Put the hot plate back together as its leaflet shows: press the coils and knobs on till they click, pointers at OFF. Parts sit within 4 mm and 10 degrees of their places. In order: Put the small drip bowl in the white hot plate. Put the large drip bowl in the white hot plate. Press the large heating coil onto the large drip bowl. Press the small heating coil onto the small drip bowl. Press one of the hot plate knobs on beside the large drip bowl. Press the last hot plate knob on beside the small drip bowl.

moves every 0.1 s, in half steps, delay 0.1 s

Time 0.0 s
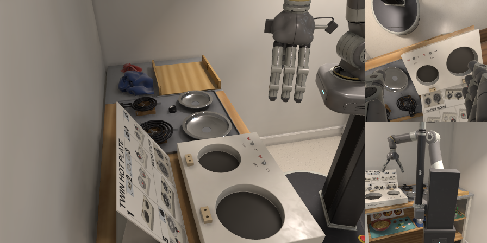C535 R566590427500600500481500402152t500408676i530590678m500590678r470590678e634511498

hold
B505500501
B517500504
B533500507
B545500510
B552501511
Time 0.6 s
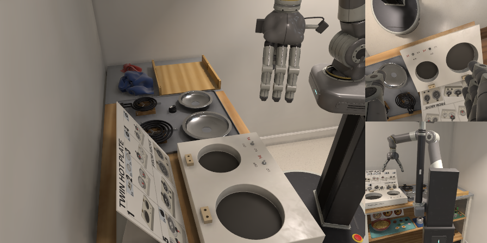C535 R555590427500600500483500402152t500408676i530590678m500590678r470590678e621511500

B552501512
B546500509
B535500506
B520500505
hold
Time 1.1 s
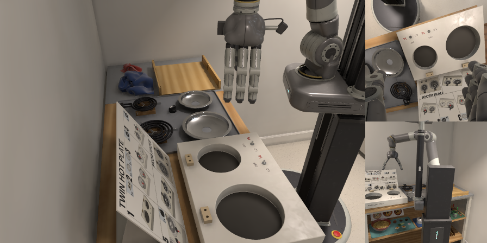C535 R536590427501600500486500401152t500408676i530590678m500590678r470590678e600511502

hold
hold
hold
R486510532502510500500t500504500i500496500m500496500r500496500
R476520563502520498500t500512500i500488500m500488500r500488500
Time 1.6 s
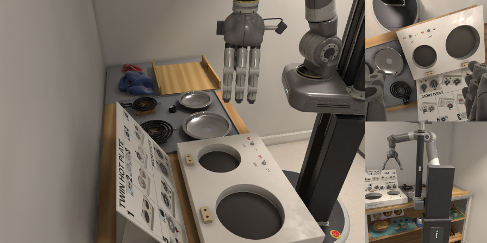C535 R536591429500600501483501401152t500409676i530589678m500589678r470589678e601510503

R468536586502528498500
R465550593504534499500t500510499i500490499m500490499r500490499
R467558594506536499500t500508499i500490499m500490499r500490499
R467560594506536499500t500507500i500489500m500489500r500489500
R466564600505534497500t500506500i500488500m500488500r500488500
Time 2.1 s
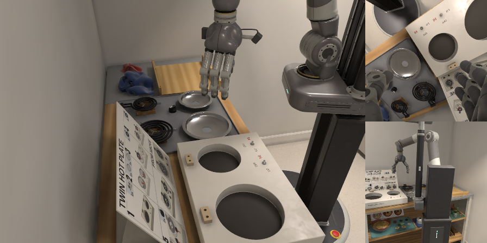C535 R527605454502600504453505412123t500424676i530570678m500570678r470570678e603509507

R465568601505534497500t500507500i500487500m500487500r500487500
R462568597504534499500t500507499i500488500m500488500r500488500
R459564594504536499500t500508499i500488500m500488500r500488500
R459560594505536497500t500509499i500488500m500488500r500488500
R463562595505534497500t500510500i500488500m500488500r500488500
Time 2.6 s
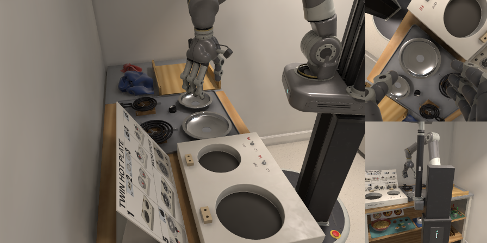C535 R516623481508600506427510433094t500434676i530552678m500552678r470552678e594512512

R463564595502534498500t500511500i500488500m500488500r500488500
R461564595503534496500t500511500i500488500m500488500r500488500
R458562596503534496500t500511500i500488500m500488500r500488500
R458560596503536496500t500512500i500488500m500488500r500488500
R464560597503536496500t500512500i500489500m500489500r500489500
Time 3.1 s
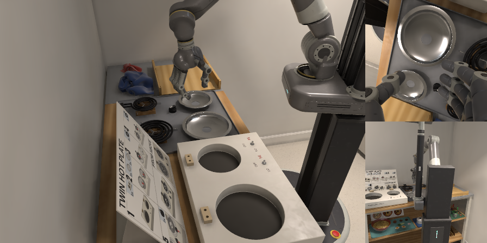C535 R506640508514599505409515461061t500450676i530534678m500534678r470534678e579520519

R466562600502534498500t500512500i500495500m500495500r500495500
R465564595502534498500t500512500i500496500m500496500r500496500
R463564591503534496500t500512500
R466562589503534496500t500512500i500498500m500498500r500498500
R468558588500532498500t500504499i500496499m500496499r500496499
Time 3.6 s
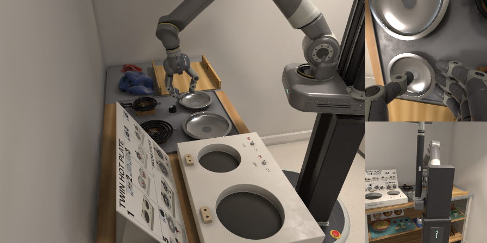C535 R497656531519598502402519490039t500465676i530527678m500527678r470527678e566530527

R474544575500526498500t500502500i500499500m500499500r500499500
R482530554500518498500t500503500i500499500m500499500r500499500
R491514527502510500500t500510498i500496499m500496499r500496499
R497504506t500501500i500499500m500499500r500499500
Rt500500501i500502500m500502500r500502500
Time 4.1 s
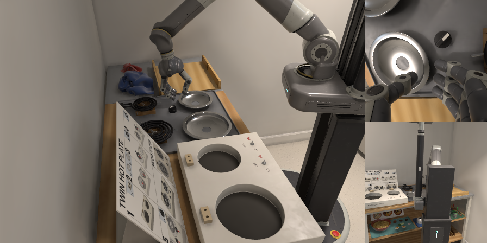C535 R492665546521598498403521509026t500474675i530523677m500523677r470523677e557541535

Rt500498501i500503501m500503501r500503501
hold
hold
hold
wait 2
R505514495t500505500i500495500m500495500r500495500
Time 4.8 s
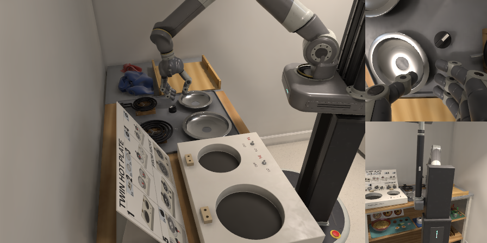C535 R492665546521598499403521508031t500472676i530526678m500526678r470526678e557541535

R512530492498500502500
R511534494t500505500i500495500m500495500r500495500
R507528497500500500500t500505500i500495500m500495500r500495500
R504516499t500505500i500495500m500495500r500495500
Rt500505500i500495500m500495500r500495500
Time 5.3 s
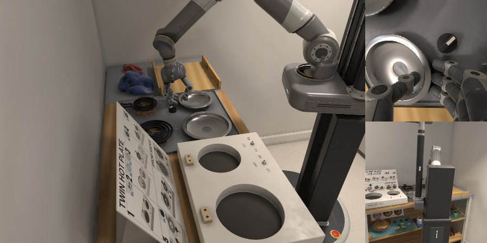C535 R494673544521598498403521508017t500478676i530519678m500519678r470519678e556543535

Rt500505500i500494500m500494500r500494500
Rt500505500i500495500m500495500r500495500
Rt500505500i500494500m500494500r500494500
Rt500502500i500494500m500499500r500494500
Rt500499500i500494500r500494500
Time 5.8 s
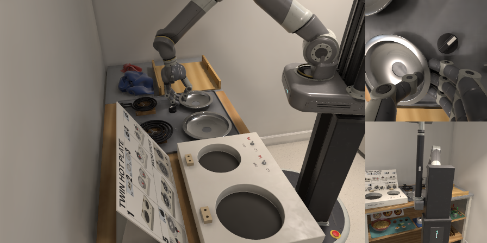C535 R495672545521598498403521508006t500484676i530511679m500514679r470511679e556543535

Rt500505498i500498499m500495498r500498499
Rt500513494i500496497m500491496r500496497
Rt500521490i500493495m500488495r500493495
Rt500520490i500491495m500488495r500491495
Rt500515493m500488495
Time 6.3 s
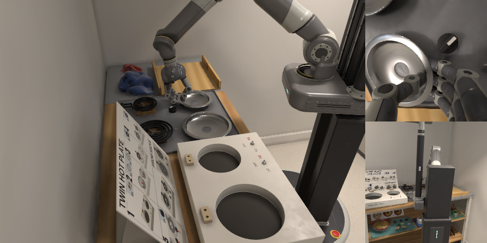C535 R495672545521598498403521508000t500490673i530507676m500511677r470507676e556543535

R498498500500500498500
R498486502500500490500
R498472500498500479500
R499458496498500475500
R502452486498500477500
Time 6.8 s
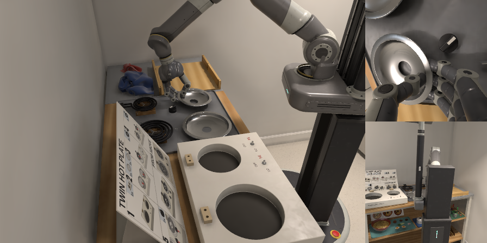C535 R494667544533594497406533508000t500490673i530506676m500511677r470506676e553546534

R510450457499500486500
R519454428e515472474
R522462411500504500500
R521470406500510500500
R519476404500516500500
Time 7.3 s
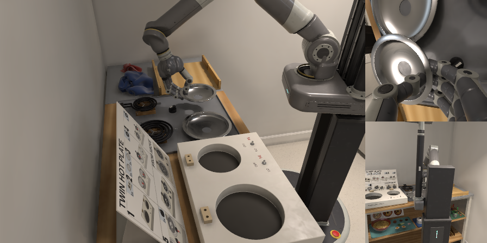C535 R499655525538593495408538511000t500490673i530506676m500511677r470506676e557539526

R519480404500522502500
R519480404501524504500i500494498m500487495r500495498
R519478406501522504500
R519482406500522502500
R521488406500522502500
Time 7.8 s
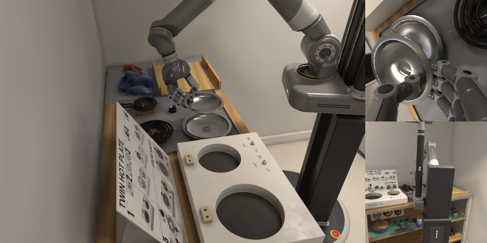C535 R504650498533594489411535530000t500490673i530506676m500511677r470506676e563532517

R521488404499522504500
R520486402499522504500
R520488400501524504500
R520492400502524502500
R522494402502522502500
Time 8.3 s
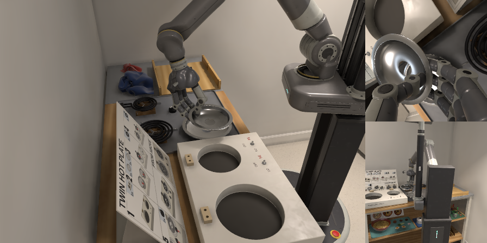C535 R509647471527595484419531550000t500490673i530506676m500511677r470506676e569527507

R521496404501522504500
R521502404501522504500
R521508408500520502500
R515520426500518502500
R509524449500514502500
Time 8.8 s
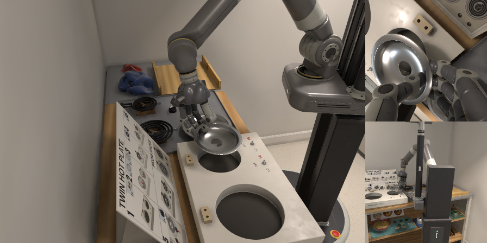C535 R514650446521596481430528565000t500490673i530506676m500511677r470506676e572526496

R507516475
hold
hold
Rm500486494
hold
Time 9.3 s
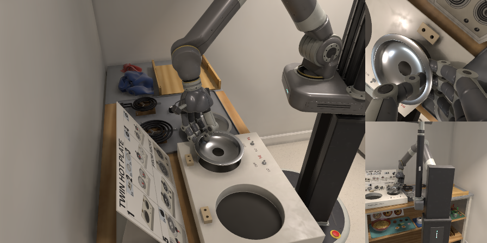C535 R515652442520596480431528567000t500490673i530506676m500511677r470506676e571527495

hold
R500508498507500507500
R503518496512500512500
R503522494
R500522498
R500516502500502500500
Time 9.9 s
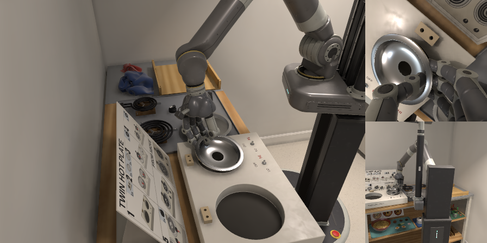C535 R515656442514598485430521568000t500490673i530506676m500511677r470506676e572527492

hold
hold
hold
Rt500514494r500496499
hold
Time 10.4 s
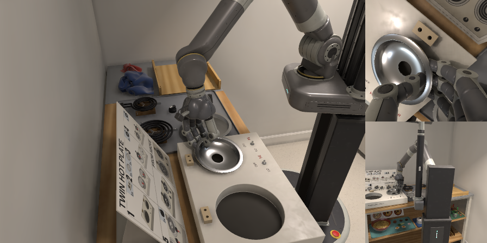C535 R515657442514598485431521569000t500490673i530506676m500511677r470506676e572528491

Rt500507497i500497499m500492497r500498499
Rt500500499i500501500m500499500r500500499
Rt500499500i500502500m500501500r500501500
Rt500498500i500503500m500503500r500503500
Rt500497500i500504500m500504500r500504500
Rt500491500i500511500m500508500r500510500
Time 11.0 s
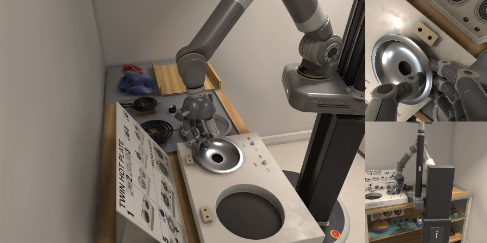C535 R515657442514598485431521569002t500488674i530508677m500513678r470508676e572528491

Rt500485501i500515501m500512500r500516501
Rt500488501i500513501
Rt500492501i500508501r500509501
Rt500496501i500504501m500503500r500504501
R497488506
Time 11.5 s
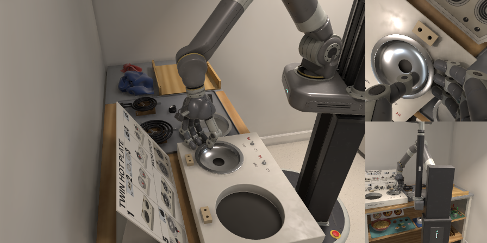C535 R515657442514598485431521569028t500474675i530524678m500525678r470525677e572528491

R492470513
R481468537i500501500
R468484574
R462502597
R464512607
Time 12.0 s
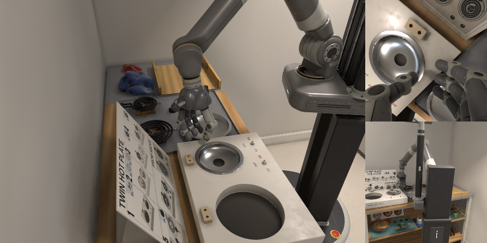C535 R510652454514598485431520569031t500473676i530526678m500527678r470526678e572526498

R473516607m500499500
R477520604
R481526604
R484532611
R490536610
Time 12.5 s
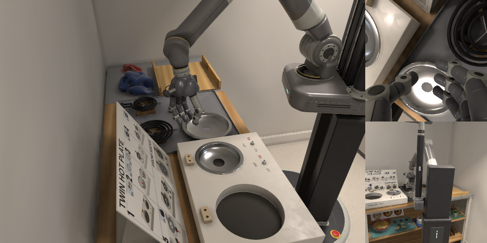C535 R503658483514598485431521569030t500473676i530526678m500526678r470526678e568528509

R497538605
R502532588502498500500e486512542
R511524563
R511516539
hold
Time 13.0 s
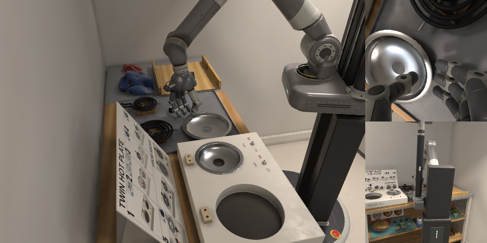C535 R504666507515598485430521568030t500473676i530526678m500526678r470526678e565530519

hold
hold
hold
R504512501t500504500i500495500m500496500r500495500
R506526499500502500500
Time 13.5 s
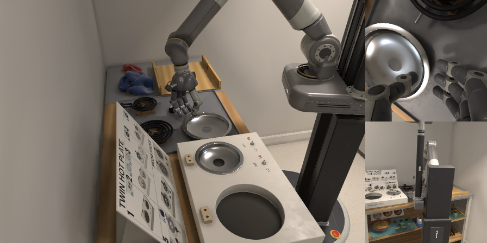C535 R504667507514598486430520568030t500473676i530526678m500526678r470526678e564530519

R506528499t500504500i500495500m500496500r500495500
R505522497t500504500i500495500m500496500r500495500
R502512498t500504500i500495500m500496500r500495500
Rt500504500i500495500m500496500r500495500
R500500500t500504500i500495500m500496500r500495500
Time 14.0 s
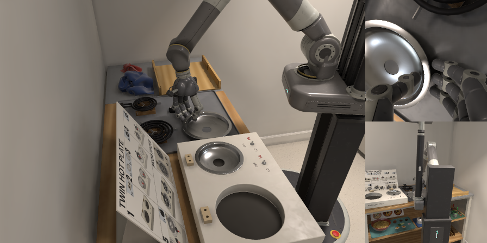C535 R505673507515598486430521569017t500479676i530518678m500519678r470518678e562532519

Rt500504500i500495500m500496500r500495500
Rt500504500i500495500m500496500r500495500
Rt500504500i500495500m500496500r500495500
Rt500499500i500495500m500496500r500495500
Ri500495500m500495500r500495500
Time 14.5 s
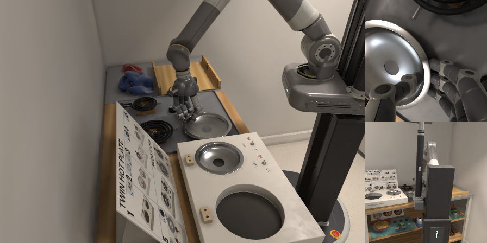C535 R505673507515598486431520569008t500483676i530511678m500514678r470511678e562532519

Rt500505498i500498499m500498499r500498499
Rt500514495i500495497m500496498r500496497
Rt500522490i500492495m500493496r500493495
Rt500520491i500491496m500491496r500491496
R500496500498500498500i500490496m500490496r500489496
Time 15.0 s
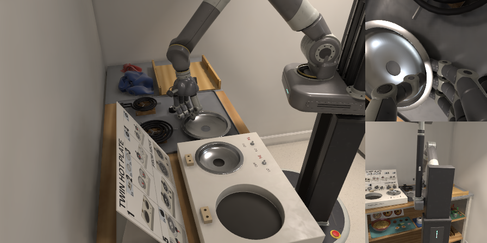C535 R505673507515598486431521569000t500490673i530508677m500511677r470508677e562532519

R500484500491500492500t500513494i500490496m500490496
R498468500484500485500r500490496
R498452498483498483500m500490496
R499440492485498483500
R504428468492498490500
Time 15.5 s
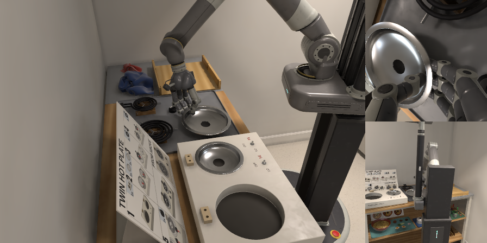C535 R505662506526593474433536565000t500490673i530507677m500511677r470506677e562533524

R506422442496496497500
R511432419500494500500
R513448407
R511462402500496500500
R514470399500496500500
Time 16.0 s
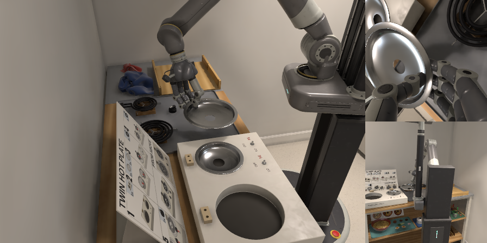C535 R508646484527593475431537562000t500490673i530507677m500511677r470506677e570526515

R518478398500496500500
R521486396500496500500
R521494394500496500500
R521496394500496500500
R521500396500496502500
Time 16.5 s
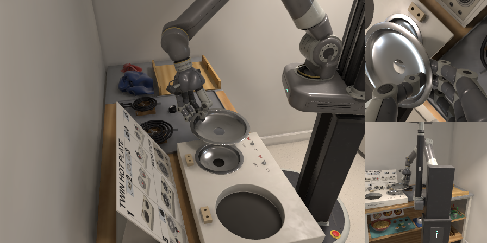C535 R513643455528593477429536560000t500490673i530507677m500511677r470506677e571525503

R520504398500496502500
R519504396500496502500
R515504393500496502500
R515510393500496502500
R517514393500496500500t500513495m500489496
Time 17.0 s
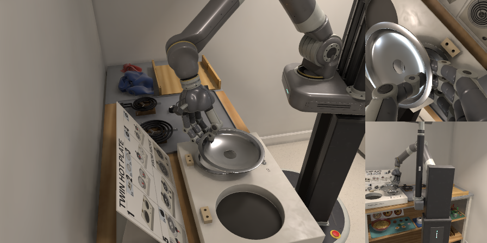C535 R518644426527594480425534557000t500490673i530507677m500511677r470506677e569530490

R517516393500496500500
R515516393500496502500
R514520397499496504500
R513524405498496502500
R512524423498498502500
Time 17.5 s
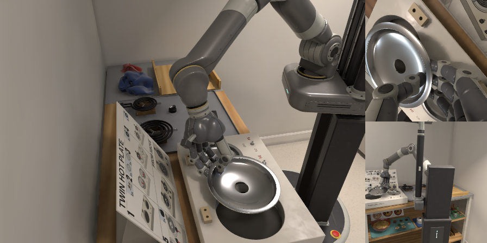C535 R522649399527595482423532555000t500489674i530507677m500511677r470506677e566539476

R508518445498498502500
R503508472
hold
hold
hold
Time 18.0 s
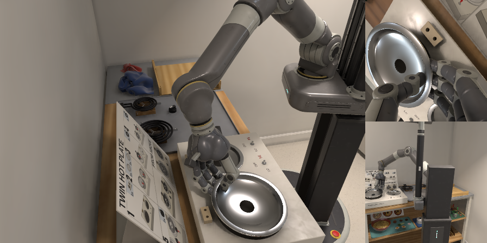C535 R523653389527595482422532554000t500489674i530507677m500511677r470506677e565546468

hold
R500500500
hold
R502500500
hold
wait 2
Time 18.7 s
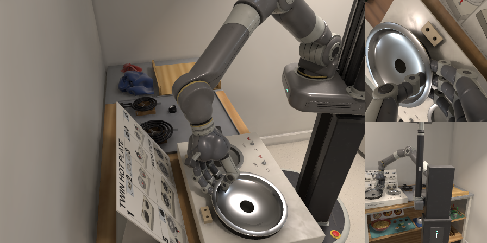C535 R523653389526595481422532554000t500489674i530507677m500511677r470506677e565545468

R504506503502500502500m500489495
R508512503503500505500
R508516501
R502516500
hold
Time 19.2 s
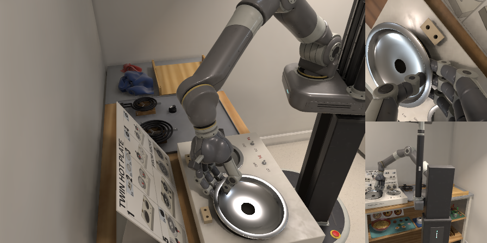C535 R524656389524595483421530554000t500489674i530507677m500511677r470506677e565545467

R500502502
hold
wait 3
Rt500507497i500496498m500494497r500496498
R498498500t500501500i500499500m500499500r500499500
Rt500498500i500502500m500501500r500502500
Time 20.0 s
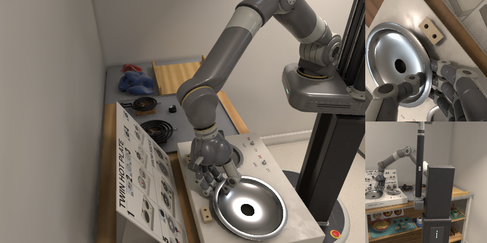C535 R524657389524595483421530554000t500489674i530507677m500511677r470507677e565546467

Rt500497500i500503500m500503500r500503500
Rt500496500i500504500m500504500r500504500
Rt500491500i500510500m500508500r500511500
Rt500485501i500516500m500514500r500516500
Ri500516500m500511500r500515500
Ri500512501
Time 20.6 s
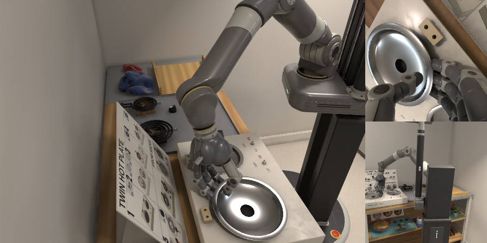C535 R524657389525595483421530554022t500477675i530521677m500523678r470520677e565546467

Ri500505501m500503501
Rt500498500
Ri500499500m500501500
R497490504
R492476511502500500500
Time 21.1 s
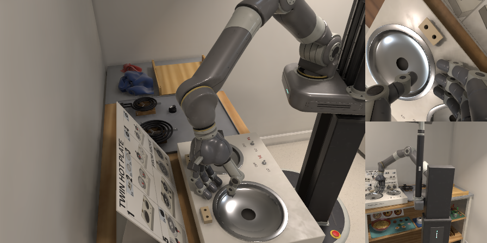C535 R524656390525595483421530554033t500471676i530528678m500528678r470527678e565545468

R489470516505494507500
R491476515509482516500
R494482509511478518500
R496488509511478518500
R494494511510484514500
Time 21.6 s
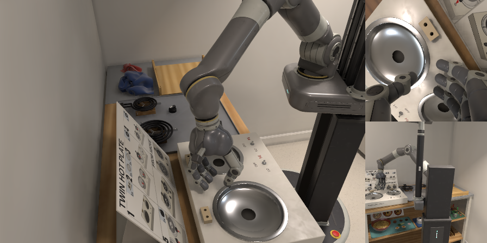C535 R521650394514599493411516544034t500471676i530528678m500528678r470527678e571541466

hold
R500500502
hold
hold
hold
Rt500499501i500501500r500501501
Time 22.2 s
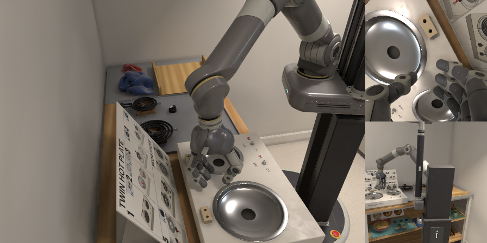C535 R521650394511599495410512541034t500471676i530528678m500528678r470527678e572540466

Rt500486504i500514503m500514503r500514503
Rt500456503i500537504m500534503r500534503
Rt500433494i500559496m500567494r500562495
Rt500432483i500575479m500573481r500567486
Rt500448478m500553480
Rt500468481i500532483m500529484r500530485
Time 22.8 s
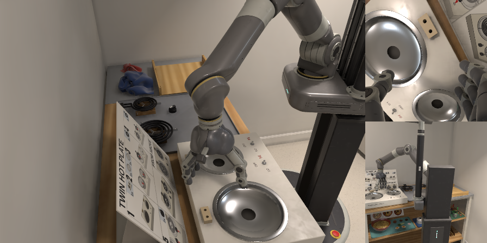C535 R521650394511599495410512541152t500404672i530599672m500600671r470595674e572540466

Rt500483488r500518489
hold
hold
hold
R497498526500484502500t500504504i500495503m500495503r500495503
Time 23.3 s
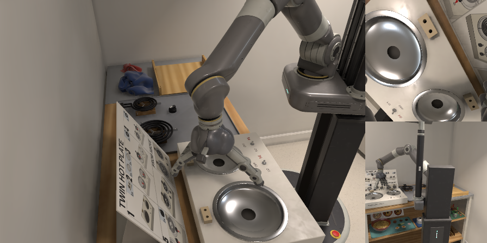C535 R521650394511599495410512541152t500381656i530617661m500617661r470618660e572540466

R494498554500466502500t500512510i500487508m500487508r500487508
R491498574500454502500t500512510i500487508m500487508r500487508
R487498583502446502500t500512509i500489507m500489507r500490507
R486496587502442502500t500504503i500496503m500496503e494474554
R486492589500442502500t500504503i500497503m500497503r500496504
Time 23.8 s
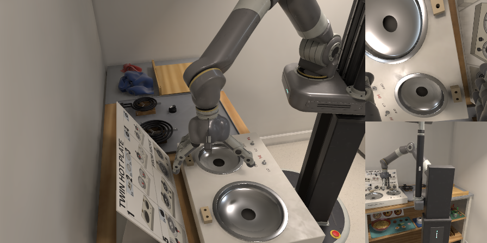C535 R518650411510599500401510503152t500393666i530604669m500603669r470605669e571534478

R484490589500442502500t500503502i500498502m500498502r500496502
R480490586502442502500t500503503r500497502
R474492587502442502500t500501501r500497502
R470494590500444502500t500506503i500496502m500496502r500496502
R467498592500444502500t500501501i500499501m500500501r500500499
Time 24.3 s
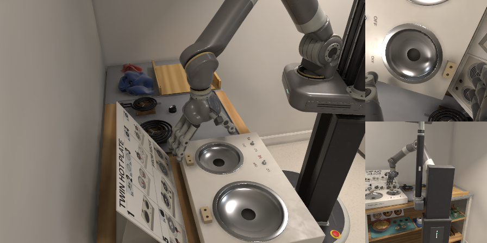C535 R513647436506600503414507449152t500396669i530601672m500601672r470600672e571527492

R463500591500442502500r500501499
R460502586500442502500
R457500584498442502500
R454504577498442500500m500499500
R448510572498442500500
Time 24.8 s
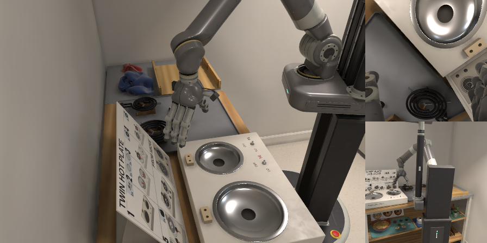C535 R502647460502600503455504411152t500396670i530601672m500601673r470601672e569526506

R438518562498442502500
R431524555498442502500
R426528548498444502500
R426530538498444502500
R426536527498444500500
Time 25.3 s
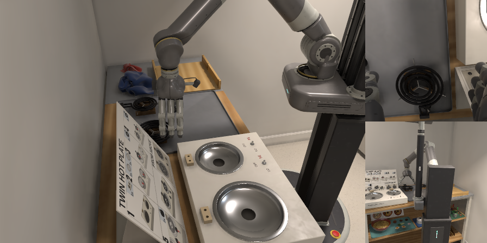C535 R484653476500600502509502400152t500397670i530601672m500600673r470601672e558537516

R430540518498448500500
R443536510498458502500
R460524505498470502500
R481510503500484502500
hold
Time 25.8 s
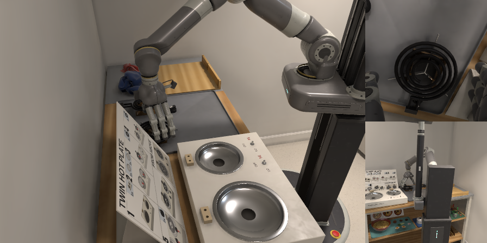C535 R469662479501600500547499412152t500397670i530601672m500600673r470601672e548549518

hold
hold
hold
hold
R498516500t500510506i500494504m500494504r500496503
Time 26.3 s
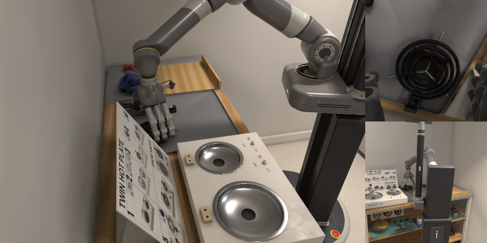C535 R468662479500600500548500412152t500397670i530601672m500600673r470601672e548549518

R496532499
R496536499t500510505i500493504m500494504r500496503
R496526499t500508502i500492503m500492503r500495503
R500514500t500505501i500492502m500492502r500494503
Rt500499500i500495501m500493501r500494503
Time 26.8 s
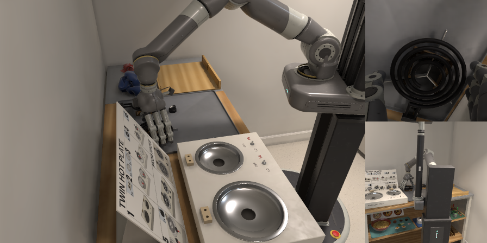C535 R468669479500600500548500412152t500409676i530590678m500591677r470594676e546553517

Rt500492497i500494501m500501500r500495502
Rt500493497i500495500r500495501
Ri500495500r500494500
Ri500501500m500501500r500495500
Rr500495500
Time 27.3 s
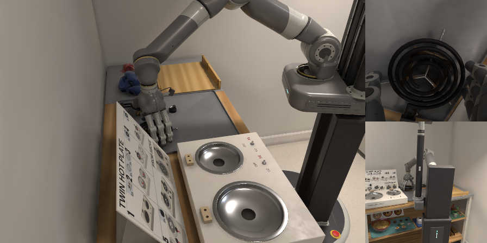C535 R468669479500600500548500412152t500401673i530584678m500593677r470585678e546553517

Rr500495500
Rt500509505i500497501m500497501r500498501
Rt500517508i500492502m500493503r500496502
Rt500524509i500488503m500489504r500492503
Rt500523508i500489503m500490504r500488503
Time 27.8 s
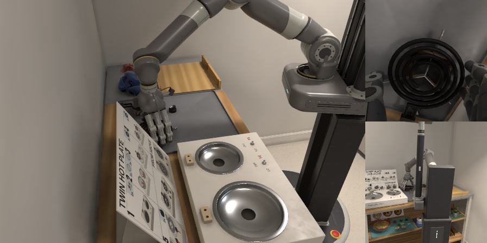C535 R468669480500600500548500412152t500407676i530583679m500588679r470583678e546553517

R500502498i500488502m500491503r500486503
hold
R501498496
R503478496
R511456498
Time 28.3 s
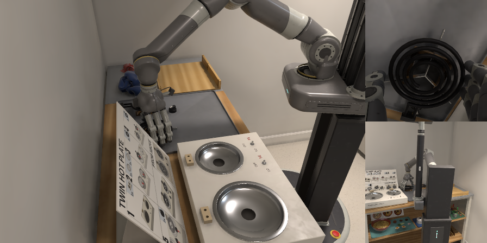C535 R468667479500600500548500412152t500407676i530582678m500587679r470582679e546552517

R533442496
R561440489
R578446473
R585454458500502500500e551442499
R585462446e546450490
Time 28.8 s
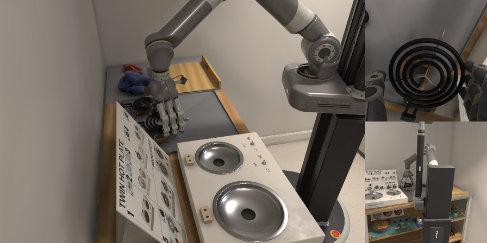C535 R484653473499600500547500412152t500407676i530582678m500587679r470582679e559536518

R585466436
R585474424
R582480417t500520506i500488503
R576486416
R572490417
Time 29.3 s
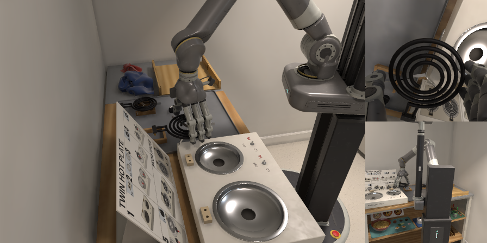C535 R507647452499600500547500412152t500407676i530582678m500587679r470582679e569526510

R566494414
R563496410
R561500407
R559502409
R557502411
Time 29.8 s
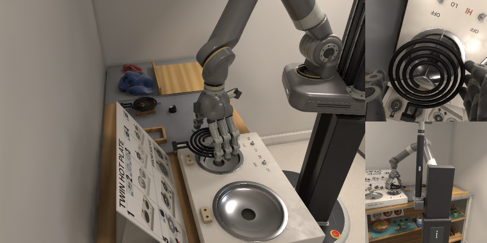C535 R524647427500600500547500412152t500407676i530582678m500587679r470582679e571526497

R553504408
R550506405498500500500
R544506402
R542510400
R539516395
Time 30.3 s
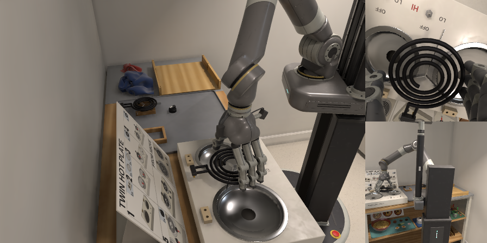C535 R536648403500600500546500411152t500407676i530582678m500587679r470582679e570531485

R531516396t500519506i500487503m500493502
R522512402
R512510421
R506510442
R501506470
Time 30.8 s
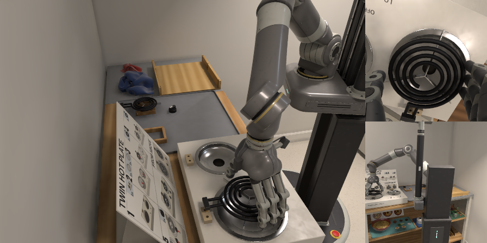C535 R542653377500600500547500411152t500407675i530582679m500587679r470582679e569545463

hold
hold
hold
hold
R500498500
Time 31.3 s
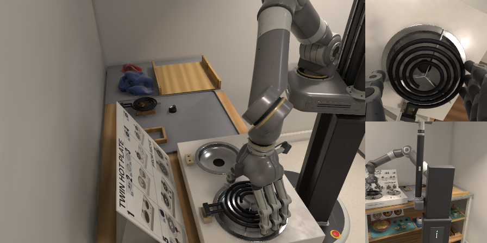C535 R542653375500600500547500412152t500407675i530582679m500587679r470582679e569545462

R500496502500500502500
R500492502
R500492502500500502500
R500494502
hold
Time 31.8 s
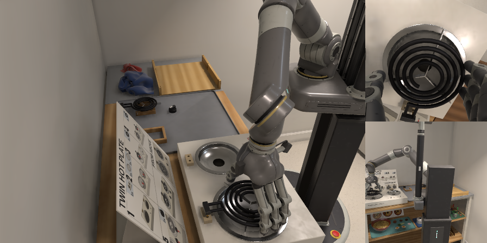C535 R542652376499600500547500412152t500407675i530582679m500587679r470582679e570544463

hold
Rt500518506i500486503
R502500502
R501502504
R499504504502500500500
R500506502
R500508500
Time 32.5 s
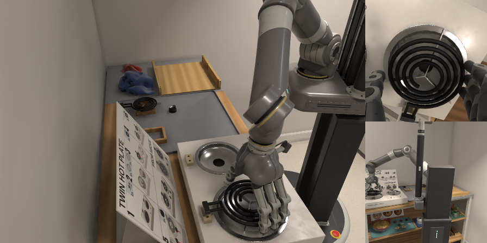C535 R542654376499600500547501412152t500407675i530581679m500587679r470582679e570545462

R500508500
R500508500
R500510502
R500510502
R498510502
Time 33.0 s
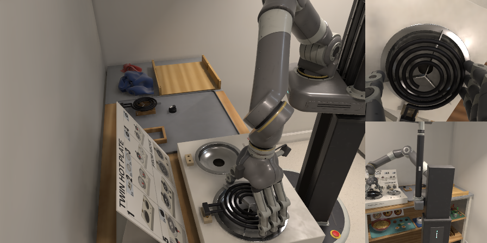C535 R542656376498600500547501412152t500407675i530581679m500587679r470582679e569546462

R498514500
R498512500
R500498500
hold
hold
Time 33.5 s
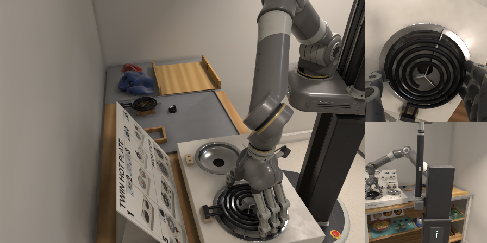C535 R542657376499600500547501412152t500406675i530581679m500586679r470582679e569546462

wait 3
R498496500
R498494500
R498492500
hold
hold
R500496500t500509504i500493502m500497501r500494502
R500496502t500499500i500500501m500500501r500500501
Rt500499500i500502500m500502500r500502500
Rt500498499i500502500m500503499r500502500
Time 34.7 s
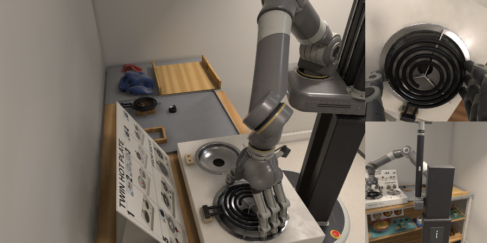C535 R542656376499600500547501412152t500405675i530583679m500588679r470584679e569546462

Rt500497498i500503500m500503498r500503500
Rt500493496i500511497m500508496r500512497
Rt500488492i500520491m500514491r500518491
Rt500492495i500516492m500511493r500514492
hold
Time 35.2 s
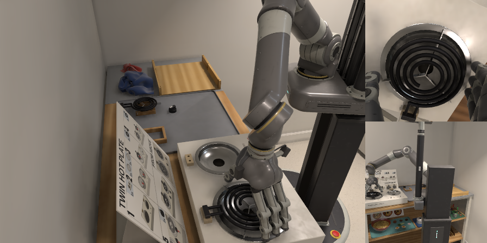C535 R542656376499600500547501412152t500397670i530598674m500598673r470597674e569546462

Ri500503498m500503498
Rr500502499
hold
R497486504t500512507i500491506m500493505r500493505
R492460509t500515508i500487508m500489507r500489507
R482446531t500514507i500487507m500489507r500488507
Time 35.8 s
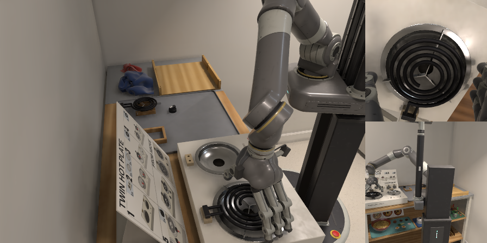C535 R542654377499600501547501412152t500399671i530600673m500600672r470600672e570544463

R466452567500502500500t500510503i500487503m500488504r500488504
R449466592t500506501i500488501m500488502r500489502
R437480602500502500500t500502500i500495500m500493501r500493501
R437490604t500498500i500497500m500495500r500495500
R442496605500502498500t500501500
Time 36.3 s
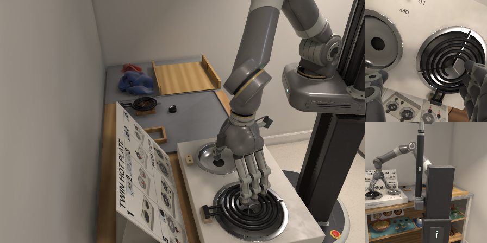C535 R529644398498600500546501411148t500411676i530582678m500583678r470583678e569533481

R442498607500504498500t500504500
R438502605t500505500
R438504605t500504500
R442504607502502500500t500503501i500498500m500498500r500497500
R443502612t500502500i500500499m500500499r500499500
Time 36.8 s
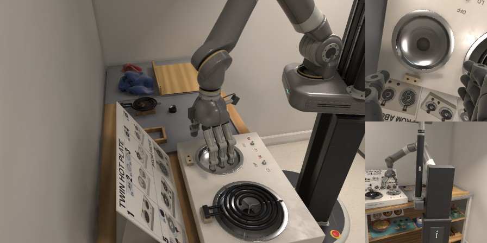C535 R513645427499600500544500410142t500416676i530581678m500581678r470581678e568529498

R441500611500502500500t500504501i500498501m500498501r500498501
R442504607500502498500t500501499i500501500m500501500r500502500
R443510604
R441512603502502500500
R435514604502504500500
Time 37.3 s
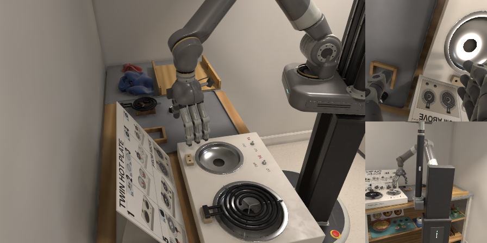C535 R497646457499600500543500410139t500418676i530580678m500580678r470580678e566529511

R434516606t500499500
R435518604500502500500
R437518602
R441520601500502500500
R441518601
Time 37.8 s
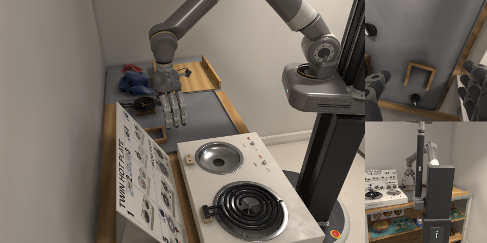C535 R480651486500600500541500409140t500417676i530580678m500580678r470581678e559536523

R438516605500502502500
R438518607500504502500
R440522605
R443524602
R445528600502502500500
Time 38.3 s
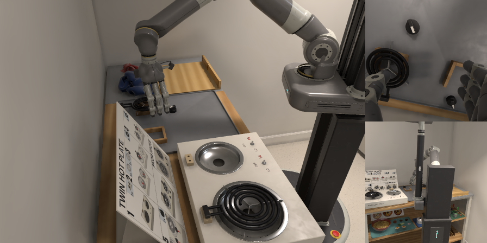C535 R463656515500600499539499408140t500417676i530580678m500580678r470581678e551548534

R454528585
R464526565
R479516537
R492506513
R498500502
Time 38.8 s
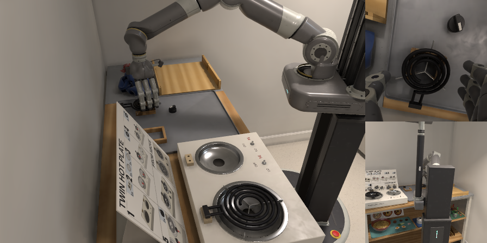C535 R454662533501600499539499408140t500417676i530580678m500580678r470581678e546559538

hold
hold
R500516498t500506500i500496500m500496500r500496500
R499530496500502500500
R499534496i500496500m500496500r500496500e493518507
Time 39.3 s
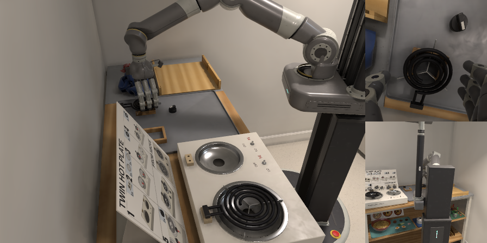C535 R454665532500600500538500408135t500420676i530578678m500578678r470578678e545560538

R498528498t500502500i500496500m500496500r500496500
R500514498t500502500i500496500m500496500r500496500
Ri500496500m500496500r500496500
R500500500t500503500i500496500m500496500r500496500
Rt500503500i500496500m500496500r500496500
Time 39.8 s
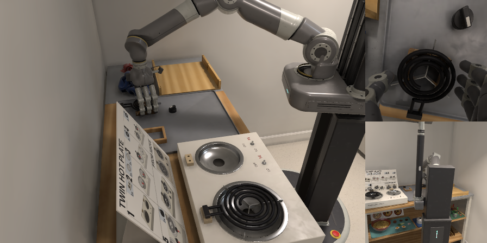C535 R453669532500600500538500407125t500424676i530572678m500572678r470572678e544562539

Rt500503500i500496500m500496500r500496500
Rt500503500i500496500m500496500r500496500
Rt500499500i500496500m500501500r500496500
Ri500496500m500501500r500496500
Ri500496500r500496500
Ri500495500r500496500
Ri500495500r500495500
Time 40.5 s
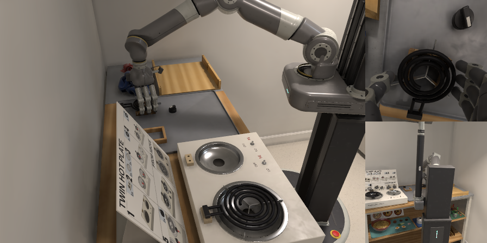C535 R453670532500600500538500407122t500425676i530563678m500570678r470563678e544562539

Ri500500499r500495500
Ri500501500r500495500
Rr500500499
Rt500512501i500495501m500496501r500497500
Rt500520501i500490500m500492501r500493500
Rt500525501i500487500m500489501r500488501
Rm500489501
Rt500523500i500486500m500488500r500486500
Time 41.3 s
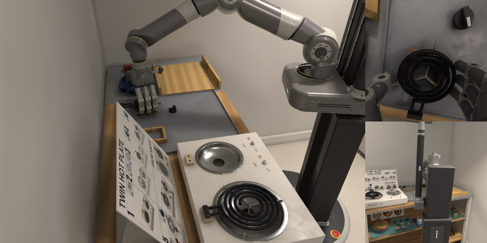C535 R453670532500600500538500407116t500429676i530562678m500568678r470560678e544563539

Rm500488501
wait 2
R502478500
R504456499
R518448481
R534454459
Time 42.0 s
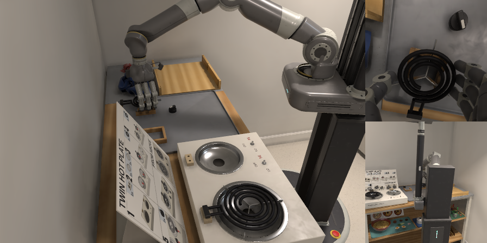C535 R455662530500600500538500407116t500429675i530562678m500568678r470560678e547557538

R548464436
R559472419
R560478415
R558482417
R558488417
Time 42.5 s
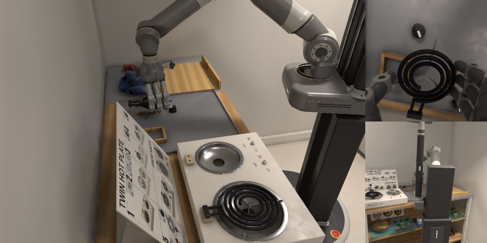C535 R470655509499600500538500407116t500429675i530562678m500568678r470560678e556542531

R558492413
R559492411
R558490415
R559486419
R561484422
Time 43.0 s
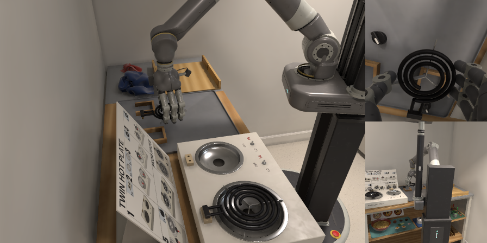C535 R486653486500600500538500407116t500429675i530562678m500568678r470560678e562532522

R561488424
R560492423
R561492420
R560492415
R562494414
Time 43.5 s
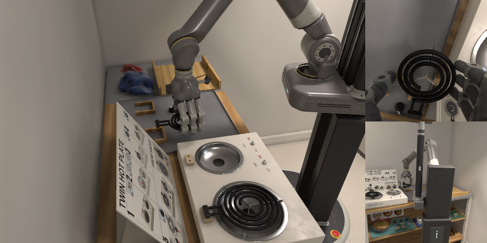C535 R503651463500600500538500407116t500429675i530562678m500568678r470560678e569526513

R563496412
R562496414
R560496417
R557502419
R553510422
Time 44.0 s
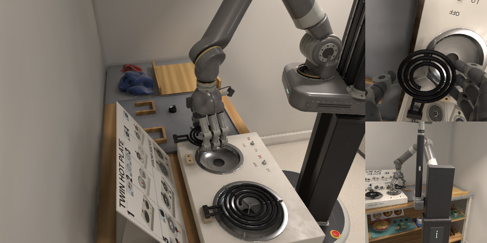C535 R519650440500600500538500407116t500429675i530562678m500568678r470560678e572525502

R544512437
R532510455
R518506479
hold
hold
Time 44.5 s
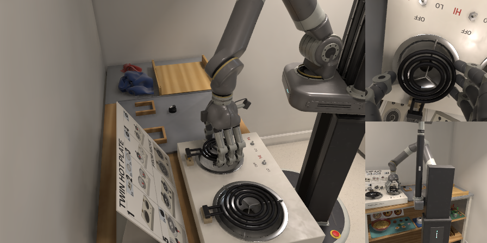C535 R526653429500600500538500407116t500429675i530562678m500568678r470560678e572526496

R500498500
hold
hold
R502500502500500502500
R506504503
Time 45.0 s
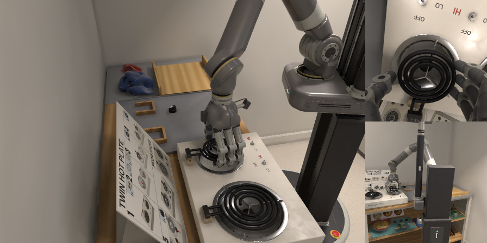C535 R526653429500600500538500407116t500429675i530562678m500568678r470560678e572526496

R506508501498500502500
R502510500
R502510502
R502510500
R502510498
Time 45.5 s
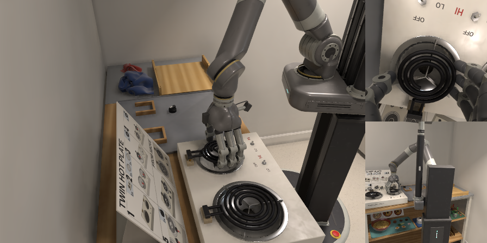C535 R527655430499600499538499407116t500429675i530562678m500568678r470560678e572526496

R500510500
R500510502
R502510502
R502512500
R502516500
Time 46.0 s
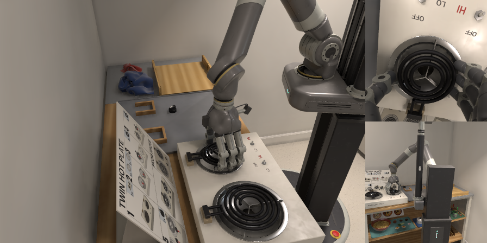C535 R527658429499600498538499407116t500428675i530561678m500568678r470560678e570527495

R500498500
Rt500524501r500488500
hold
hold
hold
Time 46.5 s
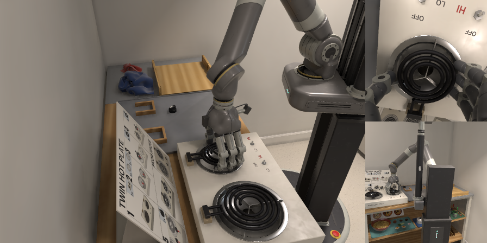C535 R527658429499600499538499407116t500428675i530561678m500568678r470560678e570527495

hold
R502498502
R502494500
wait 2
Rt500517501i500495501m500491501r500495500
Rt500507503i500508502m500499502r500506501
Rt500492504i500538495m500511502r500537496
Rt500478500i500550487m500515501r500554486
Ri500544484m500518498r500547482
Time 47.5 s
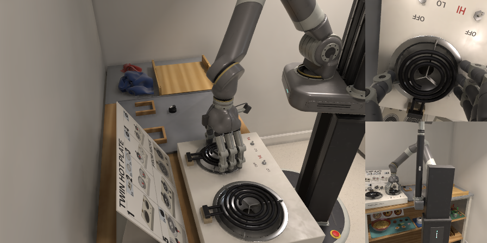C535 R527657429499600499538499407134t500420678i530595675m500578680r470594675e571527495

Rt500487498i500527485m500513498r500524487
Rt500496499i500515488r500513491
Rt500499499
Ri500505496r500506495
R497484504500498500500t500508500i500504496m500491500
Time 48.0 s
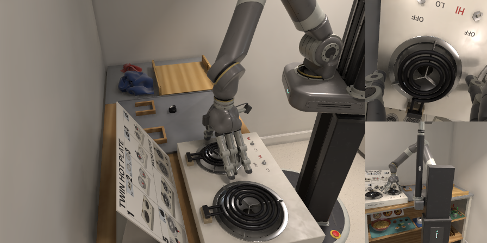C535 R527657429499600499538499407152t500408676i530621661m500591678r470623658e571527495

R497458508t500512500i500504496m500487500
R489438525500496500500t500512500
R478434553500492500500t500509499m500490499
R465450581500488498500t500507500m500489500
R453474601500488498500t500506500m500489500
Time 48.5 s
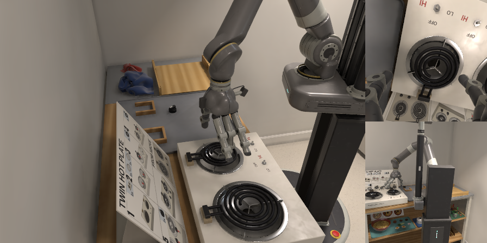C535 R523643440499600498544499410126t500423676i530625657m500573678r470622659e578520504

R452498611500488498500t500506500m500488500
R456512612502488498500t500507500m500489500
R457518612502488500500t500508500m500488500
R454518612500488500500t500508500m500488500
R452520609500488500500t500508500m500488500
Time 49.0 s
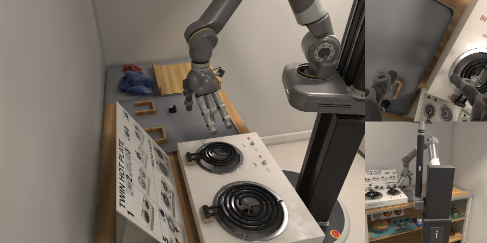C535 R510645471500600498555499416099t500433676i530625657m500555678r470622659e578520518

R452526609502488500500t500509500m500488500
R452530607502488500500t500509500m500488500
R455534606502488500500t500510500m500488500
R457538606500488500500t500510500m500488500
R454538608500488500500t500509500m500488500
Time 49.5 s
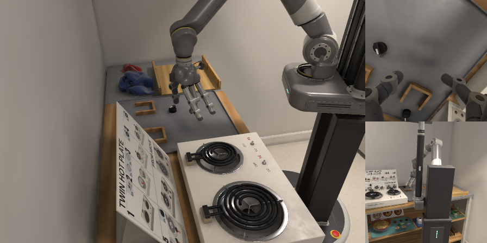C535 R497654501500600498565498424068t500445676i530625657m500537678r470622659e571526531

R452538607502488500500t500511500m500488500
R453538601502488500500t500511500m500495500
R460534586500490500500t500512500m500495500
R470528566500492500500t500512500m500496500
R482518542502496502500t500513499
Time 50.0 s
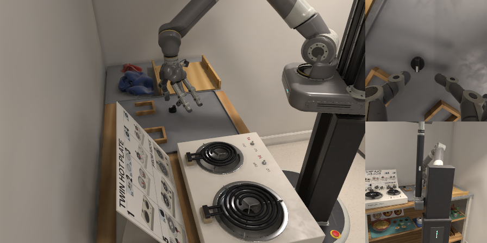C535 R486663526502600498572497431042t500460677i530625657m500526678r470622659e564537544

R493508517t500513499
Rt500503499i500499501m500495499r500502498
Rt500507498i500495504m500486496r500499500
Rt500502500i500501500m500499500r500503497
R502508500t500505499i500499501m500497499r500503498
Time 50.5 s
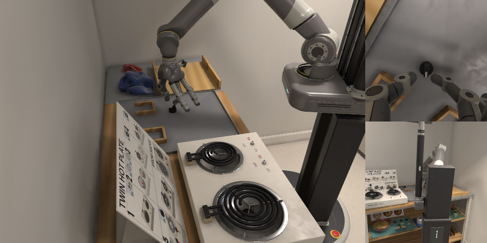C535 R485665528501600499573499431021t500472675i530622659m500516676r470619662e564538544

R502522500t500503501i500502498m500499502r500506495
R502530498t500503501i500501499m500498501
R500530498t500503501m500497501
R500520498t500504500m500496500
R500508498500500500500t500505500m500495500
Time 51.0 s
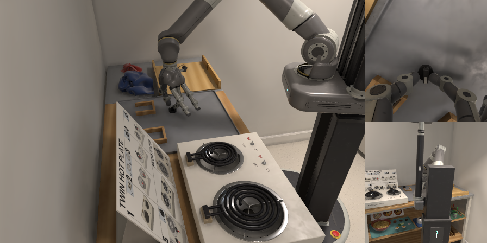C535 R485671528501600499572499431015t500476676i530625657m500514678r470625657e561541545

Rt500505500m500495500
Rt500505500m500495500
Rt500501500m500499500
Rt500504498i500498502m500493497r500499501
Rt500509496i500493506m500487493r500495504
Rt500512495i500493506m500483491r500491507
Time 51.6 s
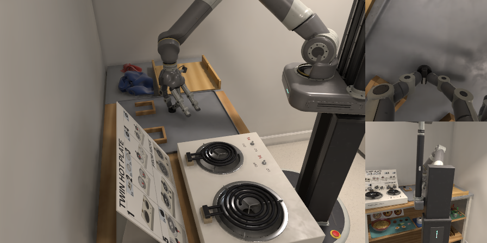C535 R486671528501600499572499431007t500480676i530623659m500510678r470623659e561541545

Rt500511496i500492506r500492506
Ri500492506m500484493r500492506
Ri500492506r500492505
Ri500492505r500492505
Ri500492505r500492505
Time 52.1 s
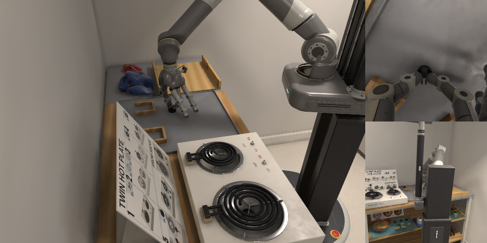C535 R486671528501600499573499431006t500480675i530610668m500510677r470609668e561541545

Ri500492505r500492505
R500496500i500492505r500492505
R502476500i500492504r500491504
R505456497
R521450471500506500500i500495502r500495502
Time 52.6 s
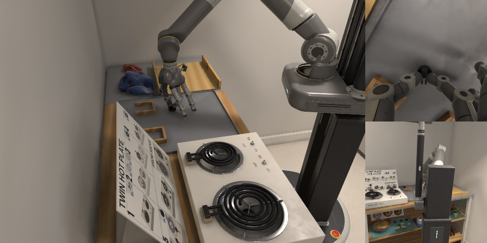C535 R486666528501600499573499431006t500480675i530598675m500510677r470597675e563538544

R541454442500510498500
R557460419500512498500
R567466408500514500500
R571472409500516500500
R571476411500516498500
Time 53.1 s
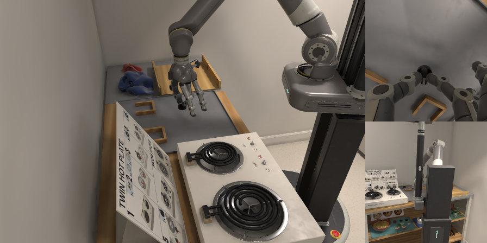C535 R501656506500600499563499423006t500480675i530596676m500510677r470595676e574525533

R571480411498514498500
R569482409498514498500
R570482405500516498500
R568482403500514498500
R569484401498514500500
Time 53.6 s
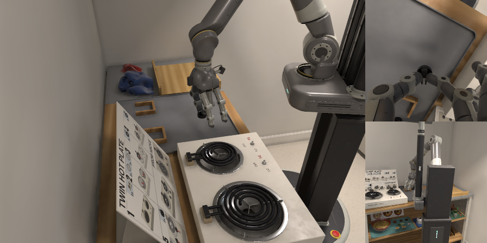C535 R521651480501600499551499414006t500480675i530596676m500510677r470595676e584517520

R570486403498514500500
R574490404498514498500
R573492401500516498500
R571492401500516498500
R571490401498514500500
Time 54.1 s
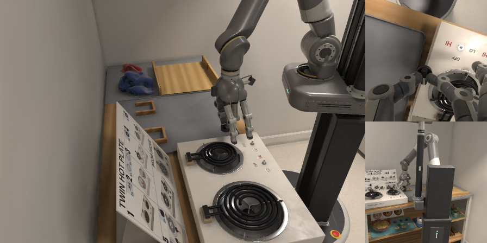C535 R540648453500600500538499407006t500480675i530596676m500510677r470595676e590513508

R570492403498514500500
R570498405498514498500
R567506408498514498500
R562512416498514500500
R549514432498510500500
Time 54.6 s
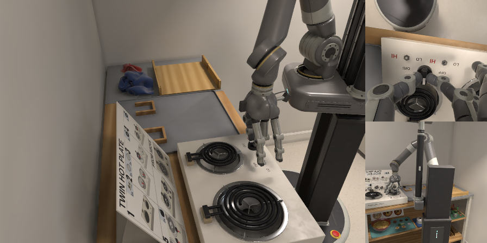C535 R559648427500600499524499403006t500480675i530596676m500510677r470595676e590515496

R533514453498506500500
R516510479498504500500
R505502495
hold
hold
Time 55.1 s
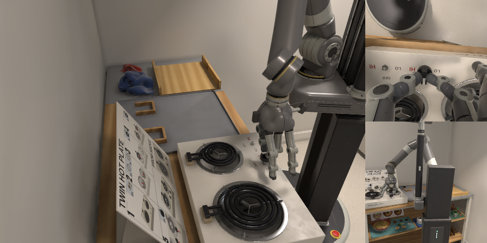C535 R564650421501600498521498402006t500480675i530596676m500510677r470595676e589517492

hold
hold
hold
R498498502
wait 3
R500502500502500500500
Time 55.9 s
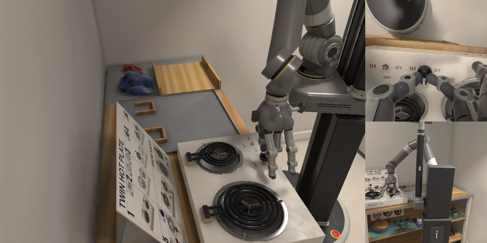C535 R563650421501600498521498402006t500480675i530596676m500510677r470595676e589516492

R498506498504502501500
R497508495504504501500
R501508496
R502508500
R502508500
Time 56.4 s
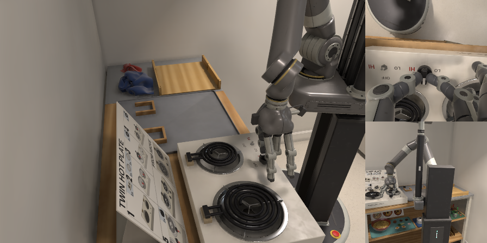C535 R563652420500600501519501402006t500480675i530596676m500510677r470595676e587518490

R500508498
R500510498
R500510500
R500510500
R500510500
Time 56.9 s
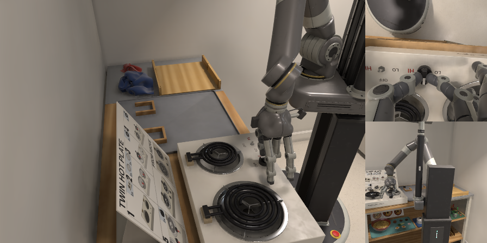C535 R563655420500600501520501402006t500480675i530596676m500510677r470595676e586519489

R500512500
R500500500
Ri500499501m500486494
hold
hold
hold
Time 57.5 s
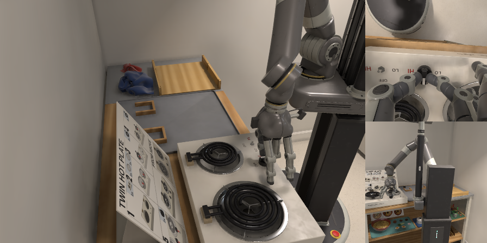C535 R563655420500600501520500402006t500480676i530595677m500510677r470595676e586519489

hold
R500498500
hold
R500498500
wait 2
Rt500506498m500492497
Rt500500499m500499500
Rt500498500m500501500
Rt500497500m500503500
Rt500497500m500504499
Rt500493500i500508496m500511500r500508496
Rt500495500i500517491r500519490
Rt500499500i500521487m500508501r500520488
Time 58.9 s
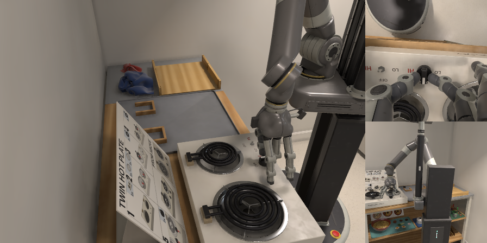C535 R563654420500600500520500402020t500474676i530599675m500518677r470599674e586519489

Ri500519487r500518488
Ri500513490r500512491
R497488506500502500500i500508493r500508493
R491464517500508500500i500504496r500504496
R479450537500522498500i500503498r500503498
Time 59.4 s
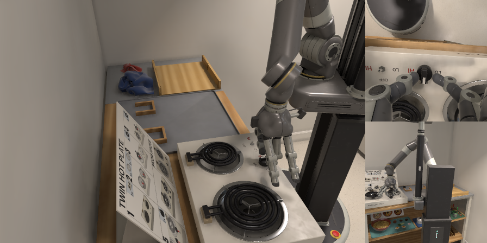C535 R562652421500600500518500402025t500474676i530622660m500523678r470622659e589517491

R464456563501540496500i500503497
R445470578501552496500i500504496
R431480581501558496500i500502498
R421490577499560496500
R416496570499558496500
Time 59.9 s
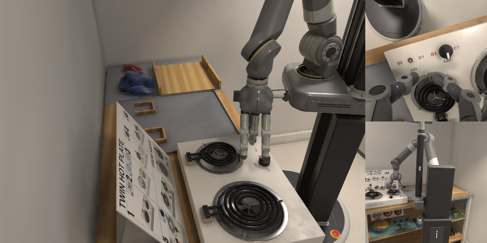C535 R549643439503600499474500403025t500474676i530624657m500523678r470625657e594512501

R413500564499558496500
R410504559498558498500
R407508552498558498500
R406510548498556498500
R405514544498556500500
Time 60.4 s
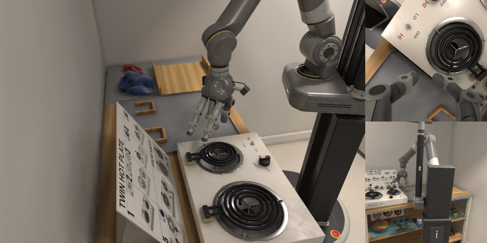C535 R524644456505600495427500432025t500474676i530625657m500523678r470625657e584517505

R403516540496558499500
R402518535496558499500
R399522531496558501500
R398522526497558504500
R398522526497558504500
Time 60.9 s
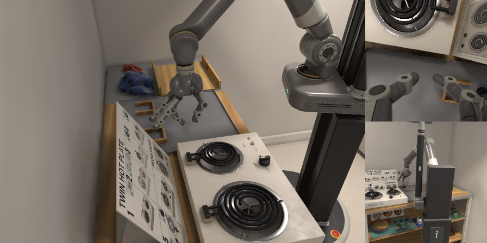C535 R497649466503599489402501482025t500474676i530625657m500523678r470625657e569526506

R396524524495556503500
R393530521495556503500
R391532517495558503500
R394532513497558506500
R399532508497556506500
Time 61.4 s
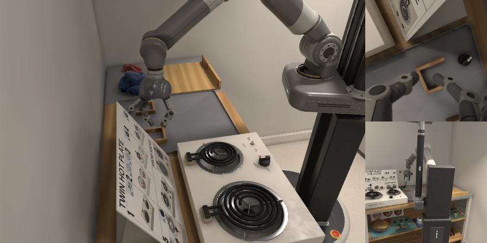C535 R467657472495599487407501537025t500474676i530625657m500523678r470625657e553543502

R404534503497556506500
R418532495497548506500
R438526493499536506500
R463516493499522506500
R485506495499510504500
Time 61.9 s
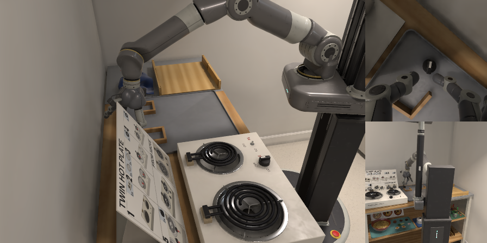C535 R446665473488599489432500573025t500474676i530625657m500523678r470625657e544559497

hold
hold
hold
hold
R498512500502502500500t500504500m500496500
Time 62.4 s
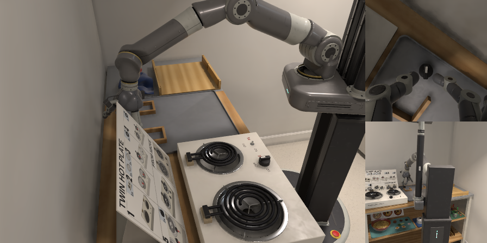C535 R445665473486598489433499575025t500474676i530625657m500523678r470625657e544559496

R496526499502504500500t500505500m500495500
R496532499m500495500
R498526500500502502500t500505500m500495500
R498512500t500505500m500495500
Rm500495500
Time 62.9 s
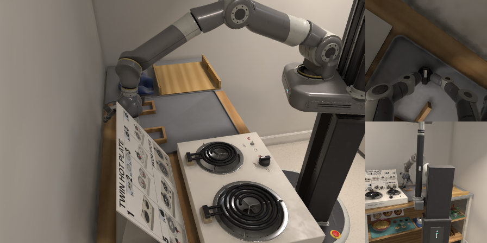C535 R444671473485598490435498576014t500480676i530625657m500517678r470625657e542563495

R500502500t500501499m500496498
Rt500505497i500495504m500489495r500495504
Rt500509496i500493506m500483492r500493506
Rt500511496i500493506m500482492r500493506
Ri500492506r500492506
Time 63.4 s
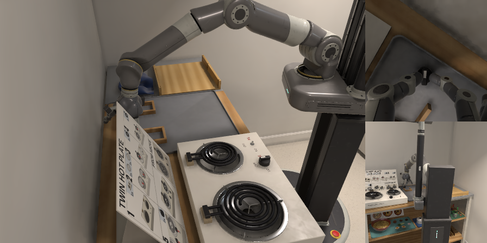C535 R444672473485598490435498576012t500481675i530620661m500516678r470620661e542563495

Ri500492506r500492506
Ri500492505r500492506
Ri500492505r500492505
Ri500492505r500492505
Ri500492505r500493504
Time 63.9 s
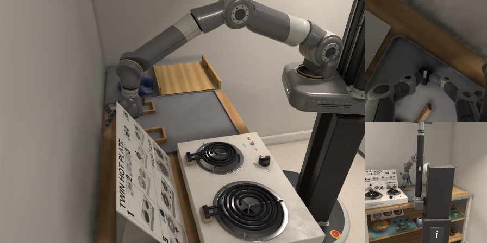C535 R444672473485598490435498576012t500481675i530608669m500516678r470608670e542562495

R500496500i500492505r500493504
R500478500i500492504r500494503
R504456499
R529440495500504500500i500496502r500496501
R559440490500510498500
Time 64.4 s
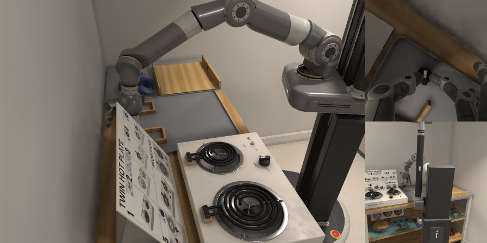C535 R445665472485598490436498576012t500481675i530597675m500516678r470599675e546556495

R586450483500512500500i500498501r500496501
R606464476500514500500
R616472474500516498500t500507497m500490496
R618474475500514498500t500506498
R468506508500496500500t500500502i500530480m500504504r500530481
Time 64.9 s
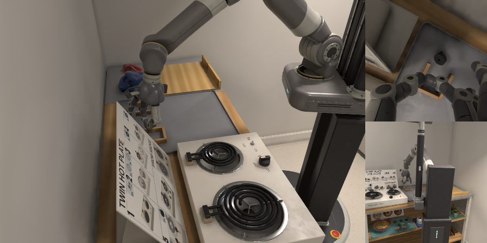C535 R471654466483598492446498584000t500487673i530595676m500506674r470594676e566531492

R418518518m500503504
Rt500501502m500501503
Rt500503501m500498501
Rt500504500
Rt500495500m500508500
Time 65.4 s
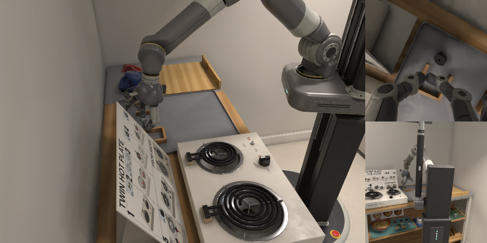C535 R465655468483598491443498582000t500487676i530624657m500508678r470624657e559538493

R495504503t500487500m500515500
R502496500
R502494500m500509500
hold
hold
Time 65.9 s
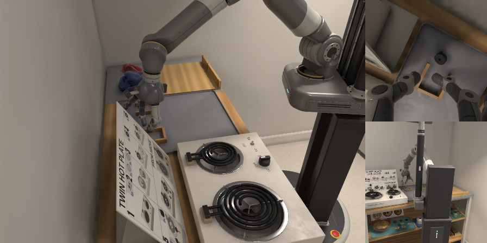C535 R464655468484598491444498582024t500476676i530625657m500523678r470624657e559538493

hold
R483492505502506498500t500495500m500505500
R464486510503516496500t500489500m500511500
R458486509503530494500
R460490507505544493500
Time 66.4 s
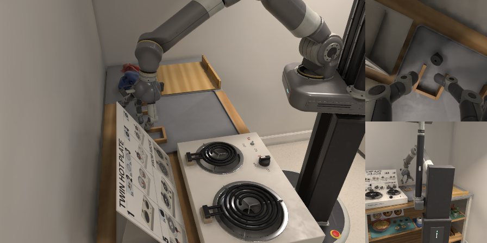C535 R459653470485599494451498587038t500469676i530625657m500530678r470624657e556543490

R462502507506552491500
R466518508506552489500
R474532508504552487500
R483538505504552489500
R489538504502550490500
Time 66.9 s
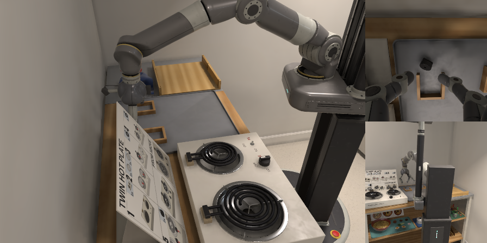C535 R451657472496600504498496600047t500464676i530625657m500534678r470624657e546561483

R494536501500546490500
R496528501499536492500
R496518501499524494500
R498508500498512498500
hold
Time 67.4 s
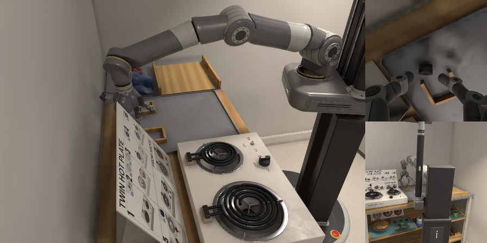C535 R449664472505600504531495595047t500464676i530625657m500534678r470624657e541573484

hold
hold
hold
R506514499500496500500
R510528500500494500500
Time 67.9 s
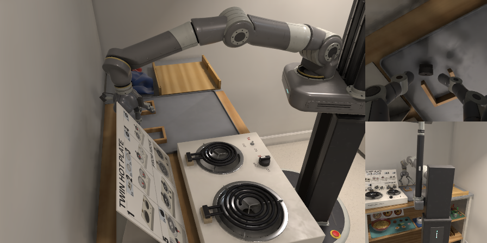C535 R450666472505600504531495595047t500464676i530625657m500534678r470624657e541573483

R508532499500494500500
R504528501
R500522502
R500518502
hold
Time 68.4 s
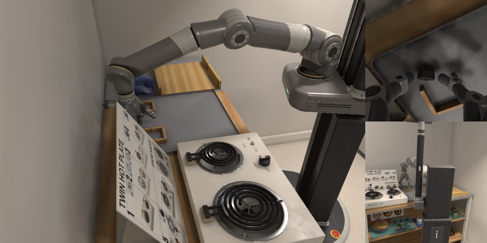C535 R451673472505600504528495596047t500464676i530625657m500534678r470624657e541575483

hold
hold
hold
Rt500505500m500495500
Rt500506500
Rm500495500
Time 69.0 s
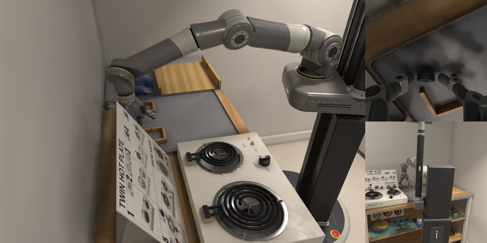C535 R451673472505600504529495596043t500466676i530625657m500532678r470624657e541575483

Rt500506500m500494500
Rt500505500m500495500
Rt500504499i500499501m500495499r500500501
Rt500508497i500495504m500488496r500496504
Rt500512496i500493506m500480493r500493506
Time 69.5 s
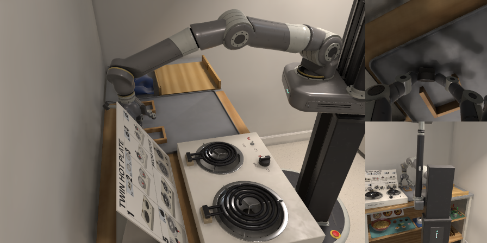C535 R451673472505600504529495596033t500471676i530625657m500527679r470625657e541575483

Ri500492506m500481493r500493506
Rt500512496i500492506m500480493r500492506
Ri500492506r500492506
Rt500513496i500492505r500492506
Ri500492505m500480493r500492505
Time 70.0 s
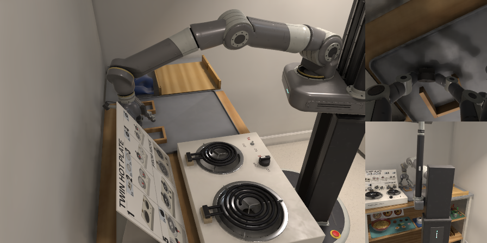C535 R451673472505600504529495596030t500473675i530612666m500526678r470613666e541575483

Ri500492505r500492505
Ri500492504r500493504
R502496500i500492504r500492504
R504476503i500493504
R506456509r500495503
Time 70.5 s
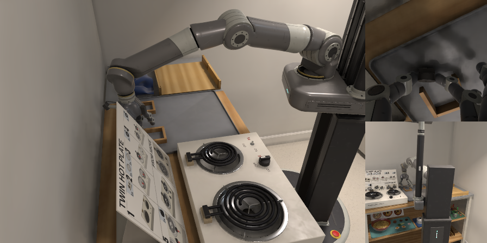C535 R451673472505600504528495596030t500473675i530600673m500526678r470601673e542573483

R522456538i500495503r500495502
R537468566502498500500
R547482565503488505500
R550492550504476513500
R551500542505466517500
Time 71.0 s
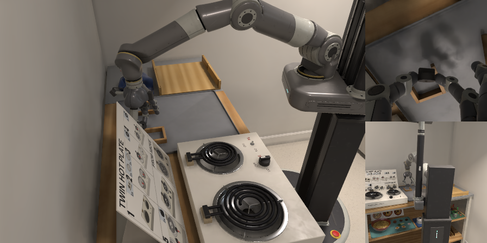C535 R459664485501600505522495597030t500473675i530595676m500526678r470595676e551552486

R551500544506462521500
R553500546504460523500
R557502543502460523500
R557504543500460524500
R554504540498460524500
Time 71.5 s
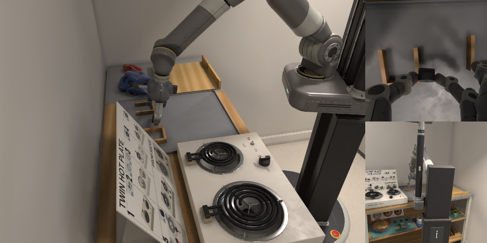C535 R474665496477597504486493599030t500473675i530595676m500526678r470595676e565531496

R544504536496466520500
R536504527496472513500
R531506522494476511500
R529506519494478511500e515488576
R527504521494480509500
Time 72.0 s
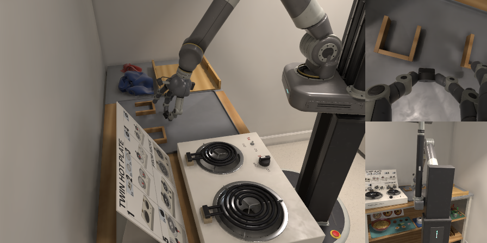C535 R484666503463593493461491592030t500473675i530595676m500526678r470595676e571525513

R523504518494482509500
R521506518494484509500
R523506518495484507500
R523504516495484507500
R521504516492484509500
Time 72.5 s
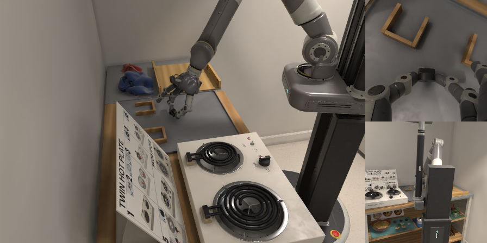C535 R491667509457588482445490583029t500473675i530595676m500526678r470595676e576525538

R523506518492482509500
R521504518493482507500
R521504516493482507500
R527508519490480508500
R533512522488476510500
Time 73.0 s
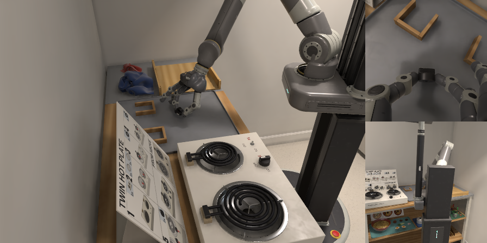C535 R497668513454583469433489573029t500473675i530595676m500526678r470595676e584533564

R535512522488476510500
R533512520488476510500t500511497
R532512516488476510500
R522508512491484506500
R509504506
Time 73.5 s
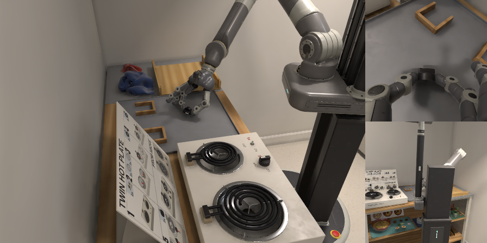C535 R506671518455575452419489558030t500473675i530595676m500526678r470595676e598550589

hold
hold
hold
R500504500500500502500m500481494
R500508500501498504500
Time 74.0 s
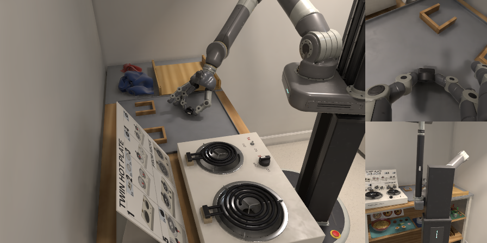C535 R507671518455574450418489557030t500473676i530595676m500526678r470595676e598551590

R500510500501498504500
R500510500501500504500
R500508502t500511497m500482494
R500508502t500510497
Rm500483494
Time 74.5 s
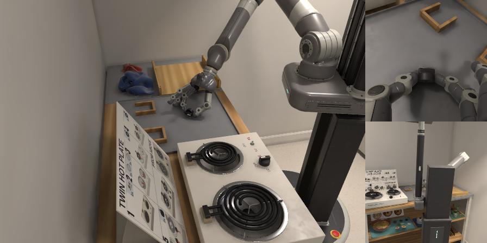C535 R506673518453573451418486556030t500473676i530595676m500526678r470595676e598554591

R500502500
R500500500
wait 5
Rt500506499m500490497
Rt500501500m500499500
Rt500499500m500501500
Rt500497500m500502500
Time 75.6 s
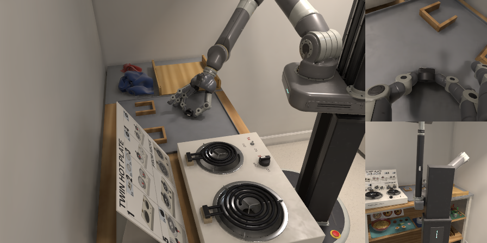C535 R506674518453573451419486556032t500472676i530595676m500528679r470595676e598554591

Rt500496500m500503500
Rt500492500i500507497m500506499r500507497
Rt500488500i500517491m500508499r500518490
Rt500487500i500519489m500506500r500520488
Rt500489500i500516489r500518488
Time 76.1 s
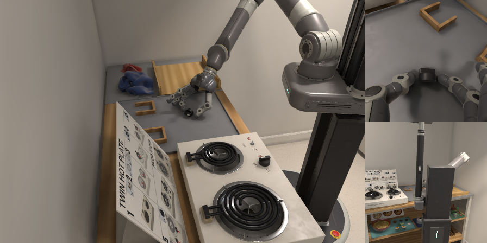C535 R506674518453573451419486556048t500464675i530609669m500536678r470610668e598554591

Rt500491500i500514490r500513491
R500502498505500497500t500493501i500511492r500509493
R499498496514500490500i500507494
R497496493523502486500t500496501
R497496491525502484500t500497501i500502498r500502499
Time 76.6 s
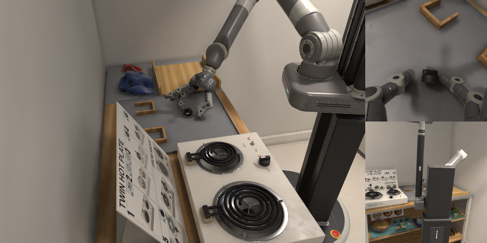C535 R506673518458580457418486556056t500458675i530621660m500537678r470624658e591543580

R497496493527502485500t500499501i500503497
R497496495527502485500i500503497e455432376
R495494493525502486500t500501501i500505496
R495494493525502486500
R495496493525502486500t500503500e471466389
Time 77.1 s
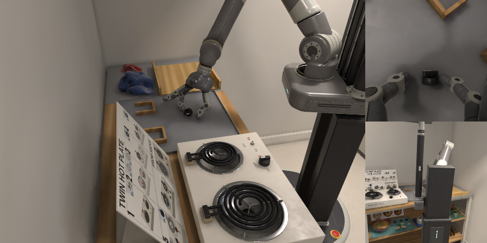C535 R506673517470593478417486554056t500458676i530622659m500537678r470624658e580527550

R493494493525502486500t500503500
R495496495527502485500e476486406
R495496493528502483500
R495498493530502481500e473502424
R492498490536502478500e464514429
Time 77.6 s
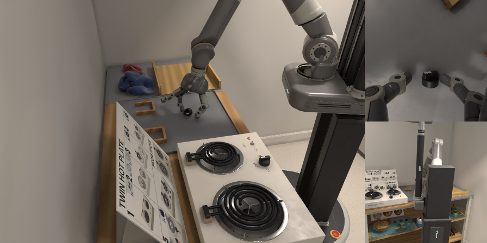C535 R505672516484599501416486552053t500460676i530623658m500537678r470624658e573524527

R492500490543504475500e455526425
R492504490545504474500
R490506490545502474500
R490508490543502473500
R492510488541504475500
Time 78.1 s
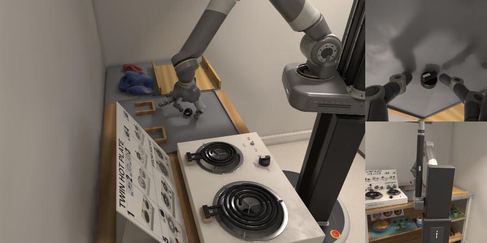C535 R503673514509592538414488550053t500460676i530623658m500537678r470624658e559535508

R496510491534502482500
R497508493525500486500
Rt500501500
R500506500504500499500
Rt500501500
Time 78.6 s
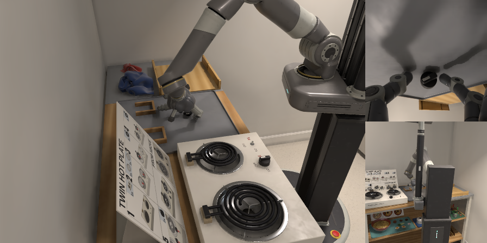C535 R502673513519582554413488549052t500461676i530623658m500537678r470624658e553544498

Rt500501499
R499504504502502498500
R494502511506504491500
R493500517509506485500
R499502518506508487500t500499500
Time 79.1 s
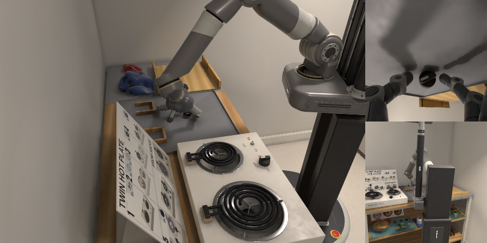C535 R501673515525579556414492551051t500462675i530623658m500537678r470624658e550548497

R505504515505506493500
R504502509503502496500
R502502502
hold
hold
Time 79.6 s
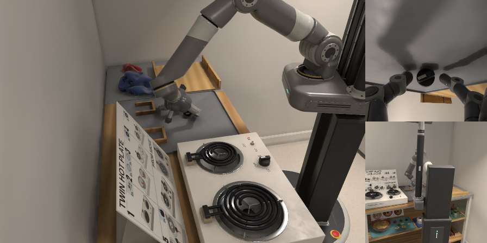C535 R502674517530577557415494553052t500462675i530623658m500537678r470624658e548551497

Rt500505501i500501499m500494500
Rt500511501m500488500
Rt500511501m500488500
Rt500503499m500495499
Rt500502500i500502498m500498500
Rt500504499m500496499
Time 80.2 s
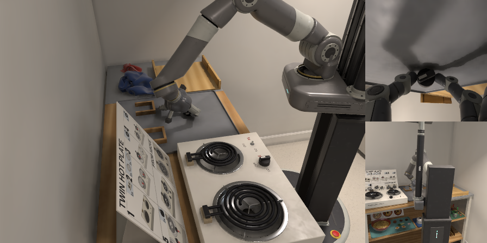C535 R502674517530577557415494553033t500470676i530623659m500526678r470624658e548551497

Rt500509498i500499500m500489497r500498501
Rt500513496i500496503m500482494r500494505
Rt500513496i500493506m500481493r500491507
Rt500511497i500494505m500483494r500493505
Rt500510497i500495503m500485495r500495503
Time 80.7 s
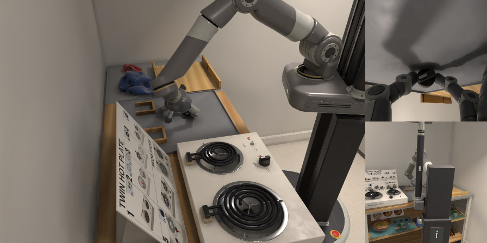C535 R502674517530577557415494553028t500473675i530614666m500524678r470613667e548551497

Rt500509497i500496503r500499501
Ri500498501m500486496r500501499
Ri500501499m500487496
Rt500508498
R500498500i500496502m500487496r500503498
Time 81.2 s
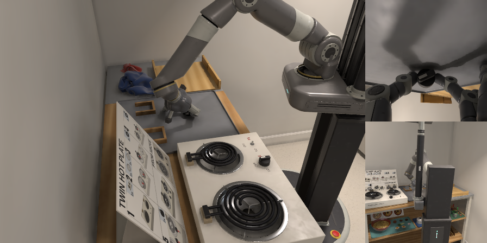C535 R502674517530577557415494553028t500473675i530608670m500524678r470605672e548551497

R500492500i500495503
R500488500498500502500i500494503m500488496
R502490500491498506500i500495503
R504492503479498513500t500507498i500496502
R504492503471498517500i500496502
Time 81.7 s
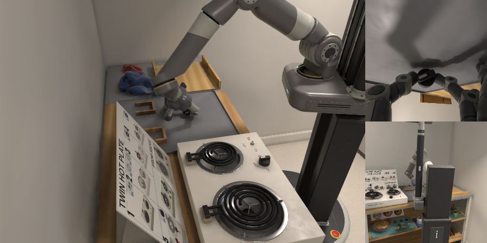C535 R502672517528579555415493552028t500473676i530602673m500524678r470604673e550548498

R503492505464498522500
R506494503461498524500
R505494505461498524500i500498501
R505496505462498522500
R505498505462498522500
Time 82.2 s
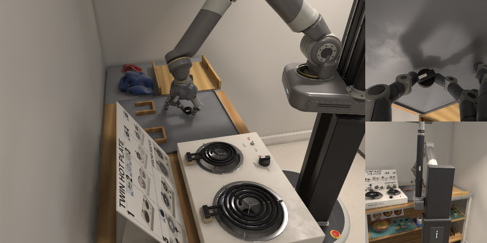C535 R503671517507597524415493552028t500473676i530598675m500524678r470604673e564531518

R505502505461498524500
R505502505461498524500
R503504505462498522500
R503508507464498522500e530504593
R503508507468498519500e525512586
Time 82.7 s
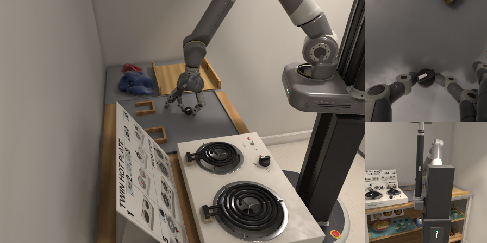C535 R504672517488599493415494552028t500473676i530597676m500524678r470604673e573527535

R504506503477498514500e521518577
R502504500486500508500
hold
hold
hold
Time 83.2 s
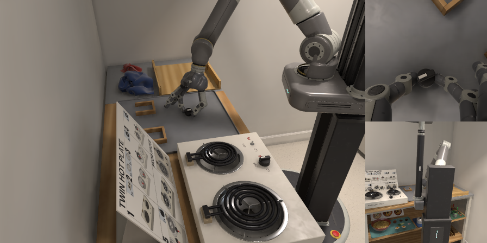C535 R504673518478595477415493553028t500473676i530597676m500524678r470604673e577529550

R500500502
R500502502
R500506500
R500506500
R498506500
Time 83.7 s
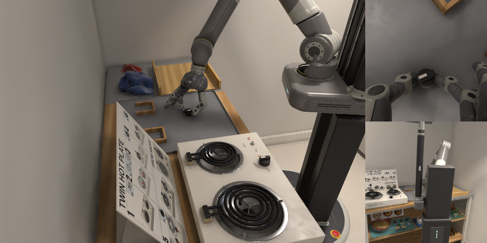C535 R504674518478595476415494553028t500473676i530597676m500524678r470604673e577530550

hold
R500500500
hold
hold
hold
hold
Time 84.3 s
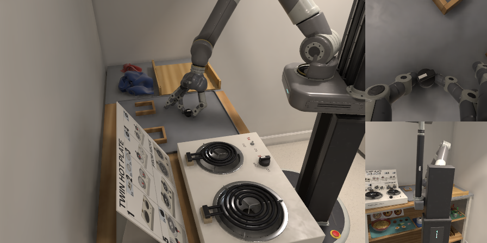C535 R504674518478595476415494553028t500473676i530597676m500524678r470604673e576530550

hold
Rt500505499m500492498r500503498
Rt500502500m500498500r500501499
Rt500499500m500501500r500501500
Rt500498500m500502500
Rt500496500m500503500r500502499
Rt500495500i500502499m500504500r500502499
Rt500489500i500514492m500508500r500511493
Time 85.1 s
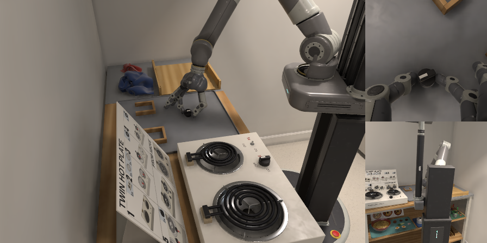C535 R504674518478595476415494553034t500471676i530597676m500528678r470605672e576530550

Rt500489500i500517490r500514490
Rt500489500i500516490r500510493
Rt500492500i500513490
Ri500510492r500506495
Rt500497500i500508493r500507494
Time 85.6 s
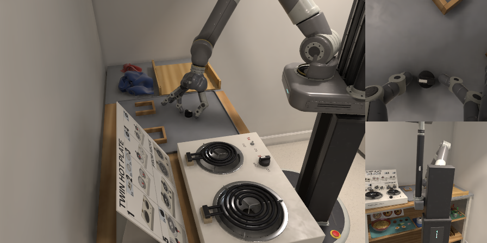C535 R504674518478595476415494553053t500459676i530618663m500535678r470617664e577530550

Rt500499500r500507494
Rt500500501
Rt500501501
R502494500t500503501i500501499m500494500
R505472505t500506500m500498499
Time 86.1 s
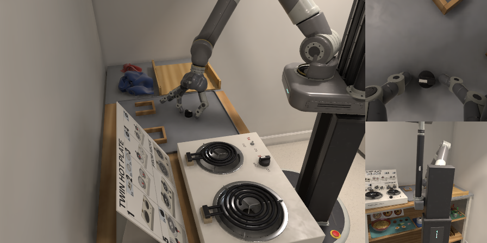C535 R504674518478595476415494553053t500458676i530624657m500535678r470624657e577529550

R506452509502494500500t500504499i500499501m500493498r500499500
R505460507505478497500t500510498i500493506m500486496r500496503
R498482502507462495500t500505500i500501500m500498501r500501499
R494496499507452493500t500504501
R496498499509448494500t500502500i500503498m500500501r500502499
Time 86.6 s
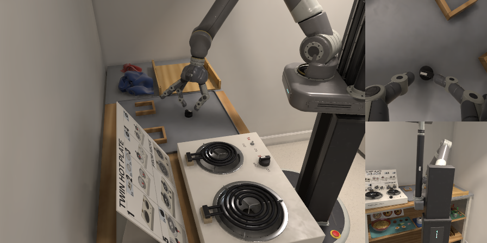C535 R505666519483596477408493539034t500466675i530621660m500524676r470622659e581527550

R498498498511446496500t500501500i500502499m500503500r500501499
R498500498513446498500t500501500m500502500
R498500498513448498500
R498498498513448498500r500503497
R498498498512446500500i500502498
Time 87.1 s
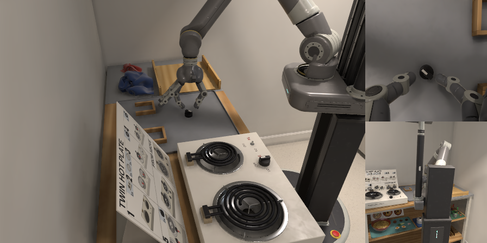C535 R505666519499599483402496483038t500468676i530623658m500529678r470622659e575531551

R498498498512446502500
R498500498511448504500
R496500497511448504500e493504495
R498502498511450506500
R498502498509454506500
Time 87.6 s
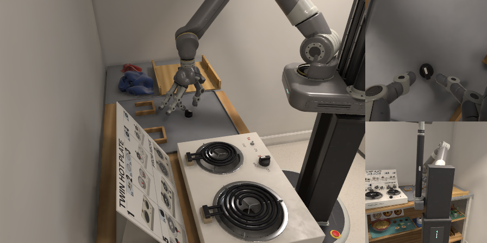C535 R504665518502600494423497436038t500468676i530623659m500529678r470622659e573532549

R498498498507464505500
R498498498505474505500
hold
R502500500500498500500
hold
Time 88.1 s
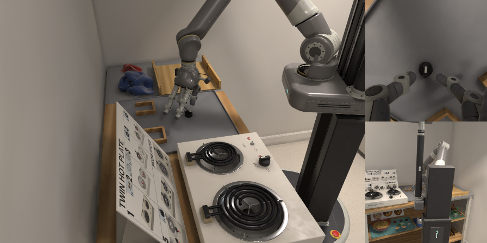C535 R504665518498600499442498419038t500468676i530623659m500529678r470622659e573531548

hold
R498512500t500505500i500502498m500495500r500502498
R498524498
R500528498t500505500m500495500
R502522498t500505500m500495500r500503497
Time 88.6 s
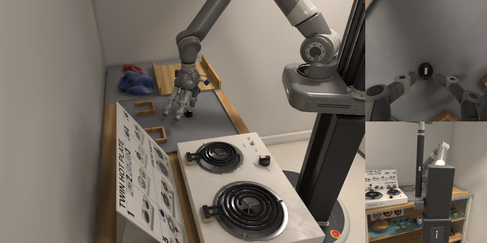C535 R503669518499600499441498419030t500472676i530622659m500525678r470621660e571533548

R502510500t500505500m500495500
Rt500505500m500495500
Rt500505500m500495500
R500500500t500505500m500495500
Rt500505500m500495500
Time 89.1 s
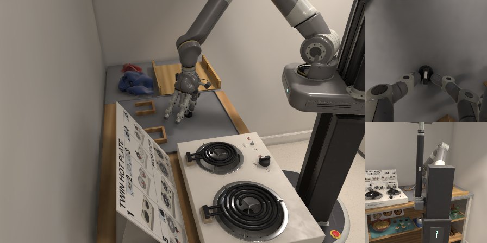C535 R504671518499600499441498419016t500479676i530622659m500518678r470621661e570534548

Rt500505500m500495500
Rt500505500m500495500
Rt500501500m500499500
Rt500504498i500501499m500493497r500503498
Rt500508496i500497502m500486493r500499501
Rt500511495i500493505m500483492r500494505
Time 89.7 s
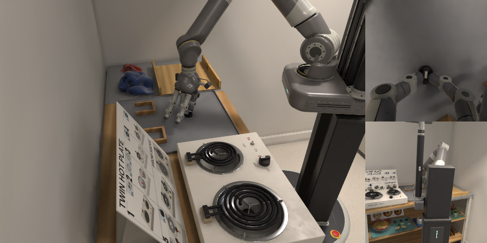C535 R504671518499600499441498419008t500483676i530621660m500514678r470622660e570534548

Ri500492506r500492506
R500496500i500495504m500484493r500491507
R500476500i500498501r500493505
R505456497500504500500r500492505
R515452482500520500500i500499500r500495503
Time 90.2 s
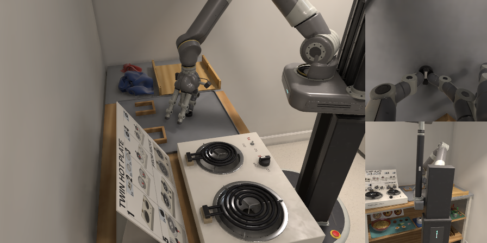C535 R504668518499600499441498419006t500483675i530609670m500513677r470611668e573531547

R527458464500538500500i500495503r500495503
R539464450500552498500i500493504r500494503
R547470443500558498500e530464457
R546474439500558500500i500495502r500495503
R542476438498558500500i500496502r500495502
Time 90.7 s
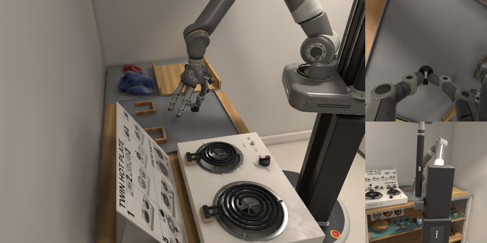C535 R512658508498600500416498446006t500484675i530603673m500513677r470602673e580523538

R546478435498558498500i500496502
R552482436498558498500i500495502
R551482434500560500500r500497501
R549480434500560500500
R548482436498558498500
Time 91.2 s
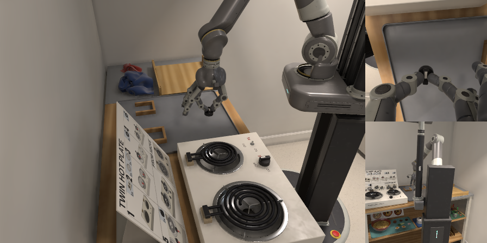C535 R526651488498600501400498506006t500484675i530595676m500513677r470596676e591513521

R549486440498558498500
R549488440498560500500
R550486438500560500500
R550488436500558500500
R550490434498558500500
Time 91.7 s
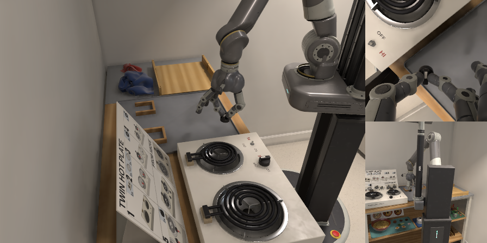C535 R540647471498600502420498559006t500484675i530595676m500513677r470595676e600510511

R551494434498558500500
R551498434498558500500
R546504435498558498500
R541510440498554498500
R532516455500542500500
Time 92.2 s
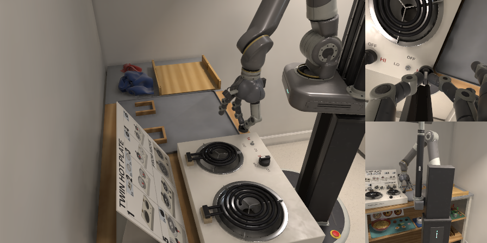C535 R553647452499600501463498593006t500484675i530595676m500513677r470595676e601510504

R524518470500530500500
R513510486498516500500
hold
hold
R500500500
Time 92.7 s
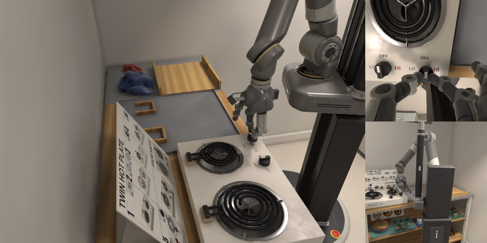C535 R558650447500600501482499598006t500484675i530595676m500513677r470595676e600511502

hold
hold
R500502498498500500500
R503504496494500499500
R503508496494500499500e490502508
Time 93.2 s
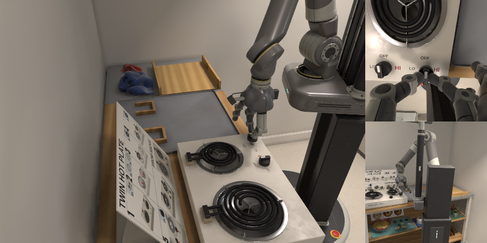C535 R558650446500600500482500598006t500484675i530595676m500513677r470595676e599511502

R502508498
R500510498
R500510498
R500510500
R500510500
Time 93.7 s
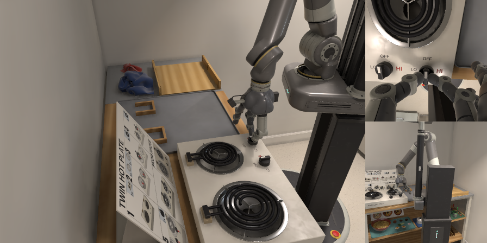C535 R558653446500600498482502598006t500483675i530595676m500513677r470595676e597512502

R500510500
R502510498
R502510498
R500500500
hold
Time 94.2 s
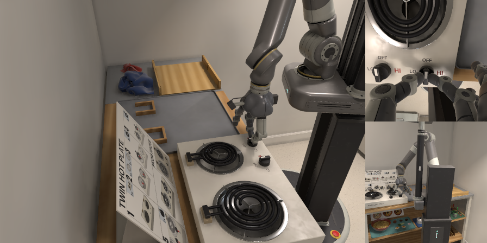C535 R558655446500600498482502598006t500484675i530595676m500513677r470595676e595512501

R502500498
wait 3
R502498498
R502496498
hold
hold
R500500500
hold
hold
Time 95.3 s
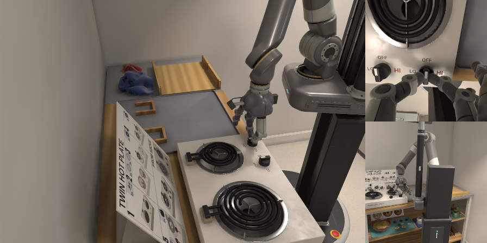C535 R558654446500600498482502598006t500484675i530595676m500513677r470595676e596512502

hold
Rt500506498m500490496
R502498498t500501500m500498500
R503498496t500499500m500501500
Rt500497500m500502500
Rt500496500m500503499
Rt500493500i500505497m500506499r500505497
Rt500485500i500516491m500516499r500517491
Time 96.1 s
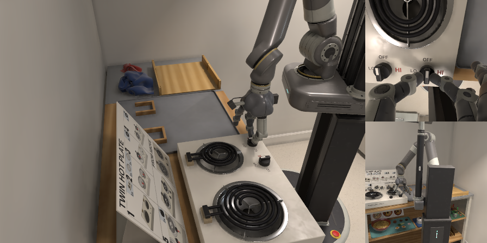C535 R558654445500600498482502598012t500482675i530595676m500517678r470595676e596512501

Rt500483500i500517491m500518500r500520488
Ri500521487m500513501r500517490
Ri500515489r500513491
Ri500510492r500510493
Ri500504496r500506495
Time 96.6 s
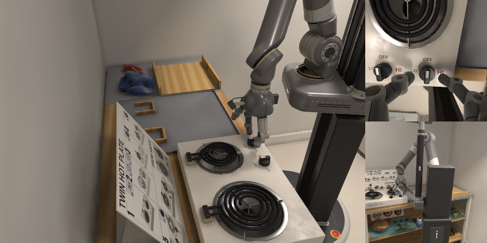C535 R558654445500600498481502598048t500464675i530620661m500535678r470620661e596512501

R500490502t500499501i500505496r500503497
R499464506r500502498
R496440513i500504496r500503497
R489428526r500504496
R480428541500498498500i500501499
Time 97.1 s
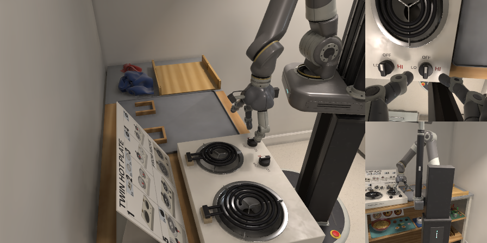C535 R557645447500600498481502598049t500462676i530624657m500535678r470622660e607508505

R472434552r500504496
R468442555500500498500r500503497
R469450549
R475462538
R488482520
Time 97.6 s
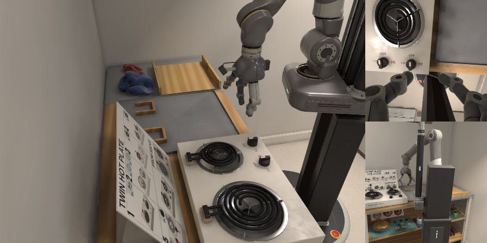C535 R550628460500600497481503598049t500463676i530625656m500535678r470621660e620506508

Rr500503497
hold
hold
Rr500503497
hold
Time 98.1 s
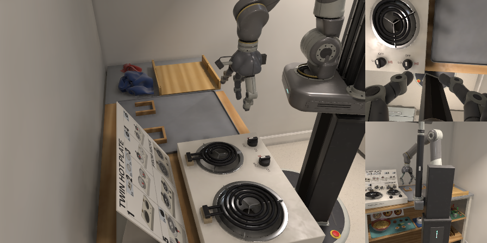C535 R549627462501600498481502598049t500463676i530625656m500535678r470619662e620506508

Rr500503497
Rr500503497
Rr500503497
Rr500503497
hold
Rr500505496
hold
Rr500505496
Rr500505496
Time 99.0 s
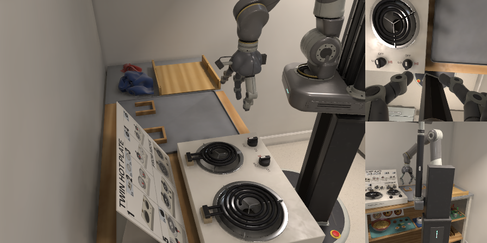C535 R549627462501600498481502598049t500463676i530625656m500535678r470620661e620506508

Rr500504496
hold
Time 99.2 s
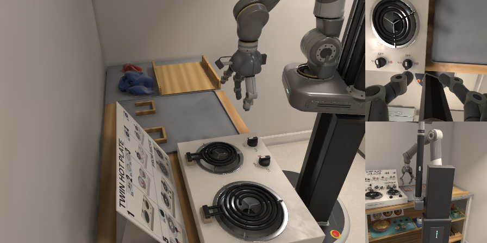C535 R549627462501600498481502598049t500463676i530625656m500535678r470621660e620506508

Rr500504496
done
